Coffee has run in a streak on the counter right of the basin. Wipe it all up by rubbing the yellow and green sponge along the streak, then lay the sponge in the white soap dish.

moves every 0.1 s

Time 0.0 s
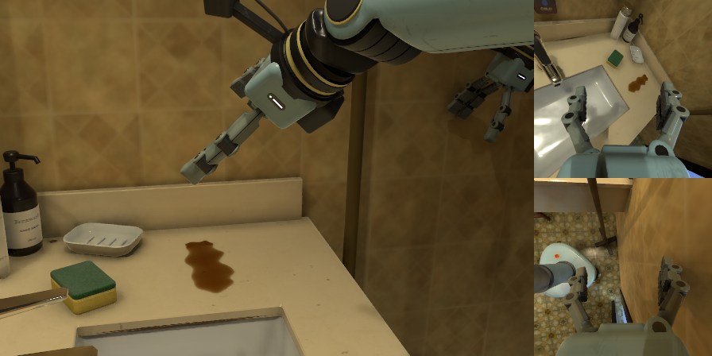C519 R597570530452588505483485597104e697520494 L489541406442557558540458581104e571490312

hold
L496500503503495497500
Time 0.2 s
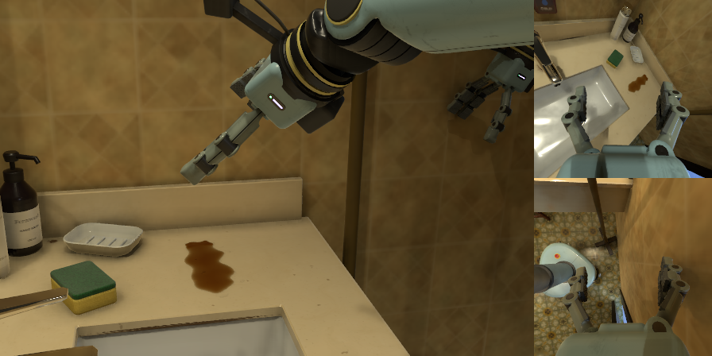C519 R597570530452588505483485597104e697520494 L489541406441557558540458581104e571490312

L489500508508488491500
L483500513512482486500
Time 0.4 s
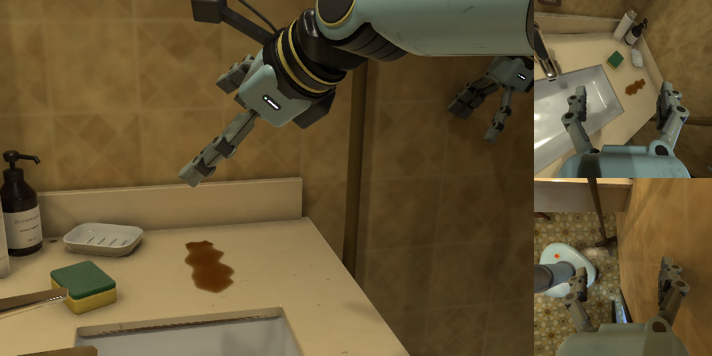C519 R597570530452588505483485597104e696520494 L486541409440557556527449582104e572494315

L480500516514480484500
L479500518514479483500
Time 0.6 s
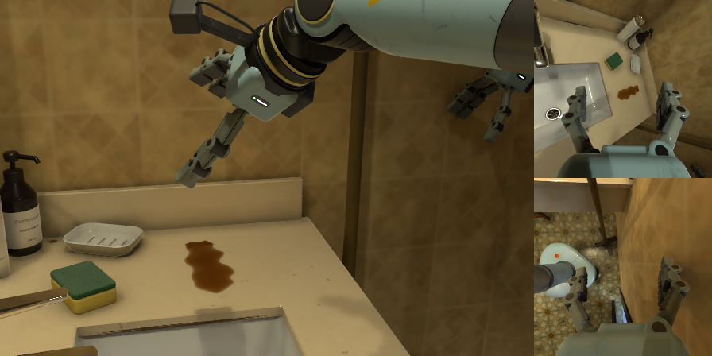C519 R597570530452588505483485597104e696520494 L482541412439559553507438578104e572502322

L480501518515479482500
L480501519515479482500
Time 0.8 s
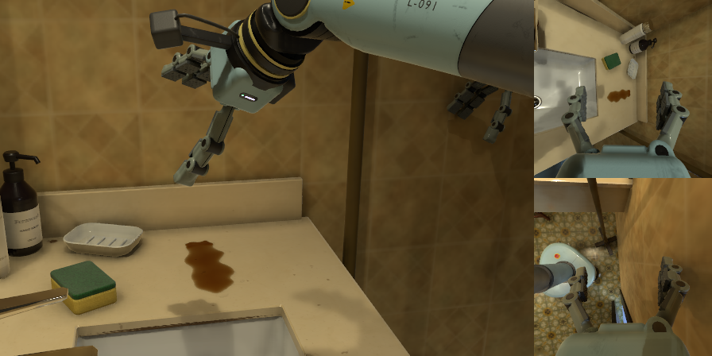C519 R597570530452588505483485597104e696520494 L477541416439562550486430570104e571509331

L479501519515479481500
L479501519515479481500
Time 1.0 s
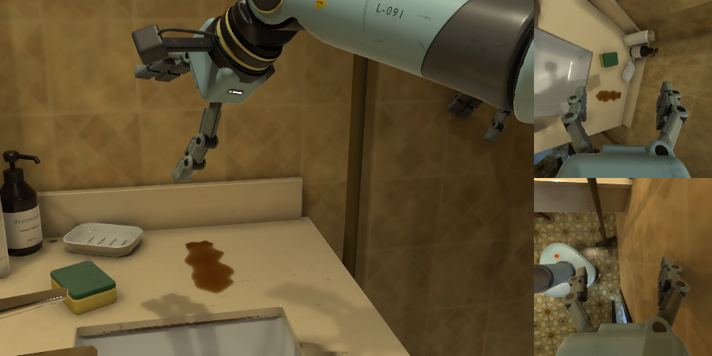C519 R597570530452588505483485597104e696520494 L472541421441565548465426557104e568514340

L479501519514479482500
L479501519514479482500
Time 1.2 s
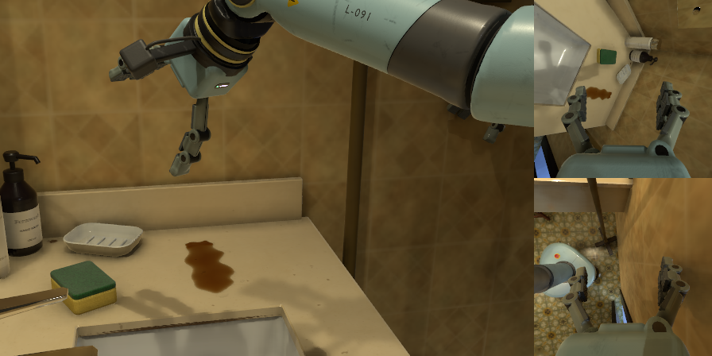C519 R597570530452588505483485597104e696520494 L468542425443568546447427542104e565516349

L478501519514479482500
L478502519513478482500
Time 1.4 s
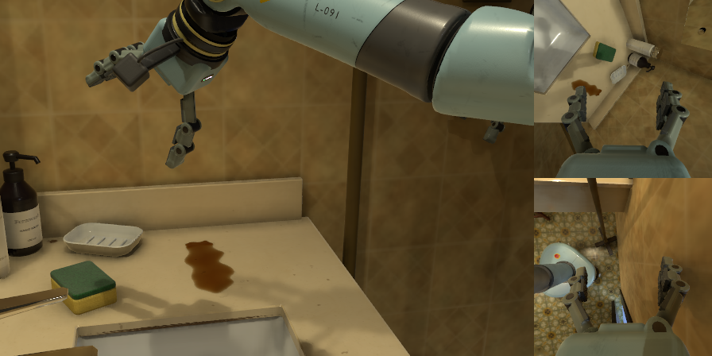C519 R597570530452588505483485597104e696520494 L463542429446571545431432525104e560518357

L479502519513478482500
L479501519514478482500
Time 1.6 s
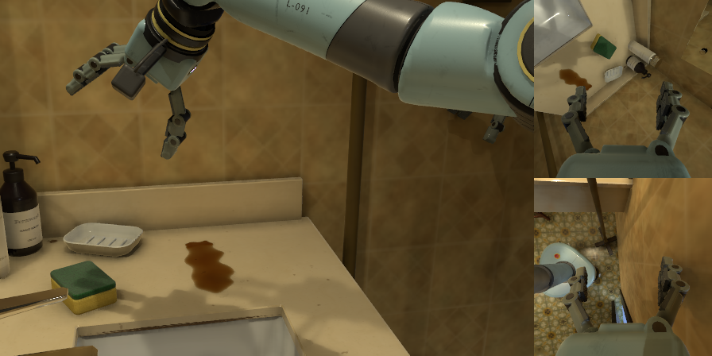C519 R597570530452588505483485597104e696520494 L458543434449574543420441506104e556517366

L479501518514478482500
L478501518513478482500
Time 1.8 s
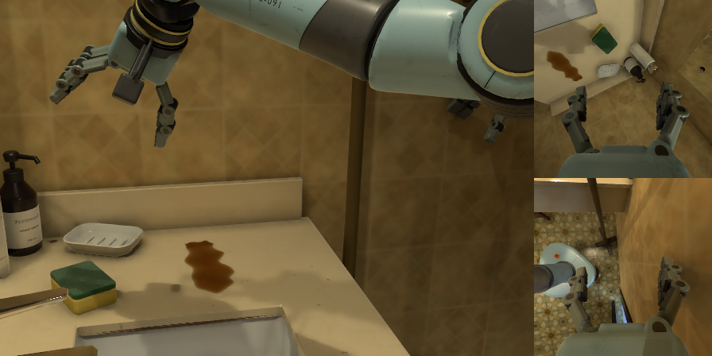C519 R597570530452588505483485597104e696520494 L454543438452576543413453486104e551516373

L479501518513478482500
L479501519514478483500
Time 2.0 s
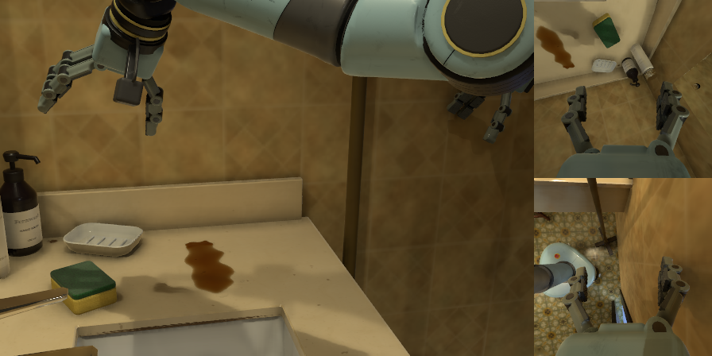C519 R597570530452588505483485597104e696520494 L449543442456579543411468468104e546512379

L479501518514479483500
L481500517514480484500
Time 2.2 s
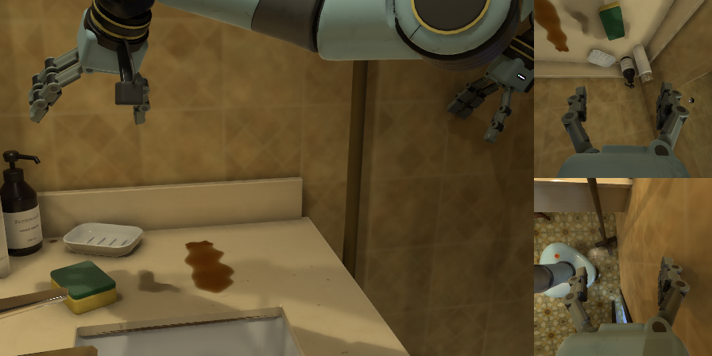C519 R597570530452588505483485597104e696520494 L444544446460579545414484452104e541508385

L483499516513481486500
L488500511509487490500
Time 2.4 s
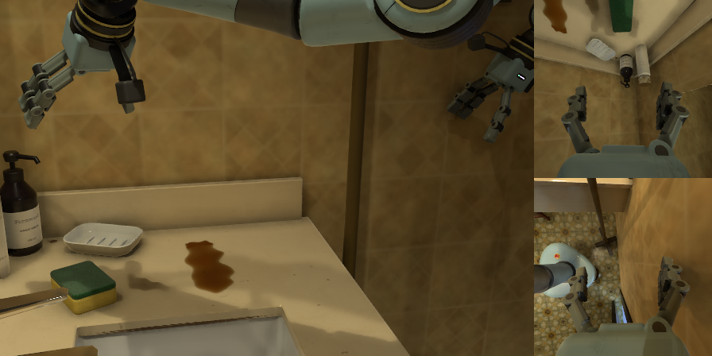C519 R597570530452588505483485597104e696520494 L441544450462579547420498440104e537504389

L495499504504494496500
hold
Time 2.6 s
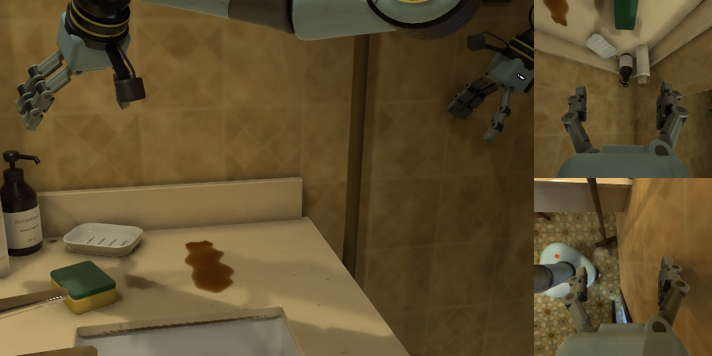C519 R597570530452588505483485597104e696520494 L440544450462579548422500437104e536503391

hold
hold
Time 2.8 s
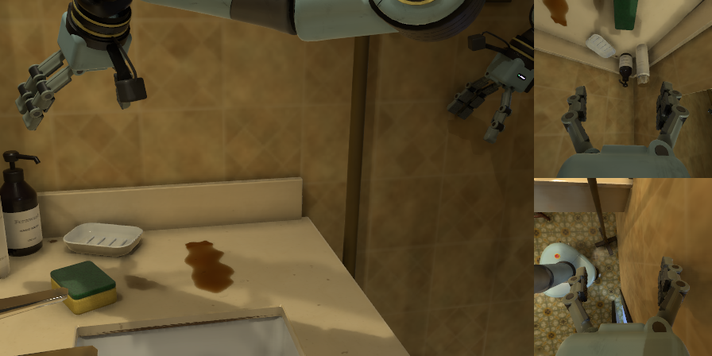C519 R597570530452588505483485597104e696520494 L441544450462579548422500438104e536503390

hold
L500501500
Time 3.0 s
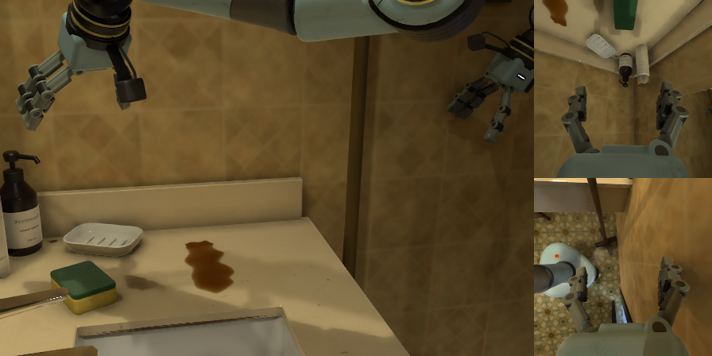C519 R597570530452588505483485597104e696520494 L440544450462579548422500438104e536503390

R500502500e500503500 L500503500e500503499
R501508500e500508500 L500508500e500508499
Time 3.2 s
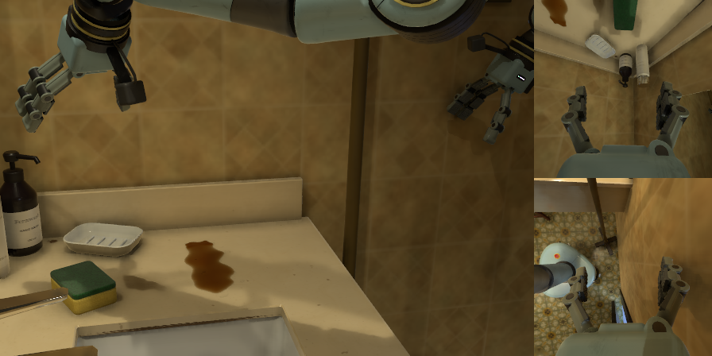C519 R597571530452588505483485597104e696521494 L440545450462579548422500438104e536503390

R501514500e500514500 L501513500e500514499
R500518500e500518500 L501518500e500519499
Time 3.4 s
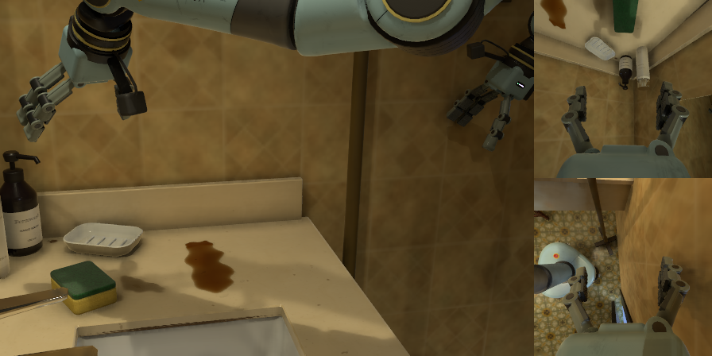C519 R597574530452588505483485597104e696524494 L441548450462579548422500438104e536506390

R500522500e499521499 L500523500e500521500
R500525499e499522498 L500525500e500521500
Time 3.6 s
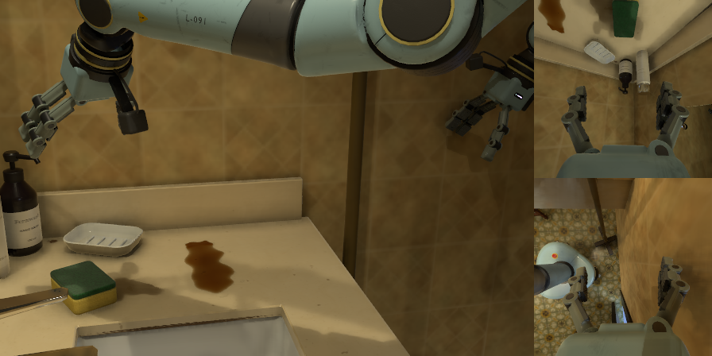C519 R597580530452588505483485597104e696528494 L441554450462579548422500438104e536511390

R500524499e499521498 L500524500e500521500
R501522500e500520499 L500521499e500521499
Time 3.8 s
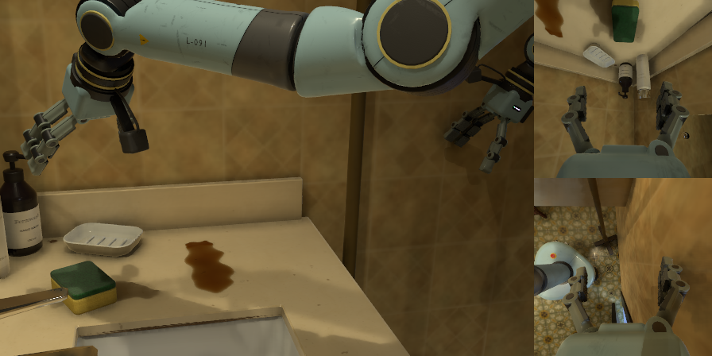C519 R597585530452588505483485597104e696533493 L441559450462579548422500438104e536515391

R501520500e500520500 L500520500e500521499
R500519500e500520501 L500518500e500521499
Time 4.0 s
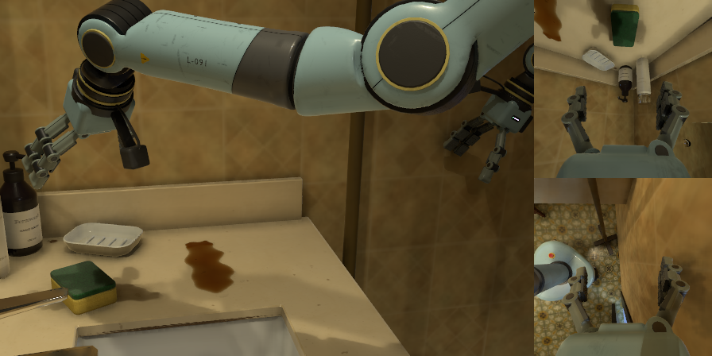C519 R597589530452588505483485597104e696537493 L441564450462579548422500438104e536520390

R500519500e500520500 L500519500e500521499
R500519500e500520501 L500519499e500521499
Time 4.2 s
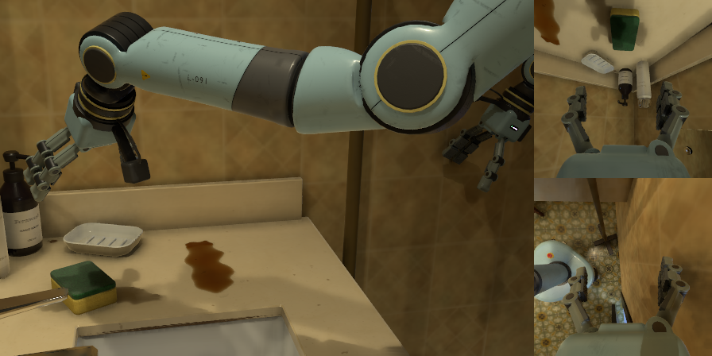C519 R597593530452588505483485597104e696542493 L440567450462579548422500438104e536524390

R501520500e500520500 L501521500e500521499
R500519500e500520500 L501519500e500521499
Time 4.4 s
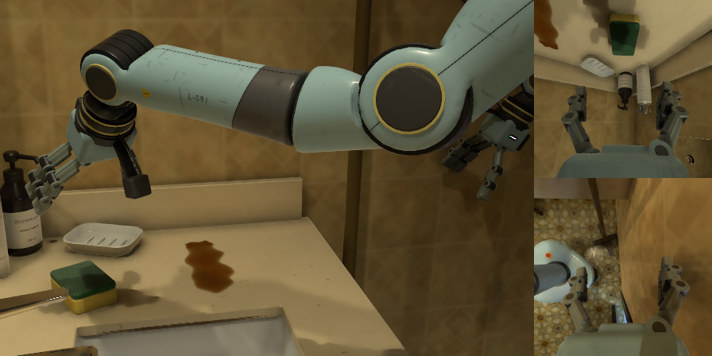C519 R597598530452588505483485597104e696546494 L441572450462579548422500438104e536529390

R500520500e500520500 L500520500e500521500
R500521499e500521500 L500520500e499521500
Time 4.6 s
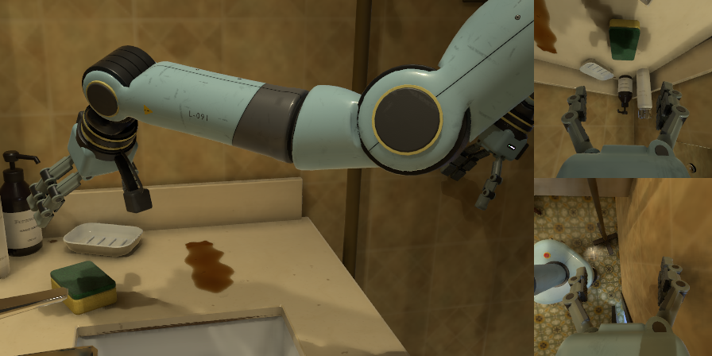C519 R597603530452588505483485597104e696550494 L441577450462579548422500438104e536534390

R501521499e500521500 L500521500e500522499
R501521500e500521501 L500521500e500522499
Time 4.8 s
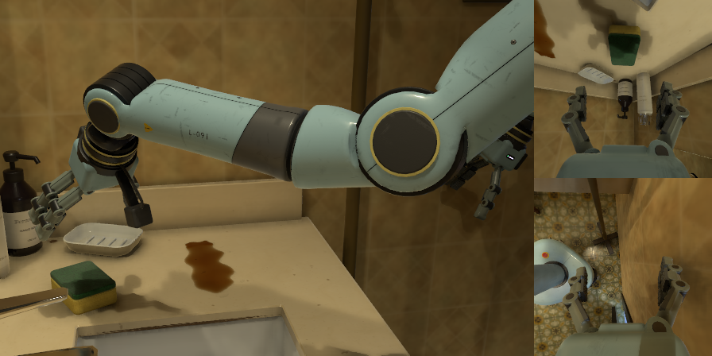C519 R597607530452588505483485597104e696555493 L441581450462579548422500438104e536538390

R500521500e500521501 L500521500e500522499
R500521500e500521500 L500521500e500522499
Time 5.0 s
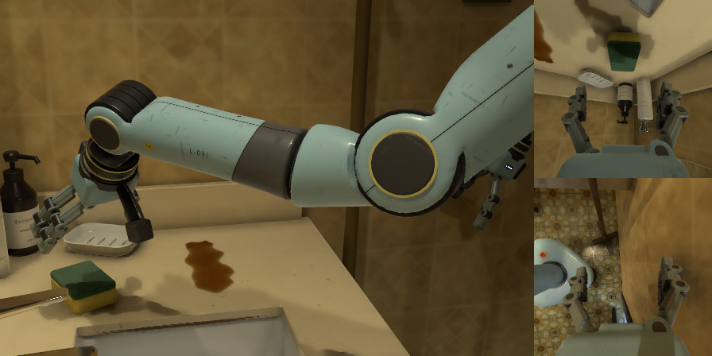C519 R597612530452588505483485597104e696559494 L440586450462579548422500438104e536543390

R500520500e500520501 L500520500e500522499
R500519500e500520501 L501519500e500522499
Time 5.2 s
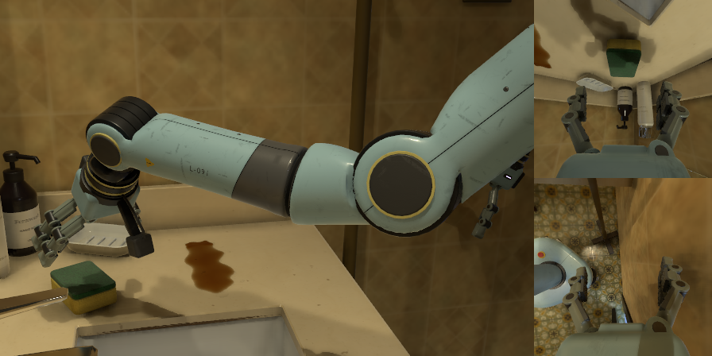C519 R597615530452588505483485597104e696564494 L440589450462579548422500438104e536548390

R500517500e500520502 L501516500e499522499
R500513500e501518504 L500512499e499520498
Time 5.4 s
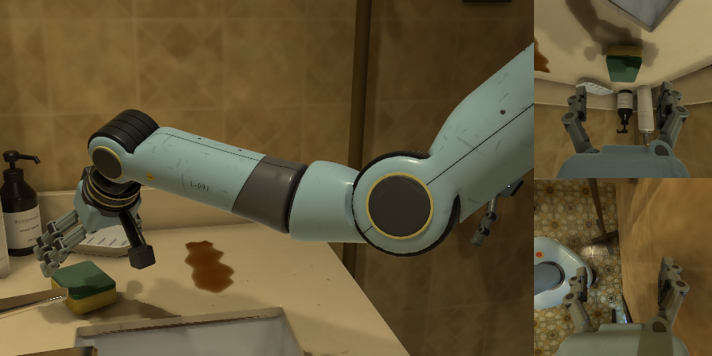C519 R597620530452588505483485597104e697568494 L441594450462579548422500438104e536553390

R500507500e501511503 L500507500e499513499
hold
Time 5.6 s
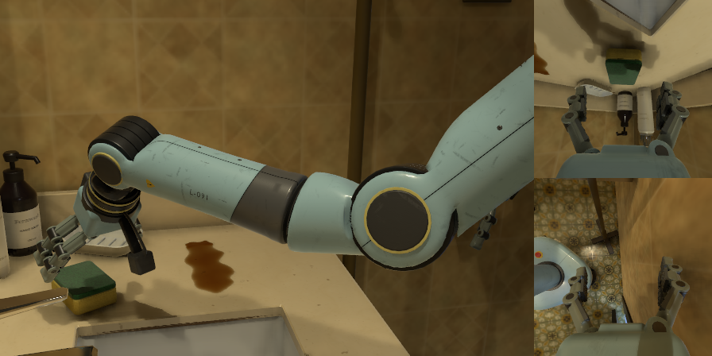C519 R597621530452588505483485597104e697571495 L441595450462579548422500438104e536556390

L500499500
hold
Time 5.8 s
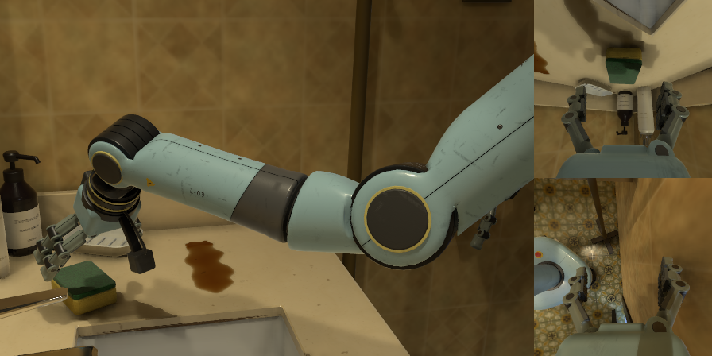C519 R597621530452588505483485597104e697571495 L441595450462579548422500438104e536556390

hold
L496511504501500500489
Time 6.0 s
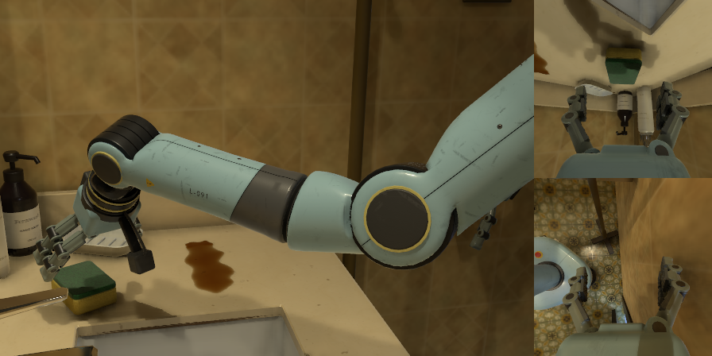C519 R597621530452588505483485597104e697571495 L440595450461579548422500438104e536556390

L492521509501499500488
L491523512
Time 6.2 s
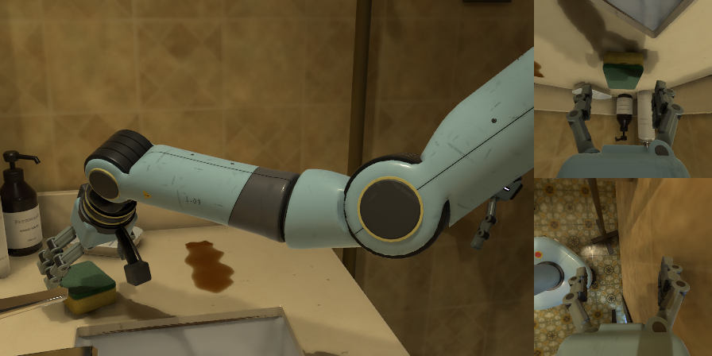C519 R597621530452588505483485597104e697571495 L438601453462579548422501437092e534554392

L491519511
L493516509
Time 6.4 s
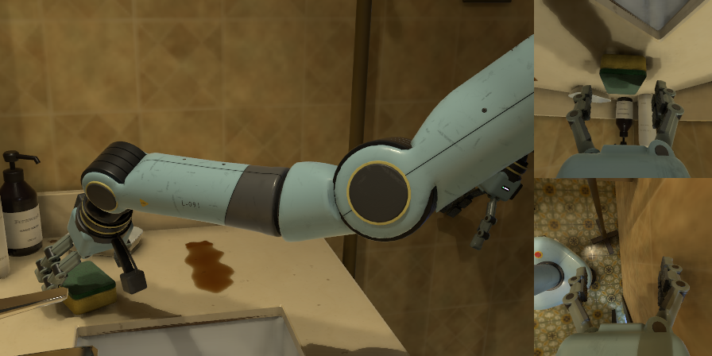C519 R597621530452588505483485597104e697571495 L436604455462579548422501437092e532551396

L495513507
L497508504
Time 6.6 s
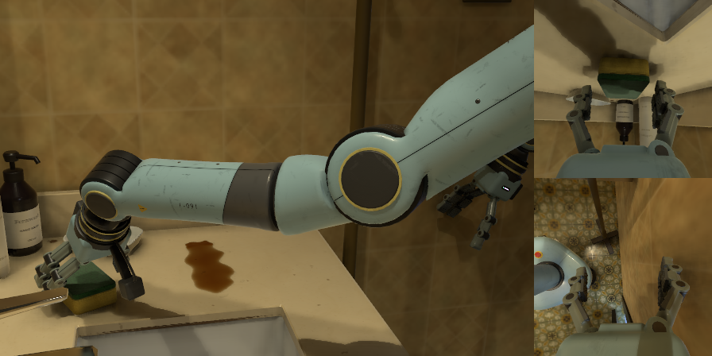C519 R597621530452588505483485597104e697571495 L435607456462579549422501437092e531549398

hold
hold
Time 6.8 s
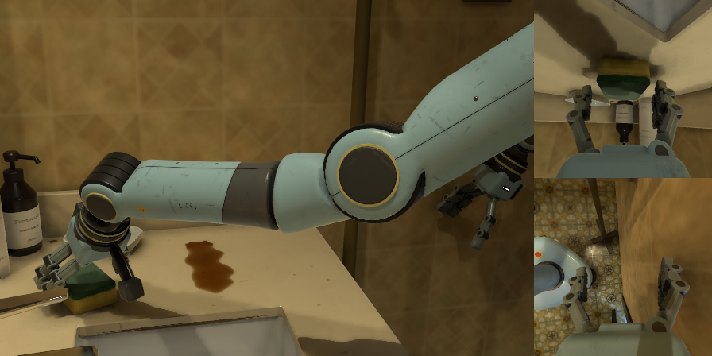C519 R597621530452588505483485597104e697571495 L435607457461579548422500437092e530548399

L500499500500500500463
hold
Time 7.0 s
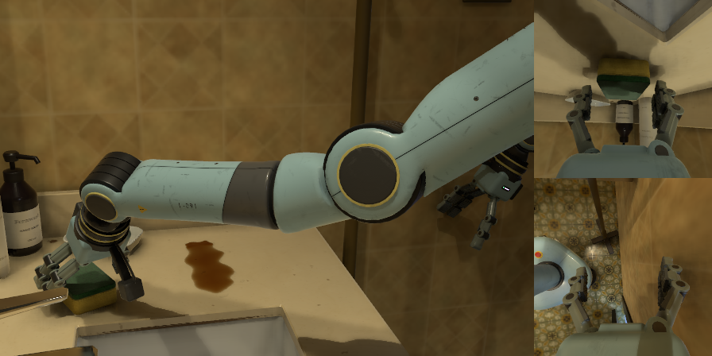C519 R597621530452588505483485597104e697571495 L435607457462579548422501437090e530548399

hold
hold
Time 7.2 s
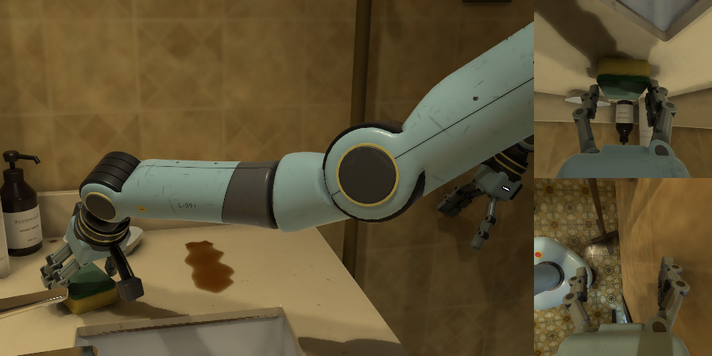C519 R597621530452588505483485597104e697571495 L435607457462579548422501437068e530548399

hold
hold
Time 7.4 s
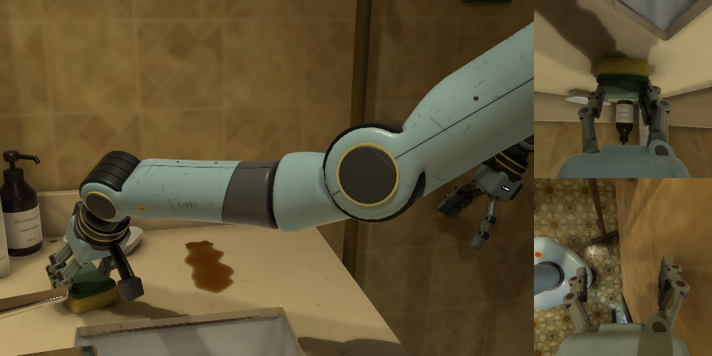C519 R597621530452588505483485597104e697571495 L435607457461579548422501437056e530548399

L501499500
L501494500
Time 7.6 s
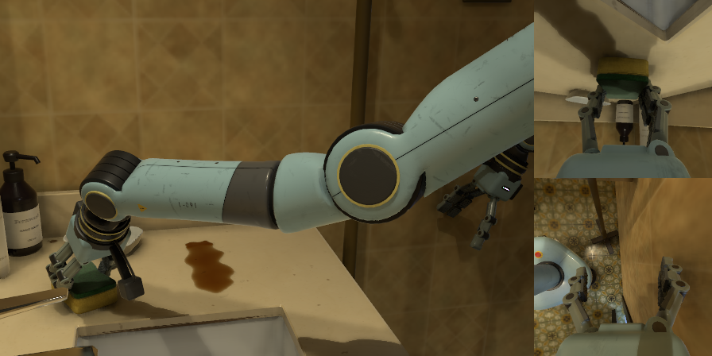C519 R597621530452588505483485597104e697571495 L435607457462579548422501437056e530548399

L501487500
L504480500
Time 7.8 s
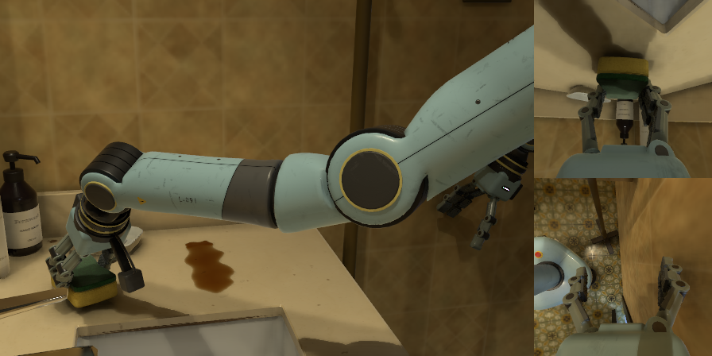C519 R597621530452588505483485597104e697571495 L436603457461579548422500437056e531549398

L508478501
L506485501
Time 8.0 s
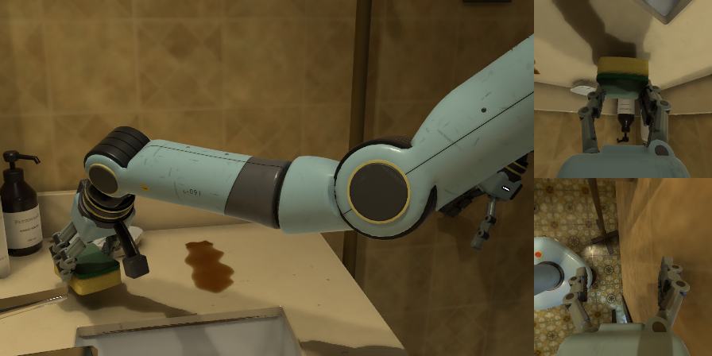C519 R597621530452588505483485597104e697571495 L437599457461579548422500437056e533551397

hold
hold
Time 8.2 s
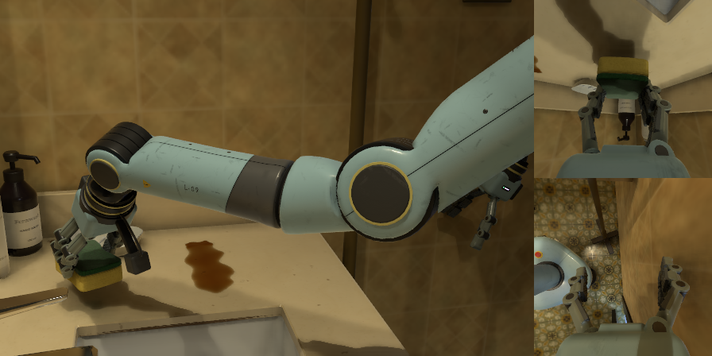C519 R597621530452588505483485597104e697571495 L437598457461579548422500437056e533552397

hold
L518499502500502500500
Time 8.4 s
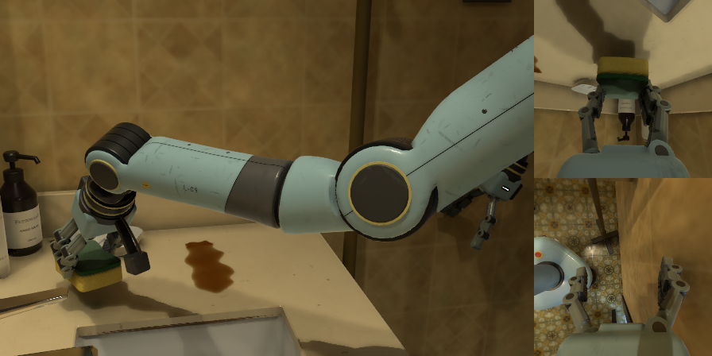C519 R597621530452588505483485597104e697571495 L438598457461579548422500437056e533552397

L536499504500503500500
L548501505500504500500
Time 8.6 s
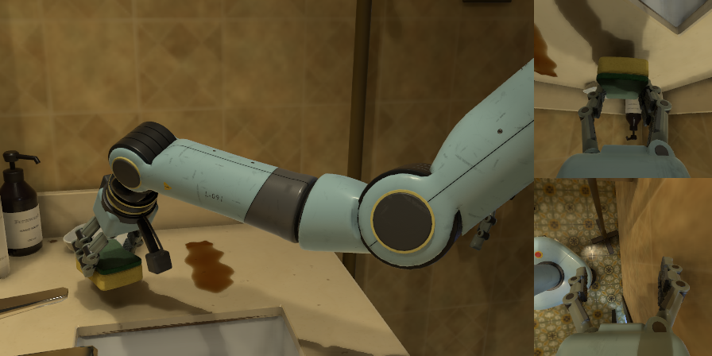C519 R597621530452588505483485597104e697571495 L447598458462579549421500439056e538558394

L551502506500504500500
L552507507500504500500
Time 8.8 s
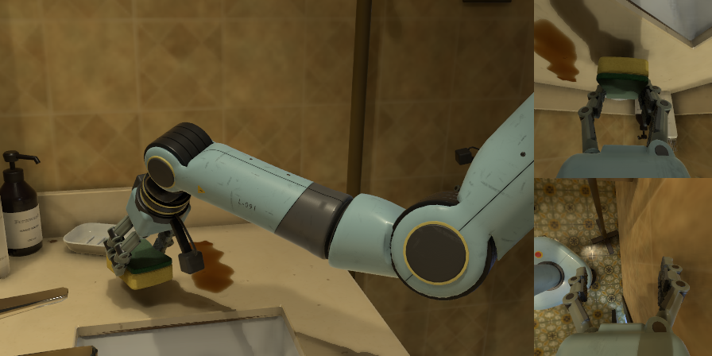C519 R597621530452588505483485597104e697571495 L456598459463579550419500441056e546564392

L551510507500504500500
L549513507501505499500
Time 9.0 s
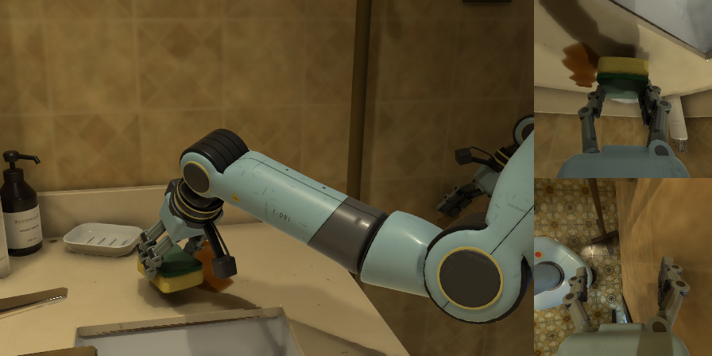C519 R597621530452588505483485597104e697571495 L469601460464579551418499443056e555570390

L545515506501504499500
L533517504500503499500
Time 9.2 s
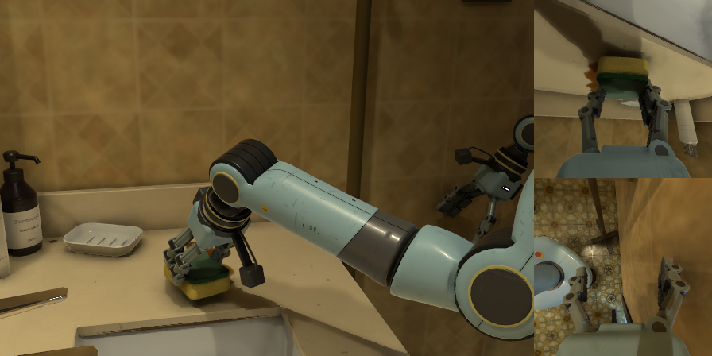C519 R597621530452588505483485597104e697571495 L478605461466578552416500445056e562573389

L519517504
L505511511
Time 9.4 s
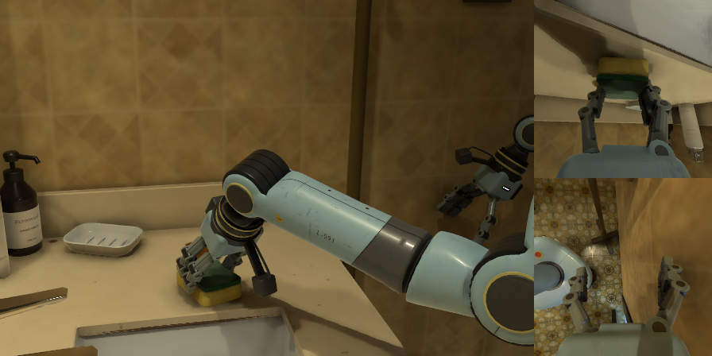C519 R597621530452588505483485597104e697571495 L481608462467579552416500446056e566575389

L498504520
L494501528
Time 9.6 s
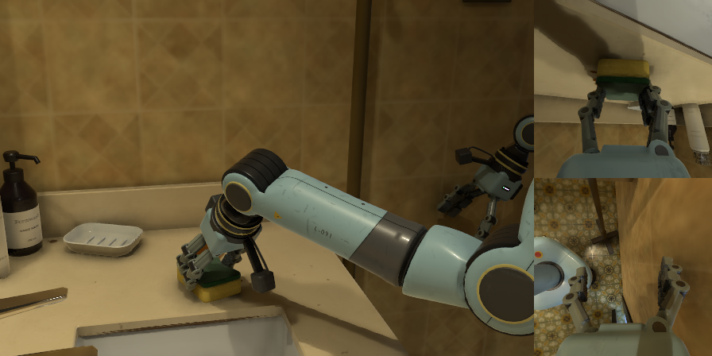C519 R597621530452588505483485597104e697571495 L480608467467579552416500446056e566574393

L493501533
L492501535
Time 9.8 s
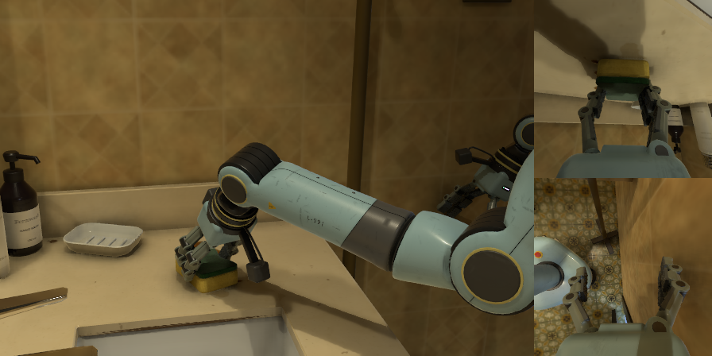C519 R597621530452588505483485597104e697571495 L478608475467579552416500446056e564572399

L491501536
L491501538
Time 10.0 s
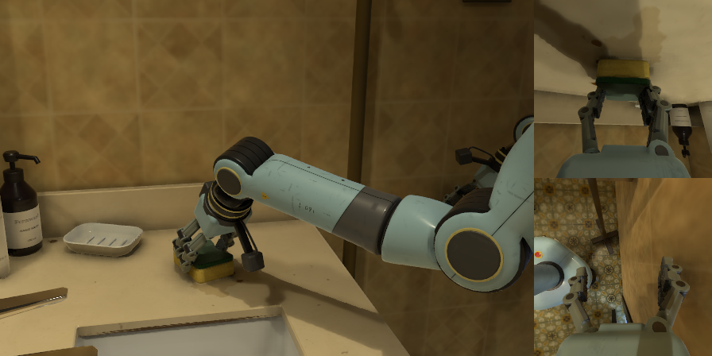C519 R597621530452588505483485597104e697571495 L476608482467579552415500447056e562569406

L491501538
L491501535
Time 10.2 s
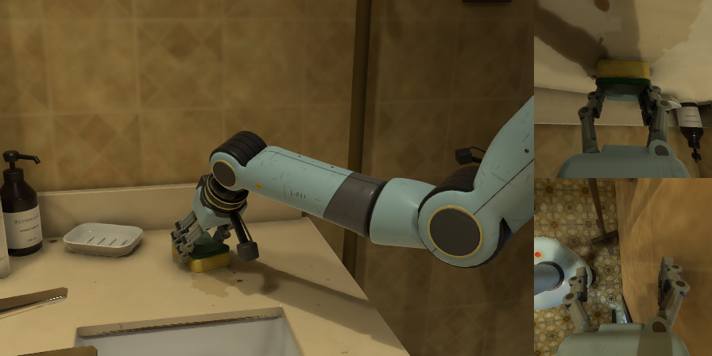C519 R597621530452588505483485597104e697571495 L474608491467579552415500447056e559565412

L492500533
L494500530
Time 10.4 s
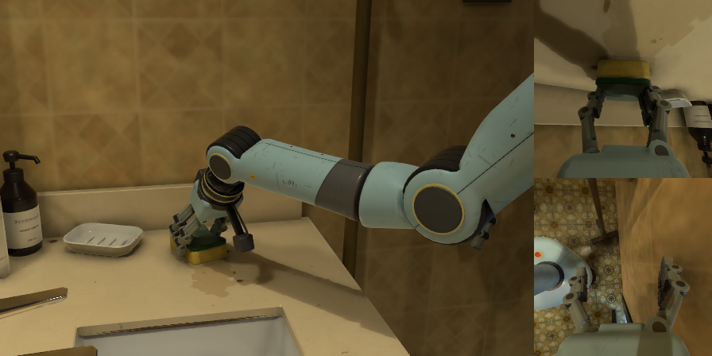C519 R597621530452588505483485597104e697571495 L473608498467579552415500447056e555561418

L496500525
L504500516
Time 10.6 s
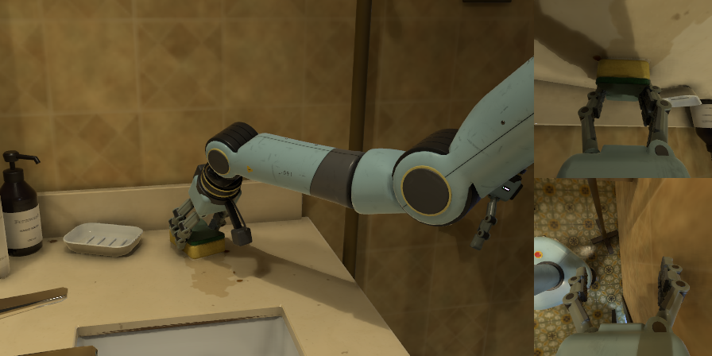C519 R597621530452588505483485597104e697571495 L472608503467579552415500447056e553557422

L513501506
L514501491
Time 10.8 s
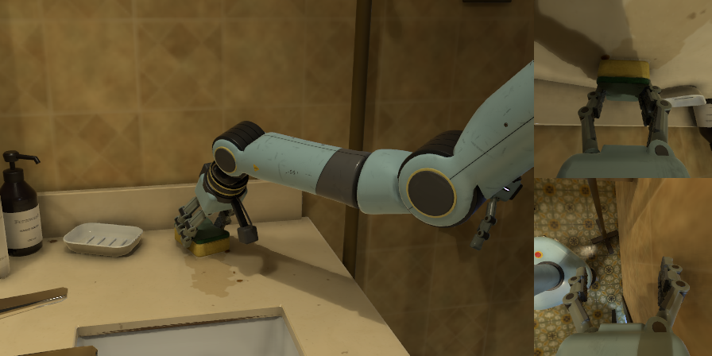C519 R597621530452588505483485597104e697571495 L475608503467579552415500447056e555558423

L512501476
L509501464
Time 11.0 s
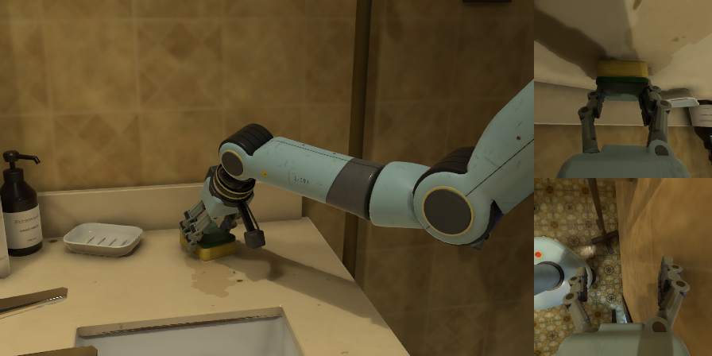C519 R597621530452588505483485597104e697571495 L477608497467579552416500446056e559562420

L509502459
L510502455
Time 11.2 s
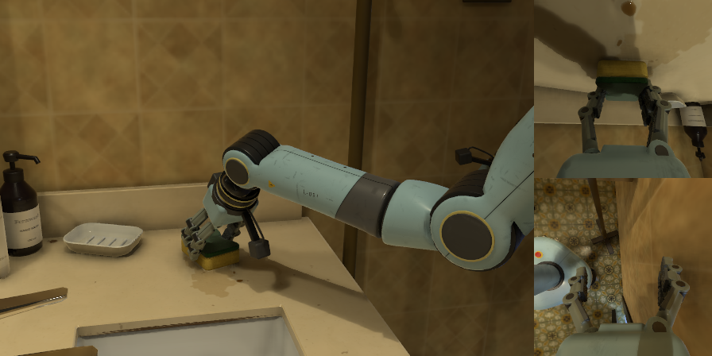C519 R597621530452588505483485597104e697571495 L479608488467579552416500446056e562567413

L511501454
L510501454
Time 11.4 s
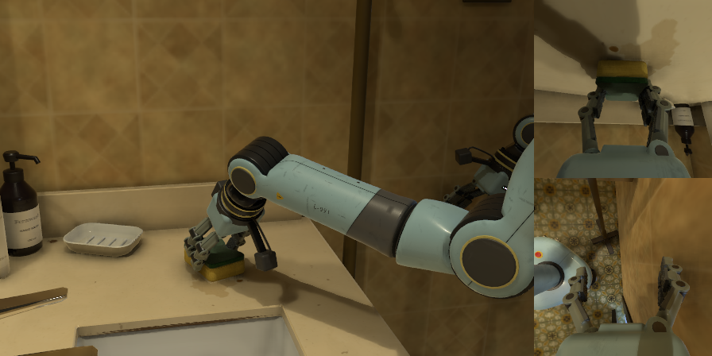C519 R597621530452588505483485597104e697571495 L481608479467578552416500446056e566571406

L509501456
L508501461
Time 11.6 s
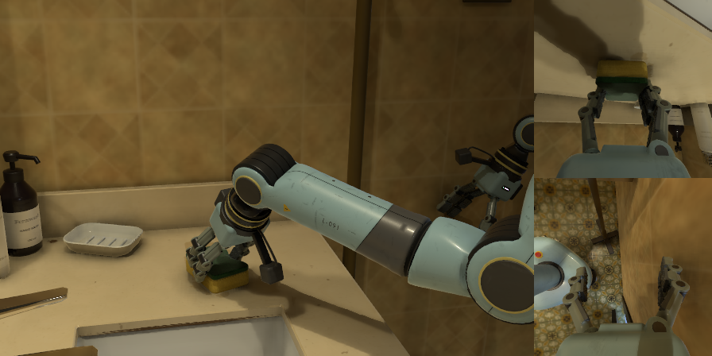C519 R597621530452588505483485597104e697571495 L483608470467579552416500446056e568574398

L507500467
L502492481
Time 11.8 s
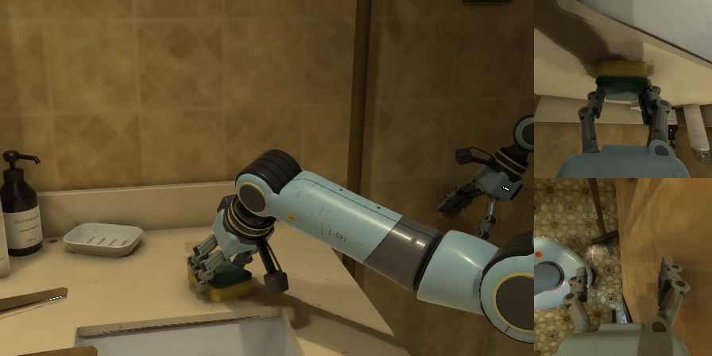C519 R597621530452588505483485597104e697571495 L484608464467579552416500446056e570576392

L497482495
L489475506500494500500
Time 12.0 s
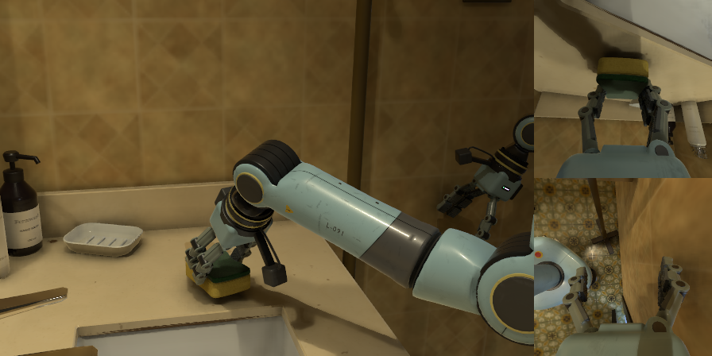C519 R597621530452588505483485597104e697571495 L483603464466579552416500445056e569575391

L485476510500488500500
L490484507500491500500
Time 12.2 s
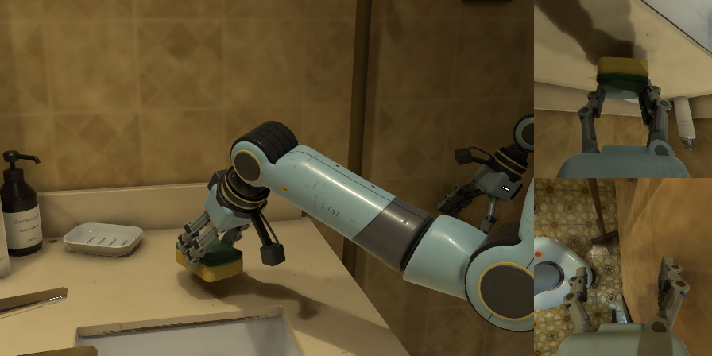C519 R597621530452588505483485597104e697571495 L480599466463579549421501439056e567574395

L497494502
hold
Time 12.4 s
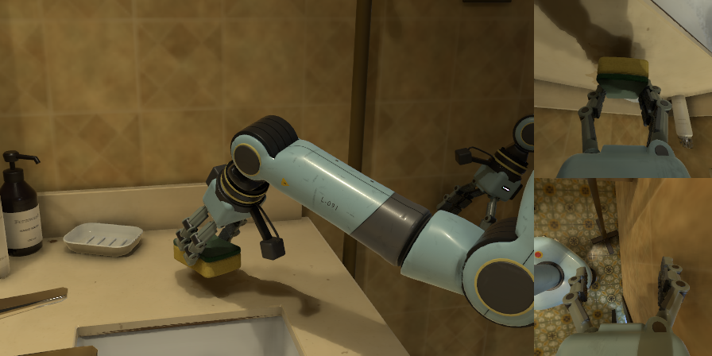C519 R597621530452588505483485597104e697571495 L480598466461579548422501437056e567574396

hold
L485497510500494500500
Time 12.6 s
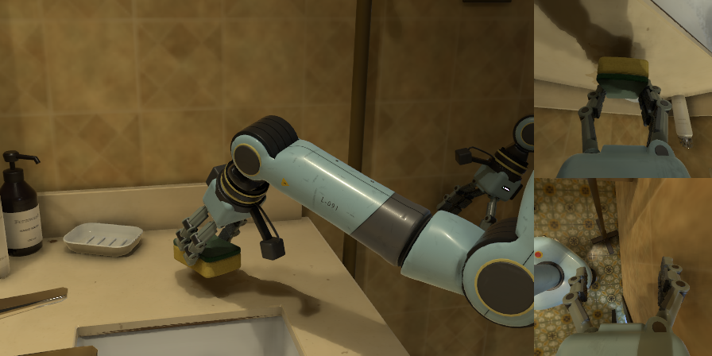C519 R597621530452588505483485597104e697571495 L479598466461579548423501436056e567574396

L470495520500487500500
L462494526500484501500
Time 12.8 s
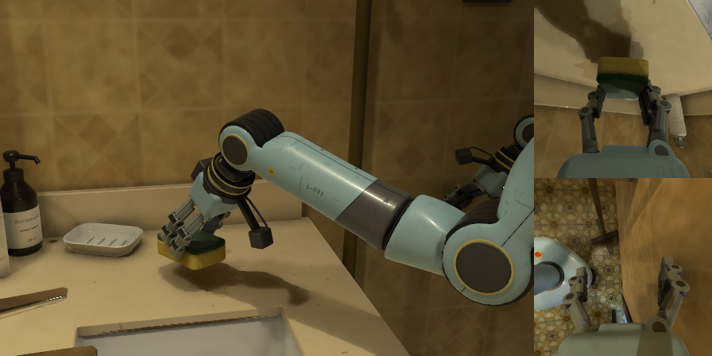C519 R597621530452588505483485597104e697571495 L471597472456579543431501428056e563571402

L460494527500483501500
L459494528500482500500
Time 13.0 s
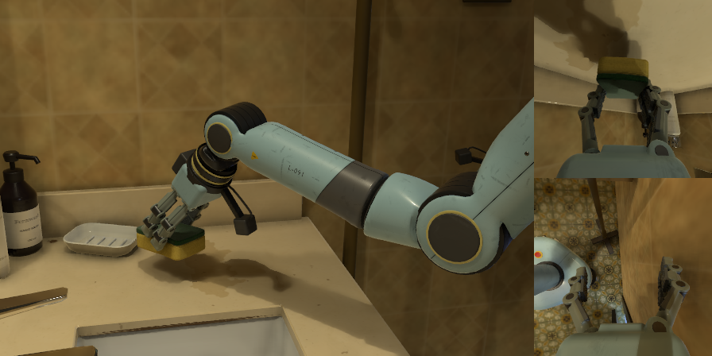C519 R597621530452588505483485597104e697571495 L462596478451579537440501420056e558566410

L459495528500482500500
L463497526499484501500
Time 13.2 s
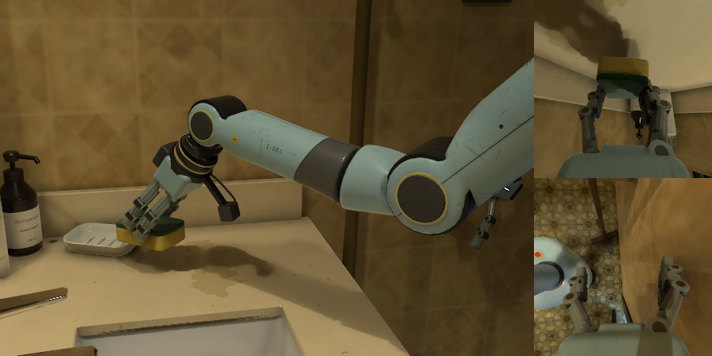C519 R597621530452588505483485597104e697571495 L454595484447579531451501413056e551558417

L467499523499487501500
L474499518500490500500
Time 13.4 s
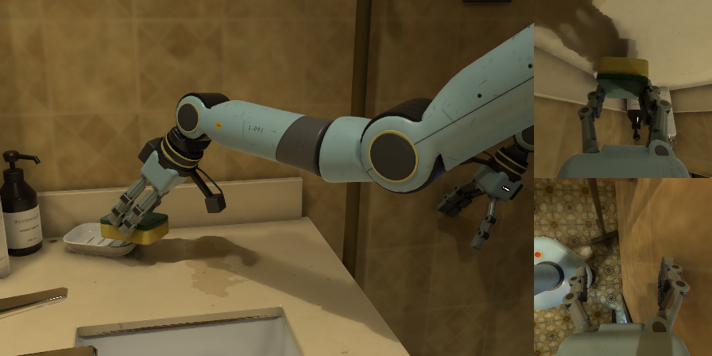C519 R597621530452588505483485597104e697571495 L448596488445579526457500410056e544548424

L487498509501494500500
L497498502
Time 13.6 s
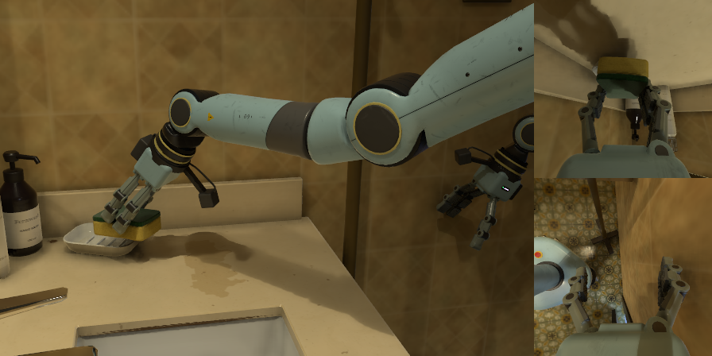C519 R597621530452588505483485597104e697571495 L445595490444579524462501408056e540541427

hold
L500499499500500501500
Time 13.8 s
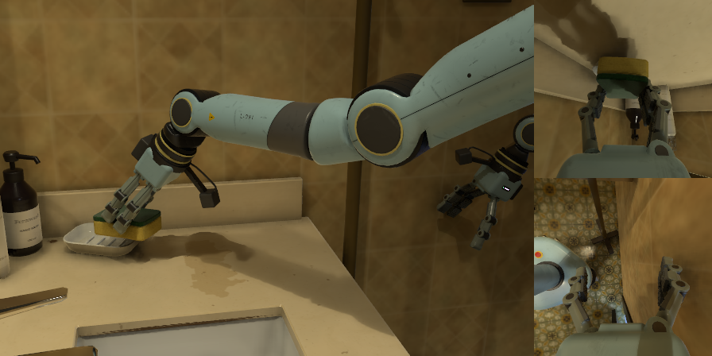C519 R597621530452588505483485597104e697571495 L445595490443579524462501408056e540542427

hold
hold
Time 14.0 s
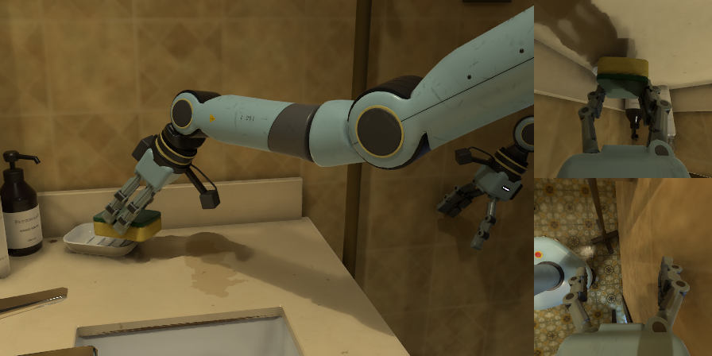C519 R597621530452588505483485597104e697571495 L445595490443579524462500408056e540542427

hold
hold
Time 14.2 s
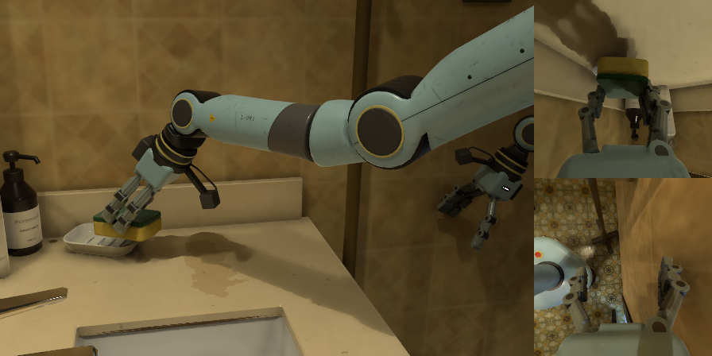C519 R597621530452588505483485597104e697571495 L445595490443579524462500408056e540542427

R500501500 L500499500
R500503500e500504500 Le500504500
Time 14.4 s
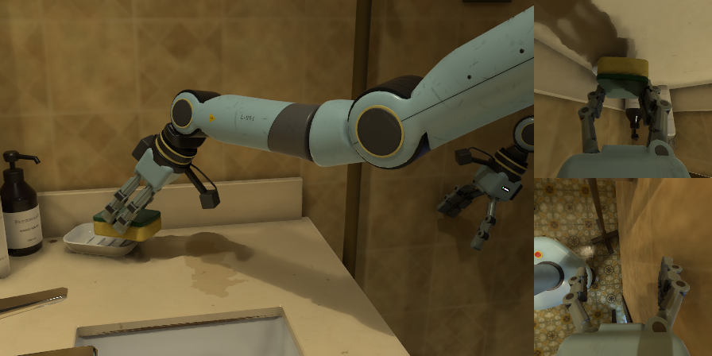C519 R597622530452588505483485597104e697571495 L445595490443579524462500408056e540542427

R500505500e500506501 L500499500e500508500
R500507500e501508501 L500499500e500510500
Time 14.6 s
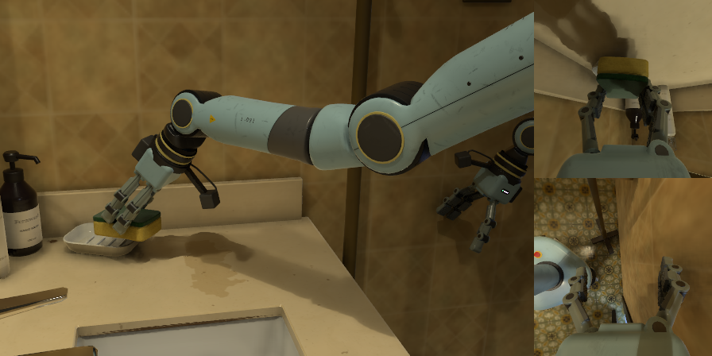C519 R597623530452588505483485597104e697572495 L445595490443579524462500408056e540544427

R500509500e500509501 Le500511500
R501511499e500511500 Le501514500
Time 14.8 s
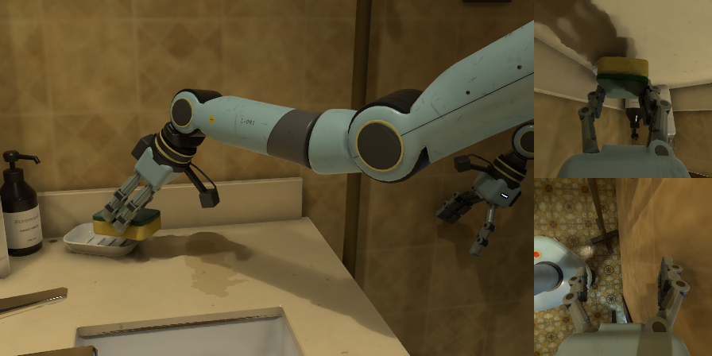C519 R597625530452588505483485597104e697574495 L445595490443579524462500407056e541546427

R501513499e501513501 Le501516500
R500515500e500515501 L500499500e500517501
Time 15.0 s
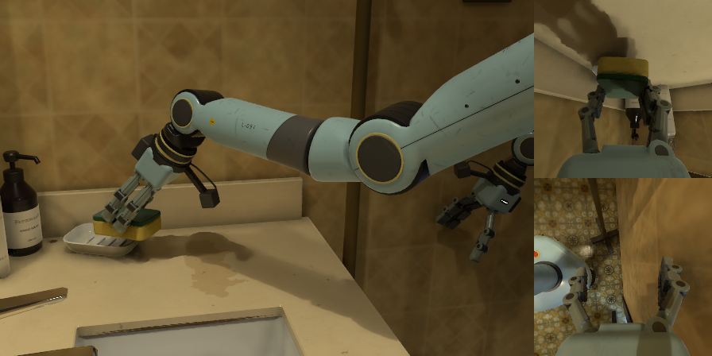C519 R597628530452588505483485597104e697577495 L445595490443579524462500408056e541550427

R500516500e500516501 Le500518501
R500517500e500517501 Le499519502
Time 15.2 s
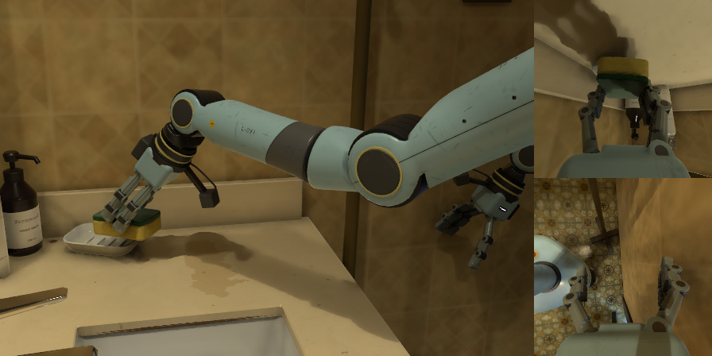C519 R597632530452588505483485597104e697580495 L445595490443579524462500407056e541554427

R500518500e501518501 Le499520502
R500519500e500519501 Le498520502
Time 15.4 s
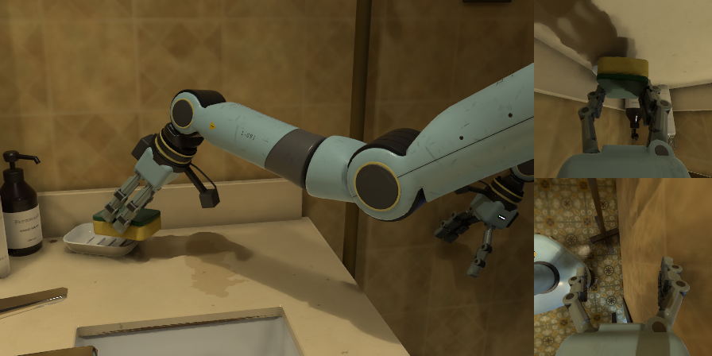C519 R597636530452588505483485597104e697584495 L445595490443579524462500407056e541558427

R500521500e500519501 Le498519503
R500521499e500519500 L499498501e497518503
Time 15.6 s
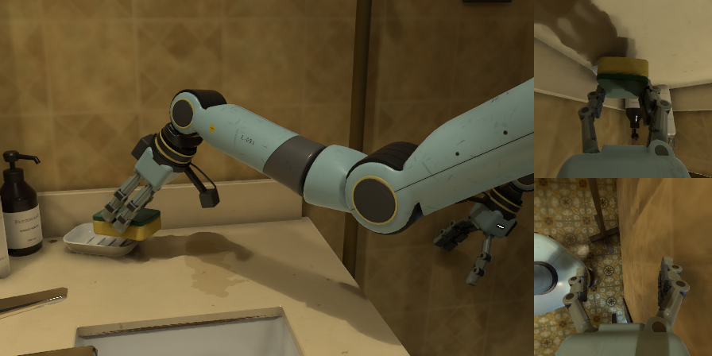C519 R597641530452588505483485597104e697589495 L445595490443579524462500407056e540563428

R500522499e500520500 Le497518503
R500522500e500520501 Le497519503
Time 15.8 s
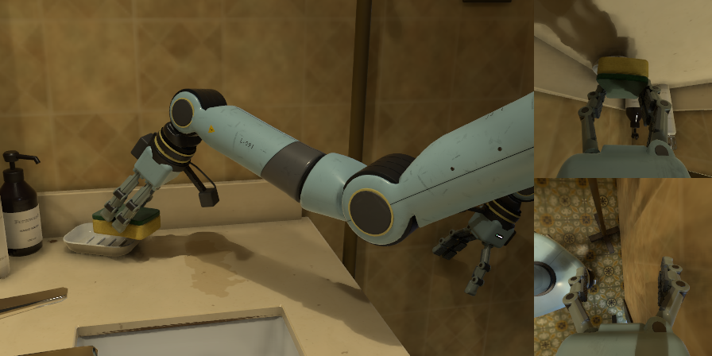C519 R597646530452588505483485597104e697593495 L445595490443579524462500407056e540567429

R500522500e500520501 Le497519503
R501522500e500520501 Le496518504
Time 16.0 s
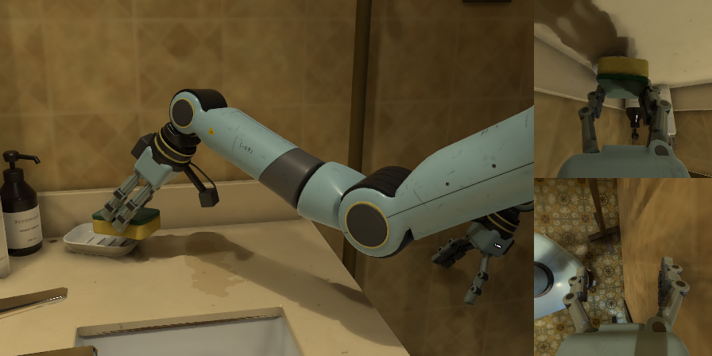C519 R597651530452588505483485597104e697597495 L445594490443579524462500407056e539571429

R501522499e500520501 Le496518504
R500522499e500520501 L500500500e495518504
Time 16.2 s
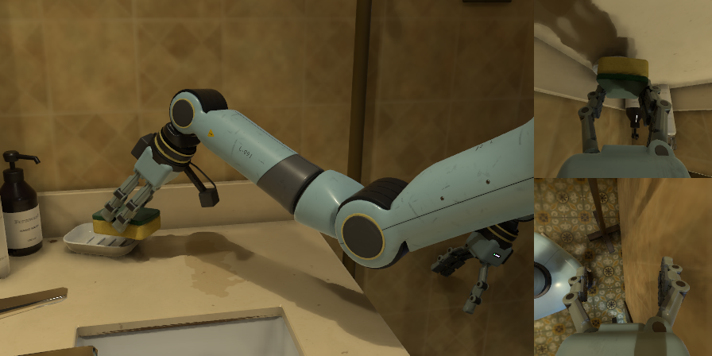C519 R597656530452588505483485597104e697602495 L445595490443579524462501407056e538575430

R500521500e500520502 Le495517504
R500520500e500519502 Le495517505
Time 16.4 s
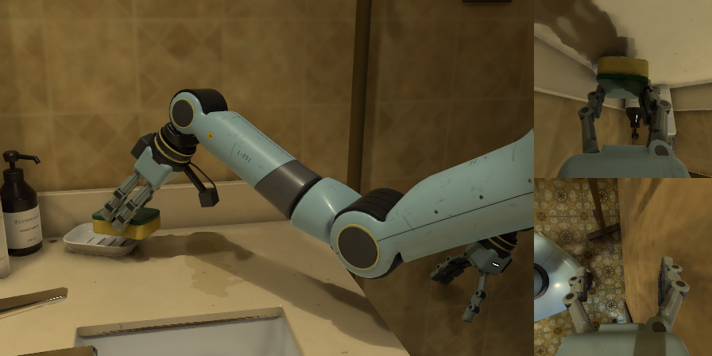C519 R597661530452588505483485597104e697606495 L445595490443579524462501407056e537579431

R500519500e501519503 L500500500e495516505
R500518500e501519503 Le494516505
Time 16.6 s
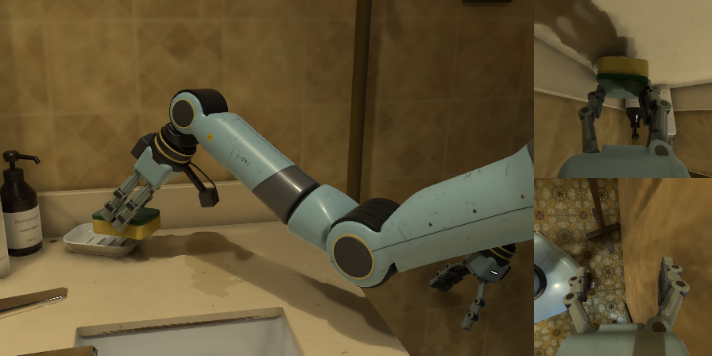C519 R597665530452588505483485597104e697610496 L445595490443579524462500407056e536582432

R500517500e501518504 Le494516505
R500515500e501517504 Le494514505
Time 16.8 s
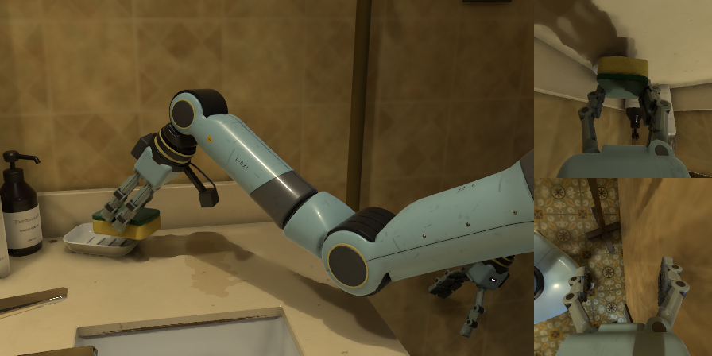C519 R597669530452588505483485597104e698614497 L445595490443579524462501407056e535586433

R500513500e501514503 L500500500e495512504
R500512500e501511502 Le496509503
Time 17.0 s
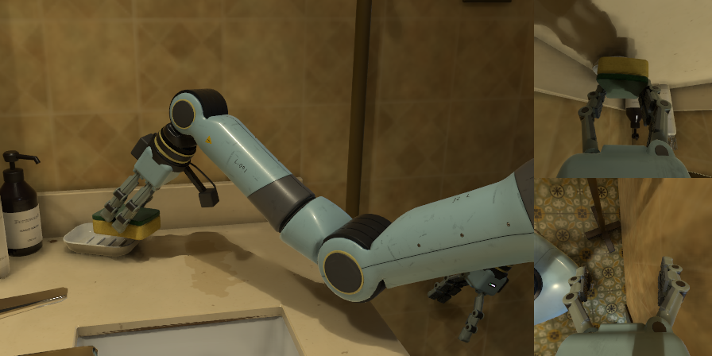C519 R597671530452588505483485597104e698617497 L445595490443579524462501407056e534589434

R500510500e500509501 Le497507502
R500508499e500507501 Le497506502
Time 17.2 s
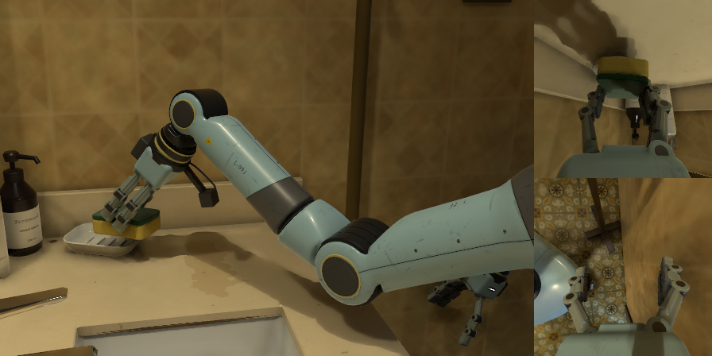C519 R597673530452588505483485597104e698619498 L445595490443579524462501407056e533590435

R500506499e500506501 L500501500
R501504500
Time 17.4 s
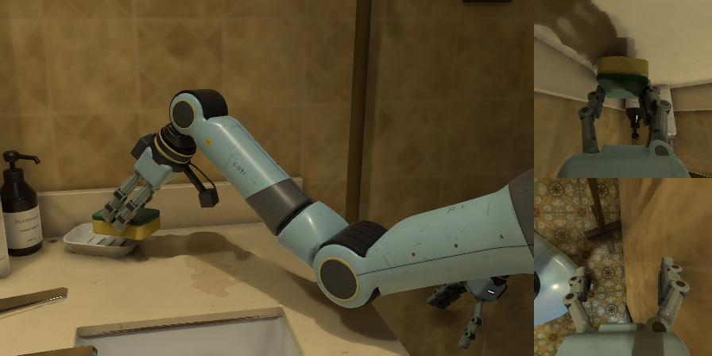C519 R597674530452588505483485597104e698621498 L445595490443579524462501407056e533592435

R500502500
hold
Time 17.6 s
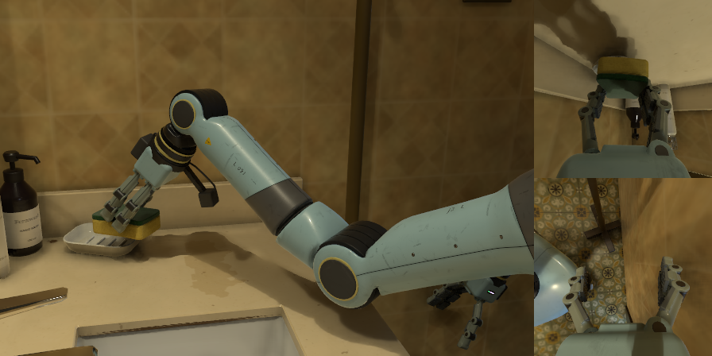C519 R597675530452588505483485597104e698621498 L445595490443579524462501407056e533592435

hold
hold
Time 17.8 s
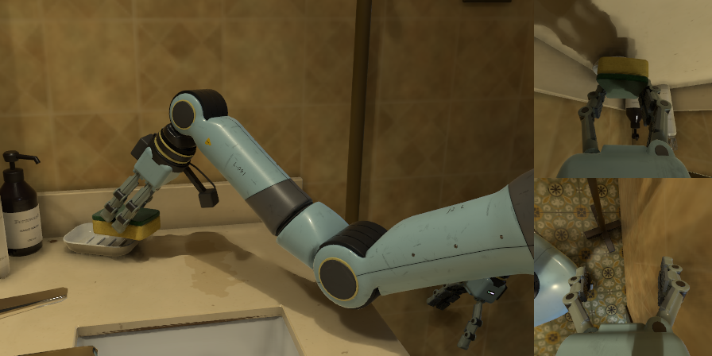C519 R597675530452588505483485597104e698621498 L445595490443579524462501407056e533592435

hold
L497500501
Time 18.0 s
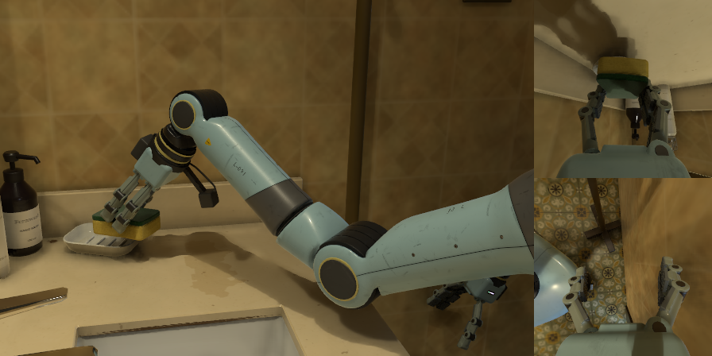C519 R597675530452588505483485597104e698621498 L445595490443579524462500407056e533592435

L483502511499494500500
L469504521499488500500
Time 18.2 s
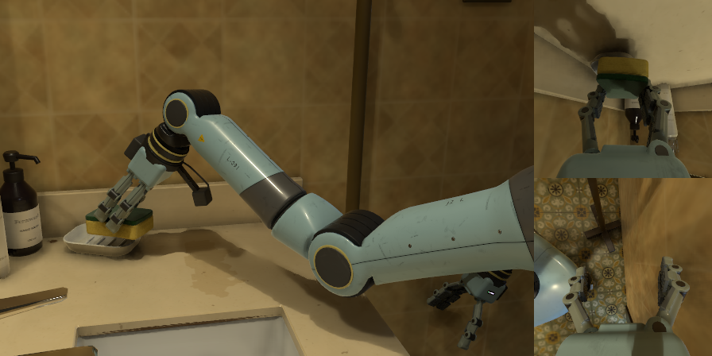C519 R597675530452588505483485597104e698621497 L440596493442579520468500405056e531588436

L470508522500488500500
L478512516500491500500
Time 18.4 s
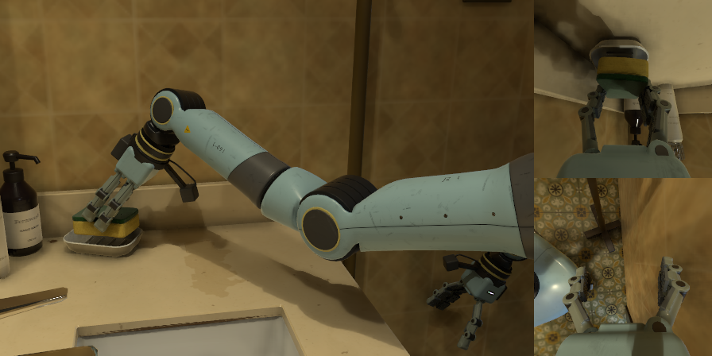C519 R597675530452588505483485597104e698621497 L434598498441579514476499403056e527577440

L488515509500495501500
L496514504501498501500
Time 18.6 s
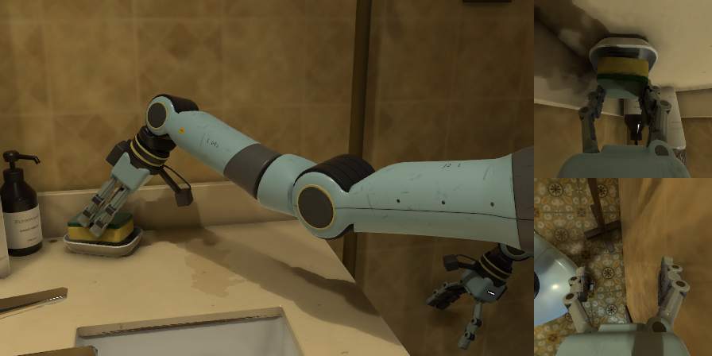C519 R597675530452588505483485597104e698621497 L432601499440579512479499402056e526570441

L500510501
hold
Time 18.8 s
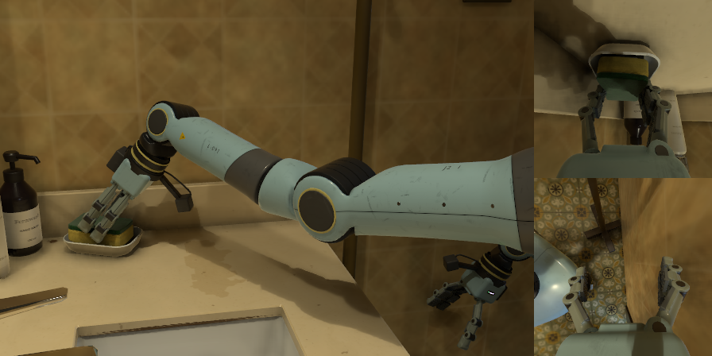C519 R597675530452588505483485597104e698621497 L432603499440579513479500402056e526571441

hold
L500499500500500500507
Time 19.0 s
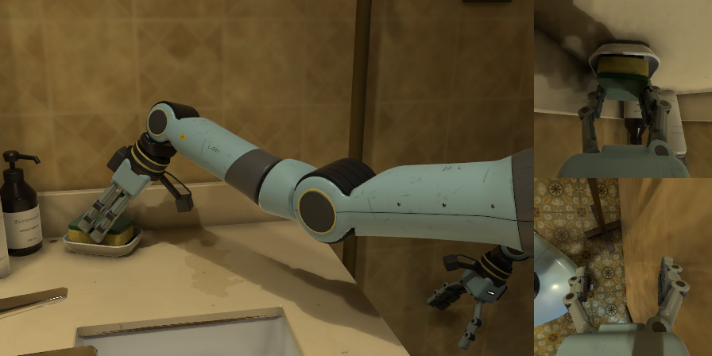C519 R597675530452588505483485597104e698621497 L432603499440579513479500402056e526572441

L500498500500500500514
L500497500
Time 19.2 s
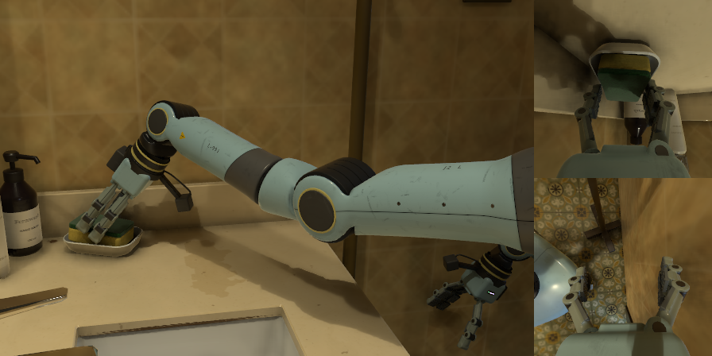C519 R597675530452588505483485597104e698621498 L432603500440579513479500402068e526571441

L501495500
L503486500
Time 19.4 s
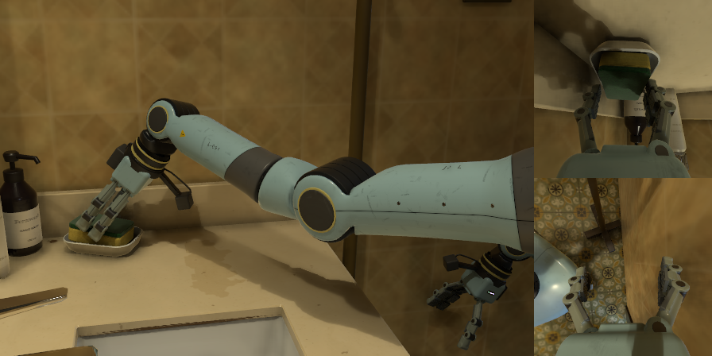C519 R597675530452588505483485597104e698621498 L432601500440579513479500402070e526571441

L507476499500501500510
L515469494500503499500
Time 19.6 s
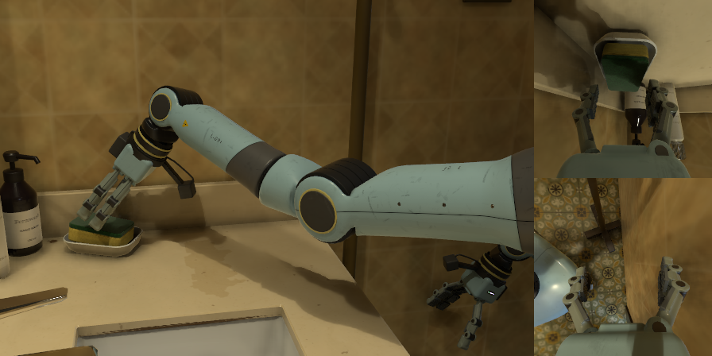C519 R597675530452588505483485597104e698621498 L434595499440579514478500402080e526572441

L524470488499506499529
L531474484499508499500
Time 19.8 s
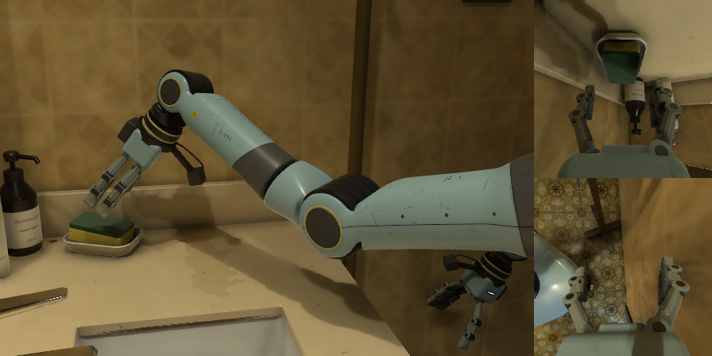C519 R597675530452588505483485597104e698621498 L440589496441579516473500404091e528577441

L534478483499509498500
L532481483499509498500
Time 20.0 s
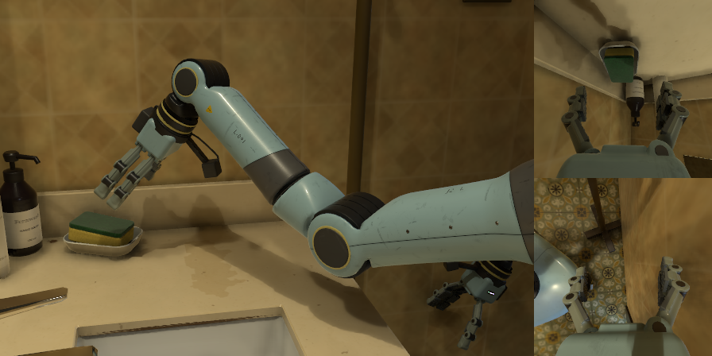C519 R597675530452588505483485597104e698621498 L447584492443580520466500406104e531583440

L528484485499508498500
L517491491
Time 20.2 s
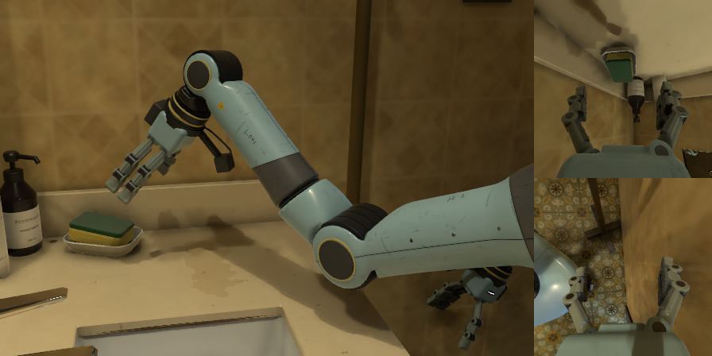C519 R597675530452588505483485597104e698621498 L453581489445580523462500408104e533587439

hold
hold
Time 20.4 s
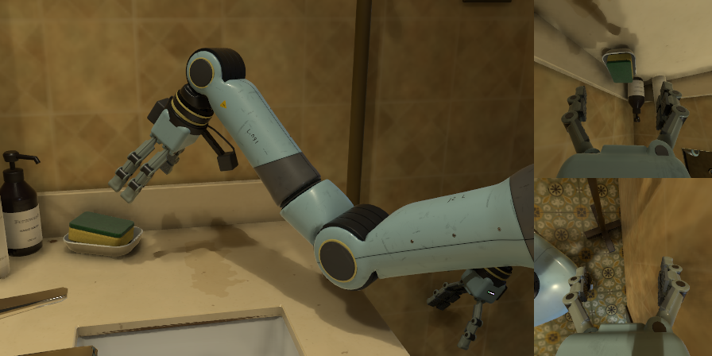C519 R597675530452588505483485597104e698621498 L453581489445581523461500408104e533587439

hold
hold
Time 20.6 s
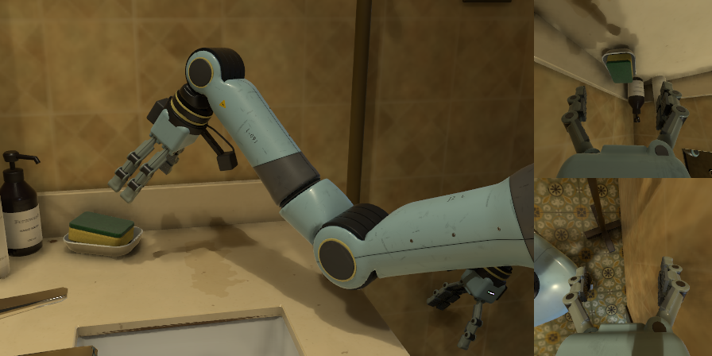C519 R597675530452588505483485597104e698621498 L453581489445581522462500408104e533587439

hold
hold
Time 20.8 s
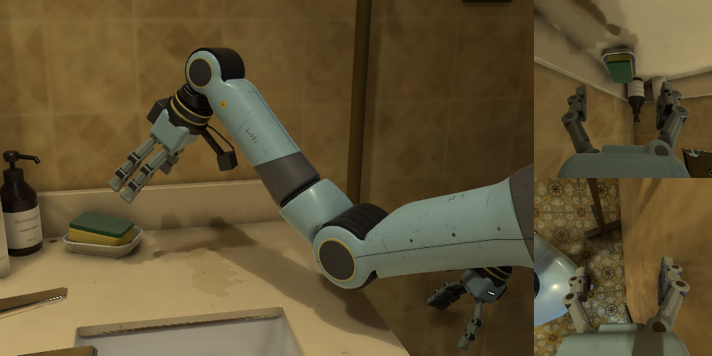C519 R597675530452588505483485597104e698621497 L453581489445581522462500408104e533587439

hold
hold
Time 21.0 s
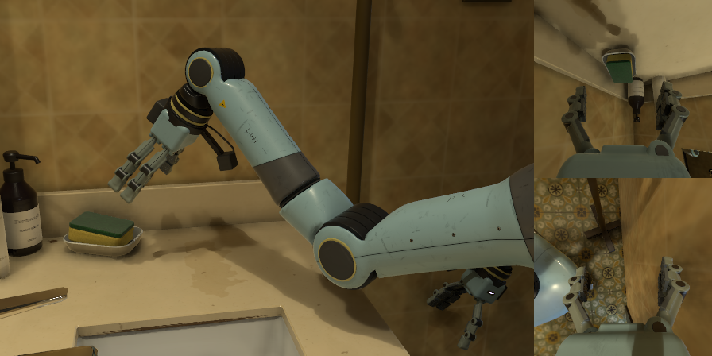C519 R597675530452588505483485597104e698621497 L453581489446581522462500408104e533587439

hold
hold
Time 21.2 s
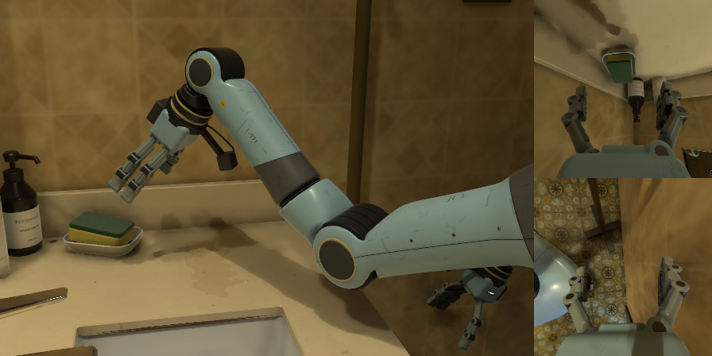C519 R597675530452588505483485597104e698621497 L453581489446581522462500408104e533587439

hold
hold
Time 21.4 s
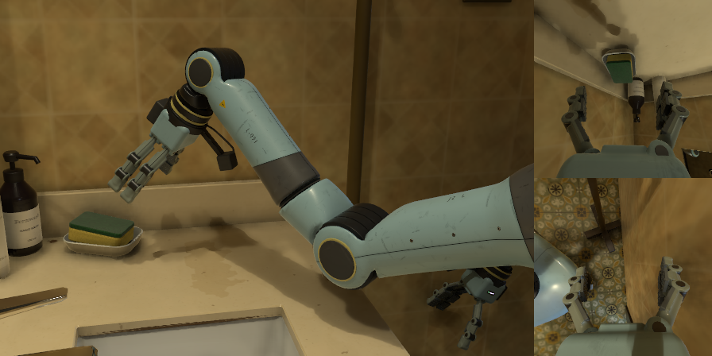C519 R597675530452588505483485597104e698621497 L453581489446581522462500408104e533587439

hold
hold
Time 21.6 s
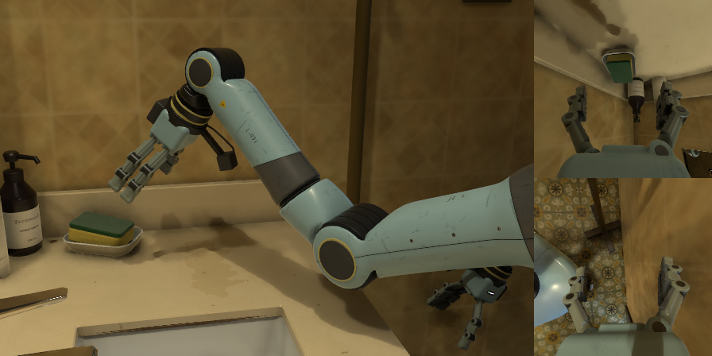C519 R597675530452588505483485597104e698621497 L453581489446581522462500408104e533587439

hold
hold
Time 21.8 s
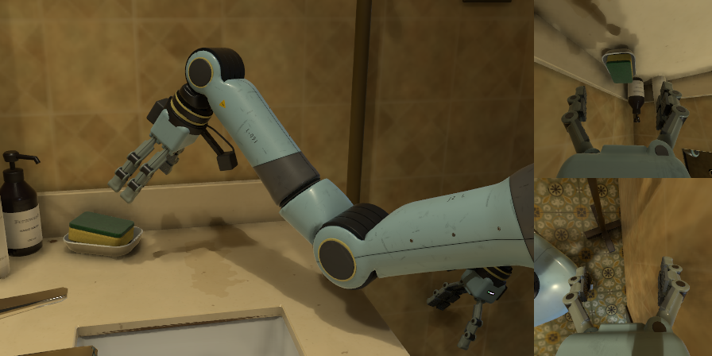C519 R597675530452588505483485597104e698621497 L453581489446581522462500408104e533587439

done
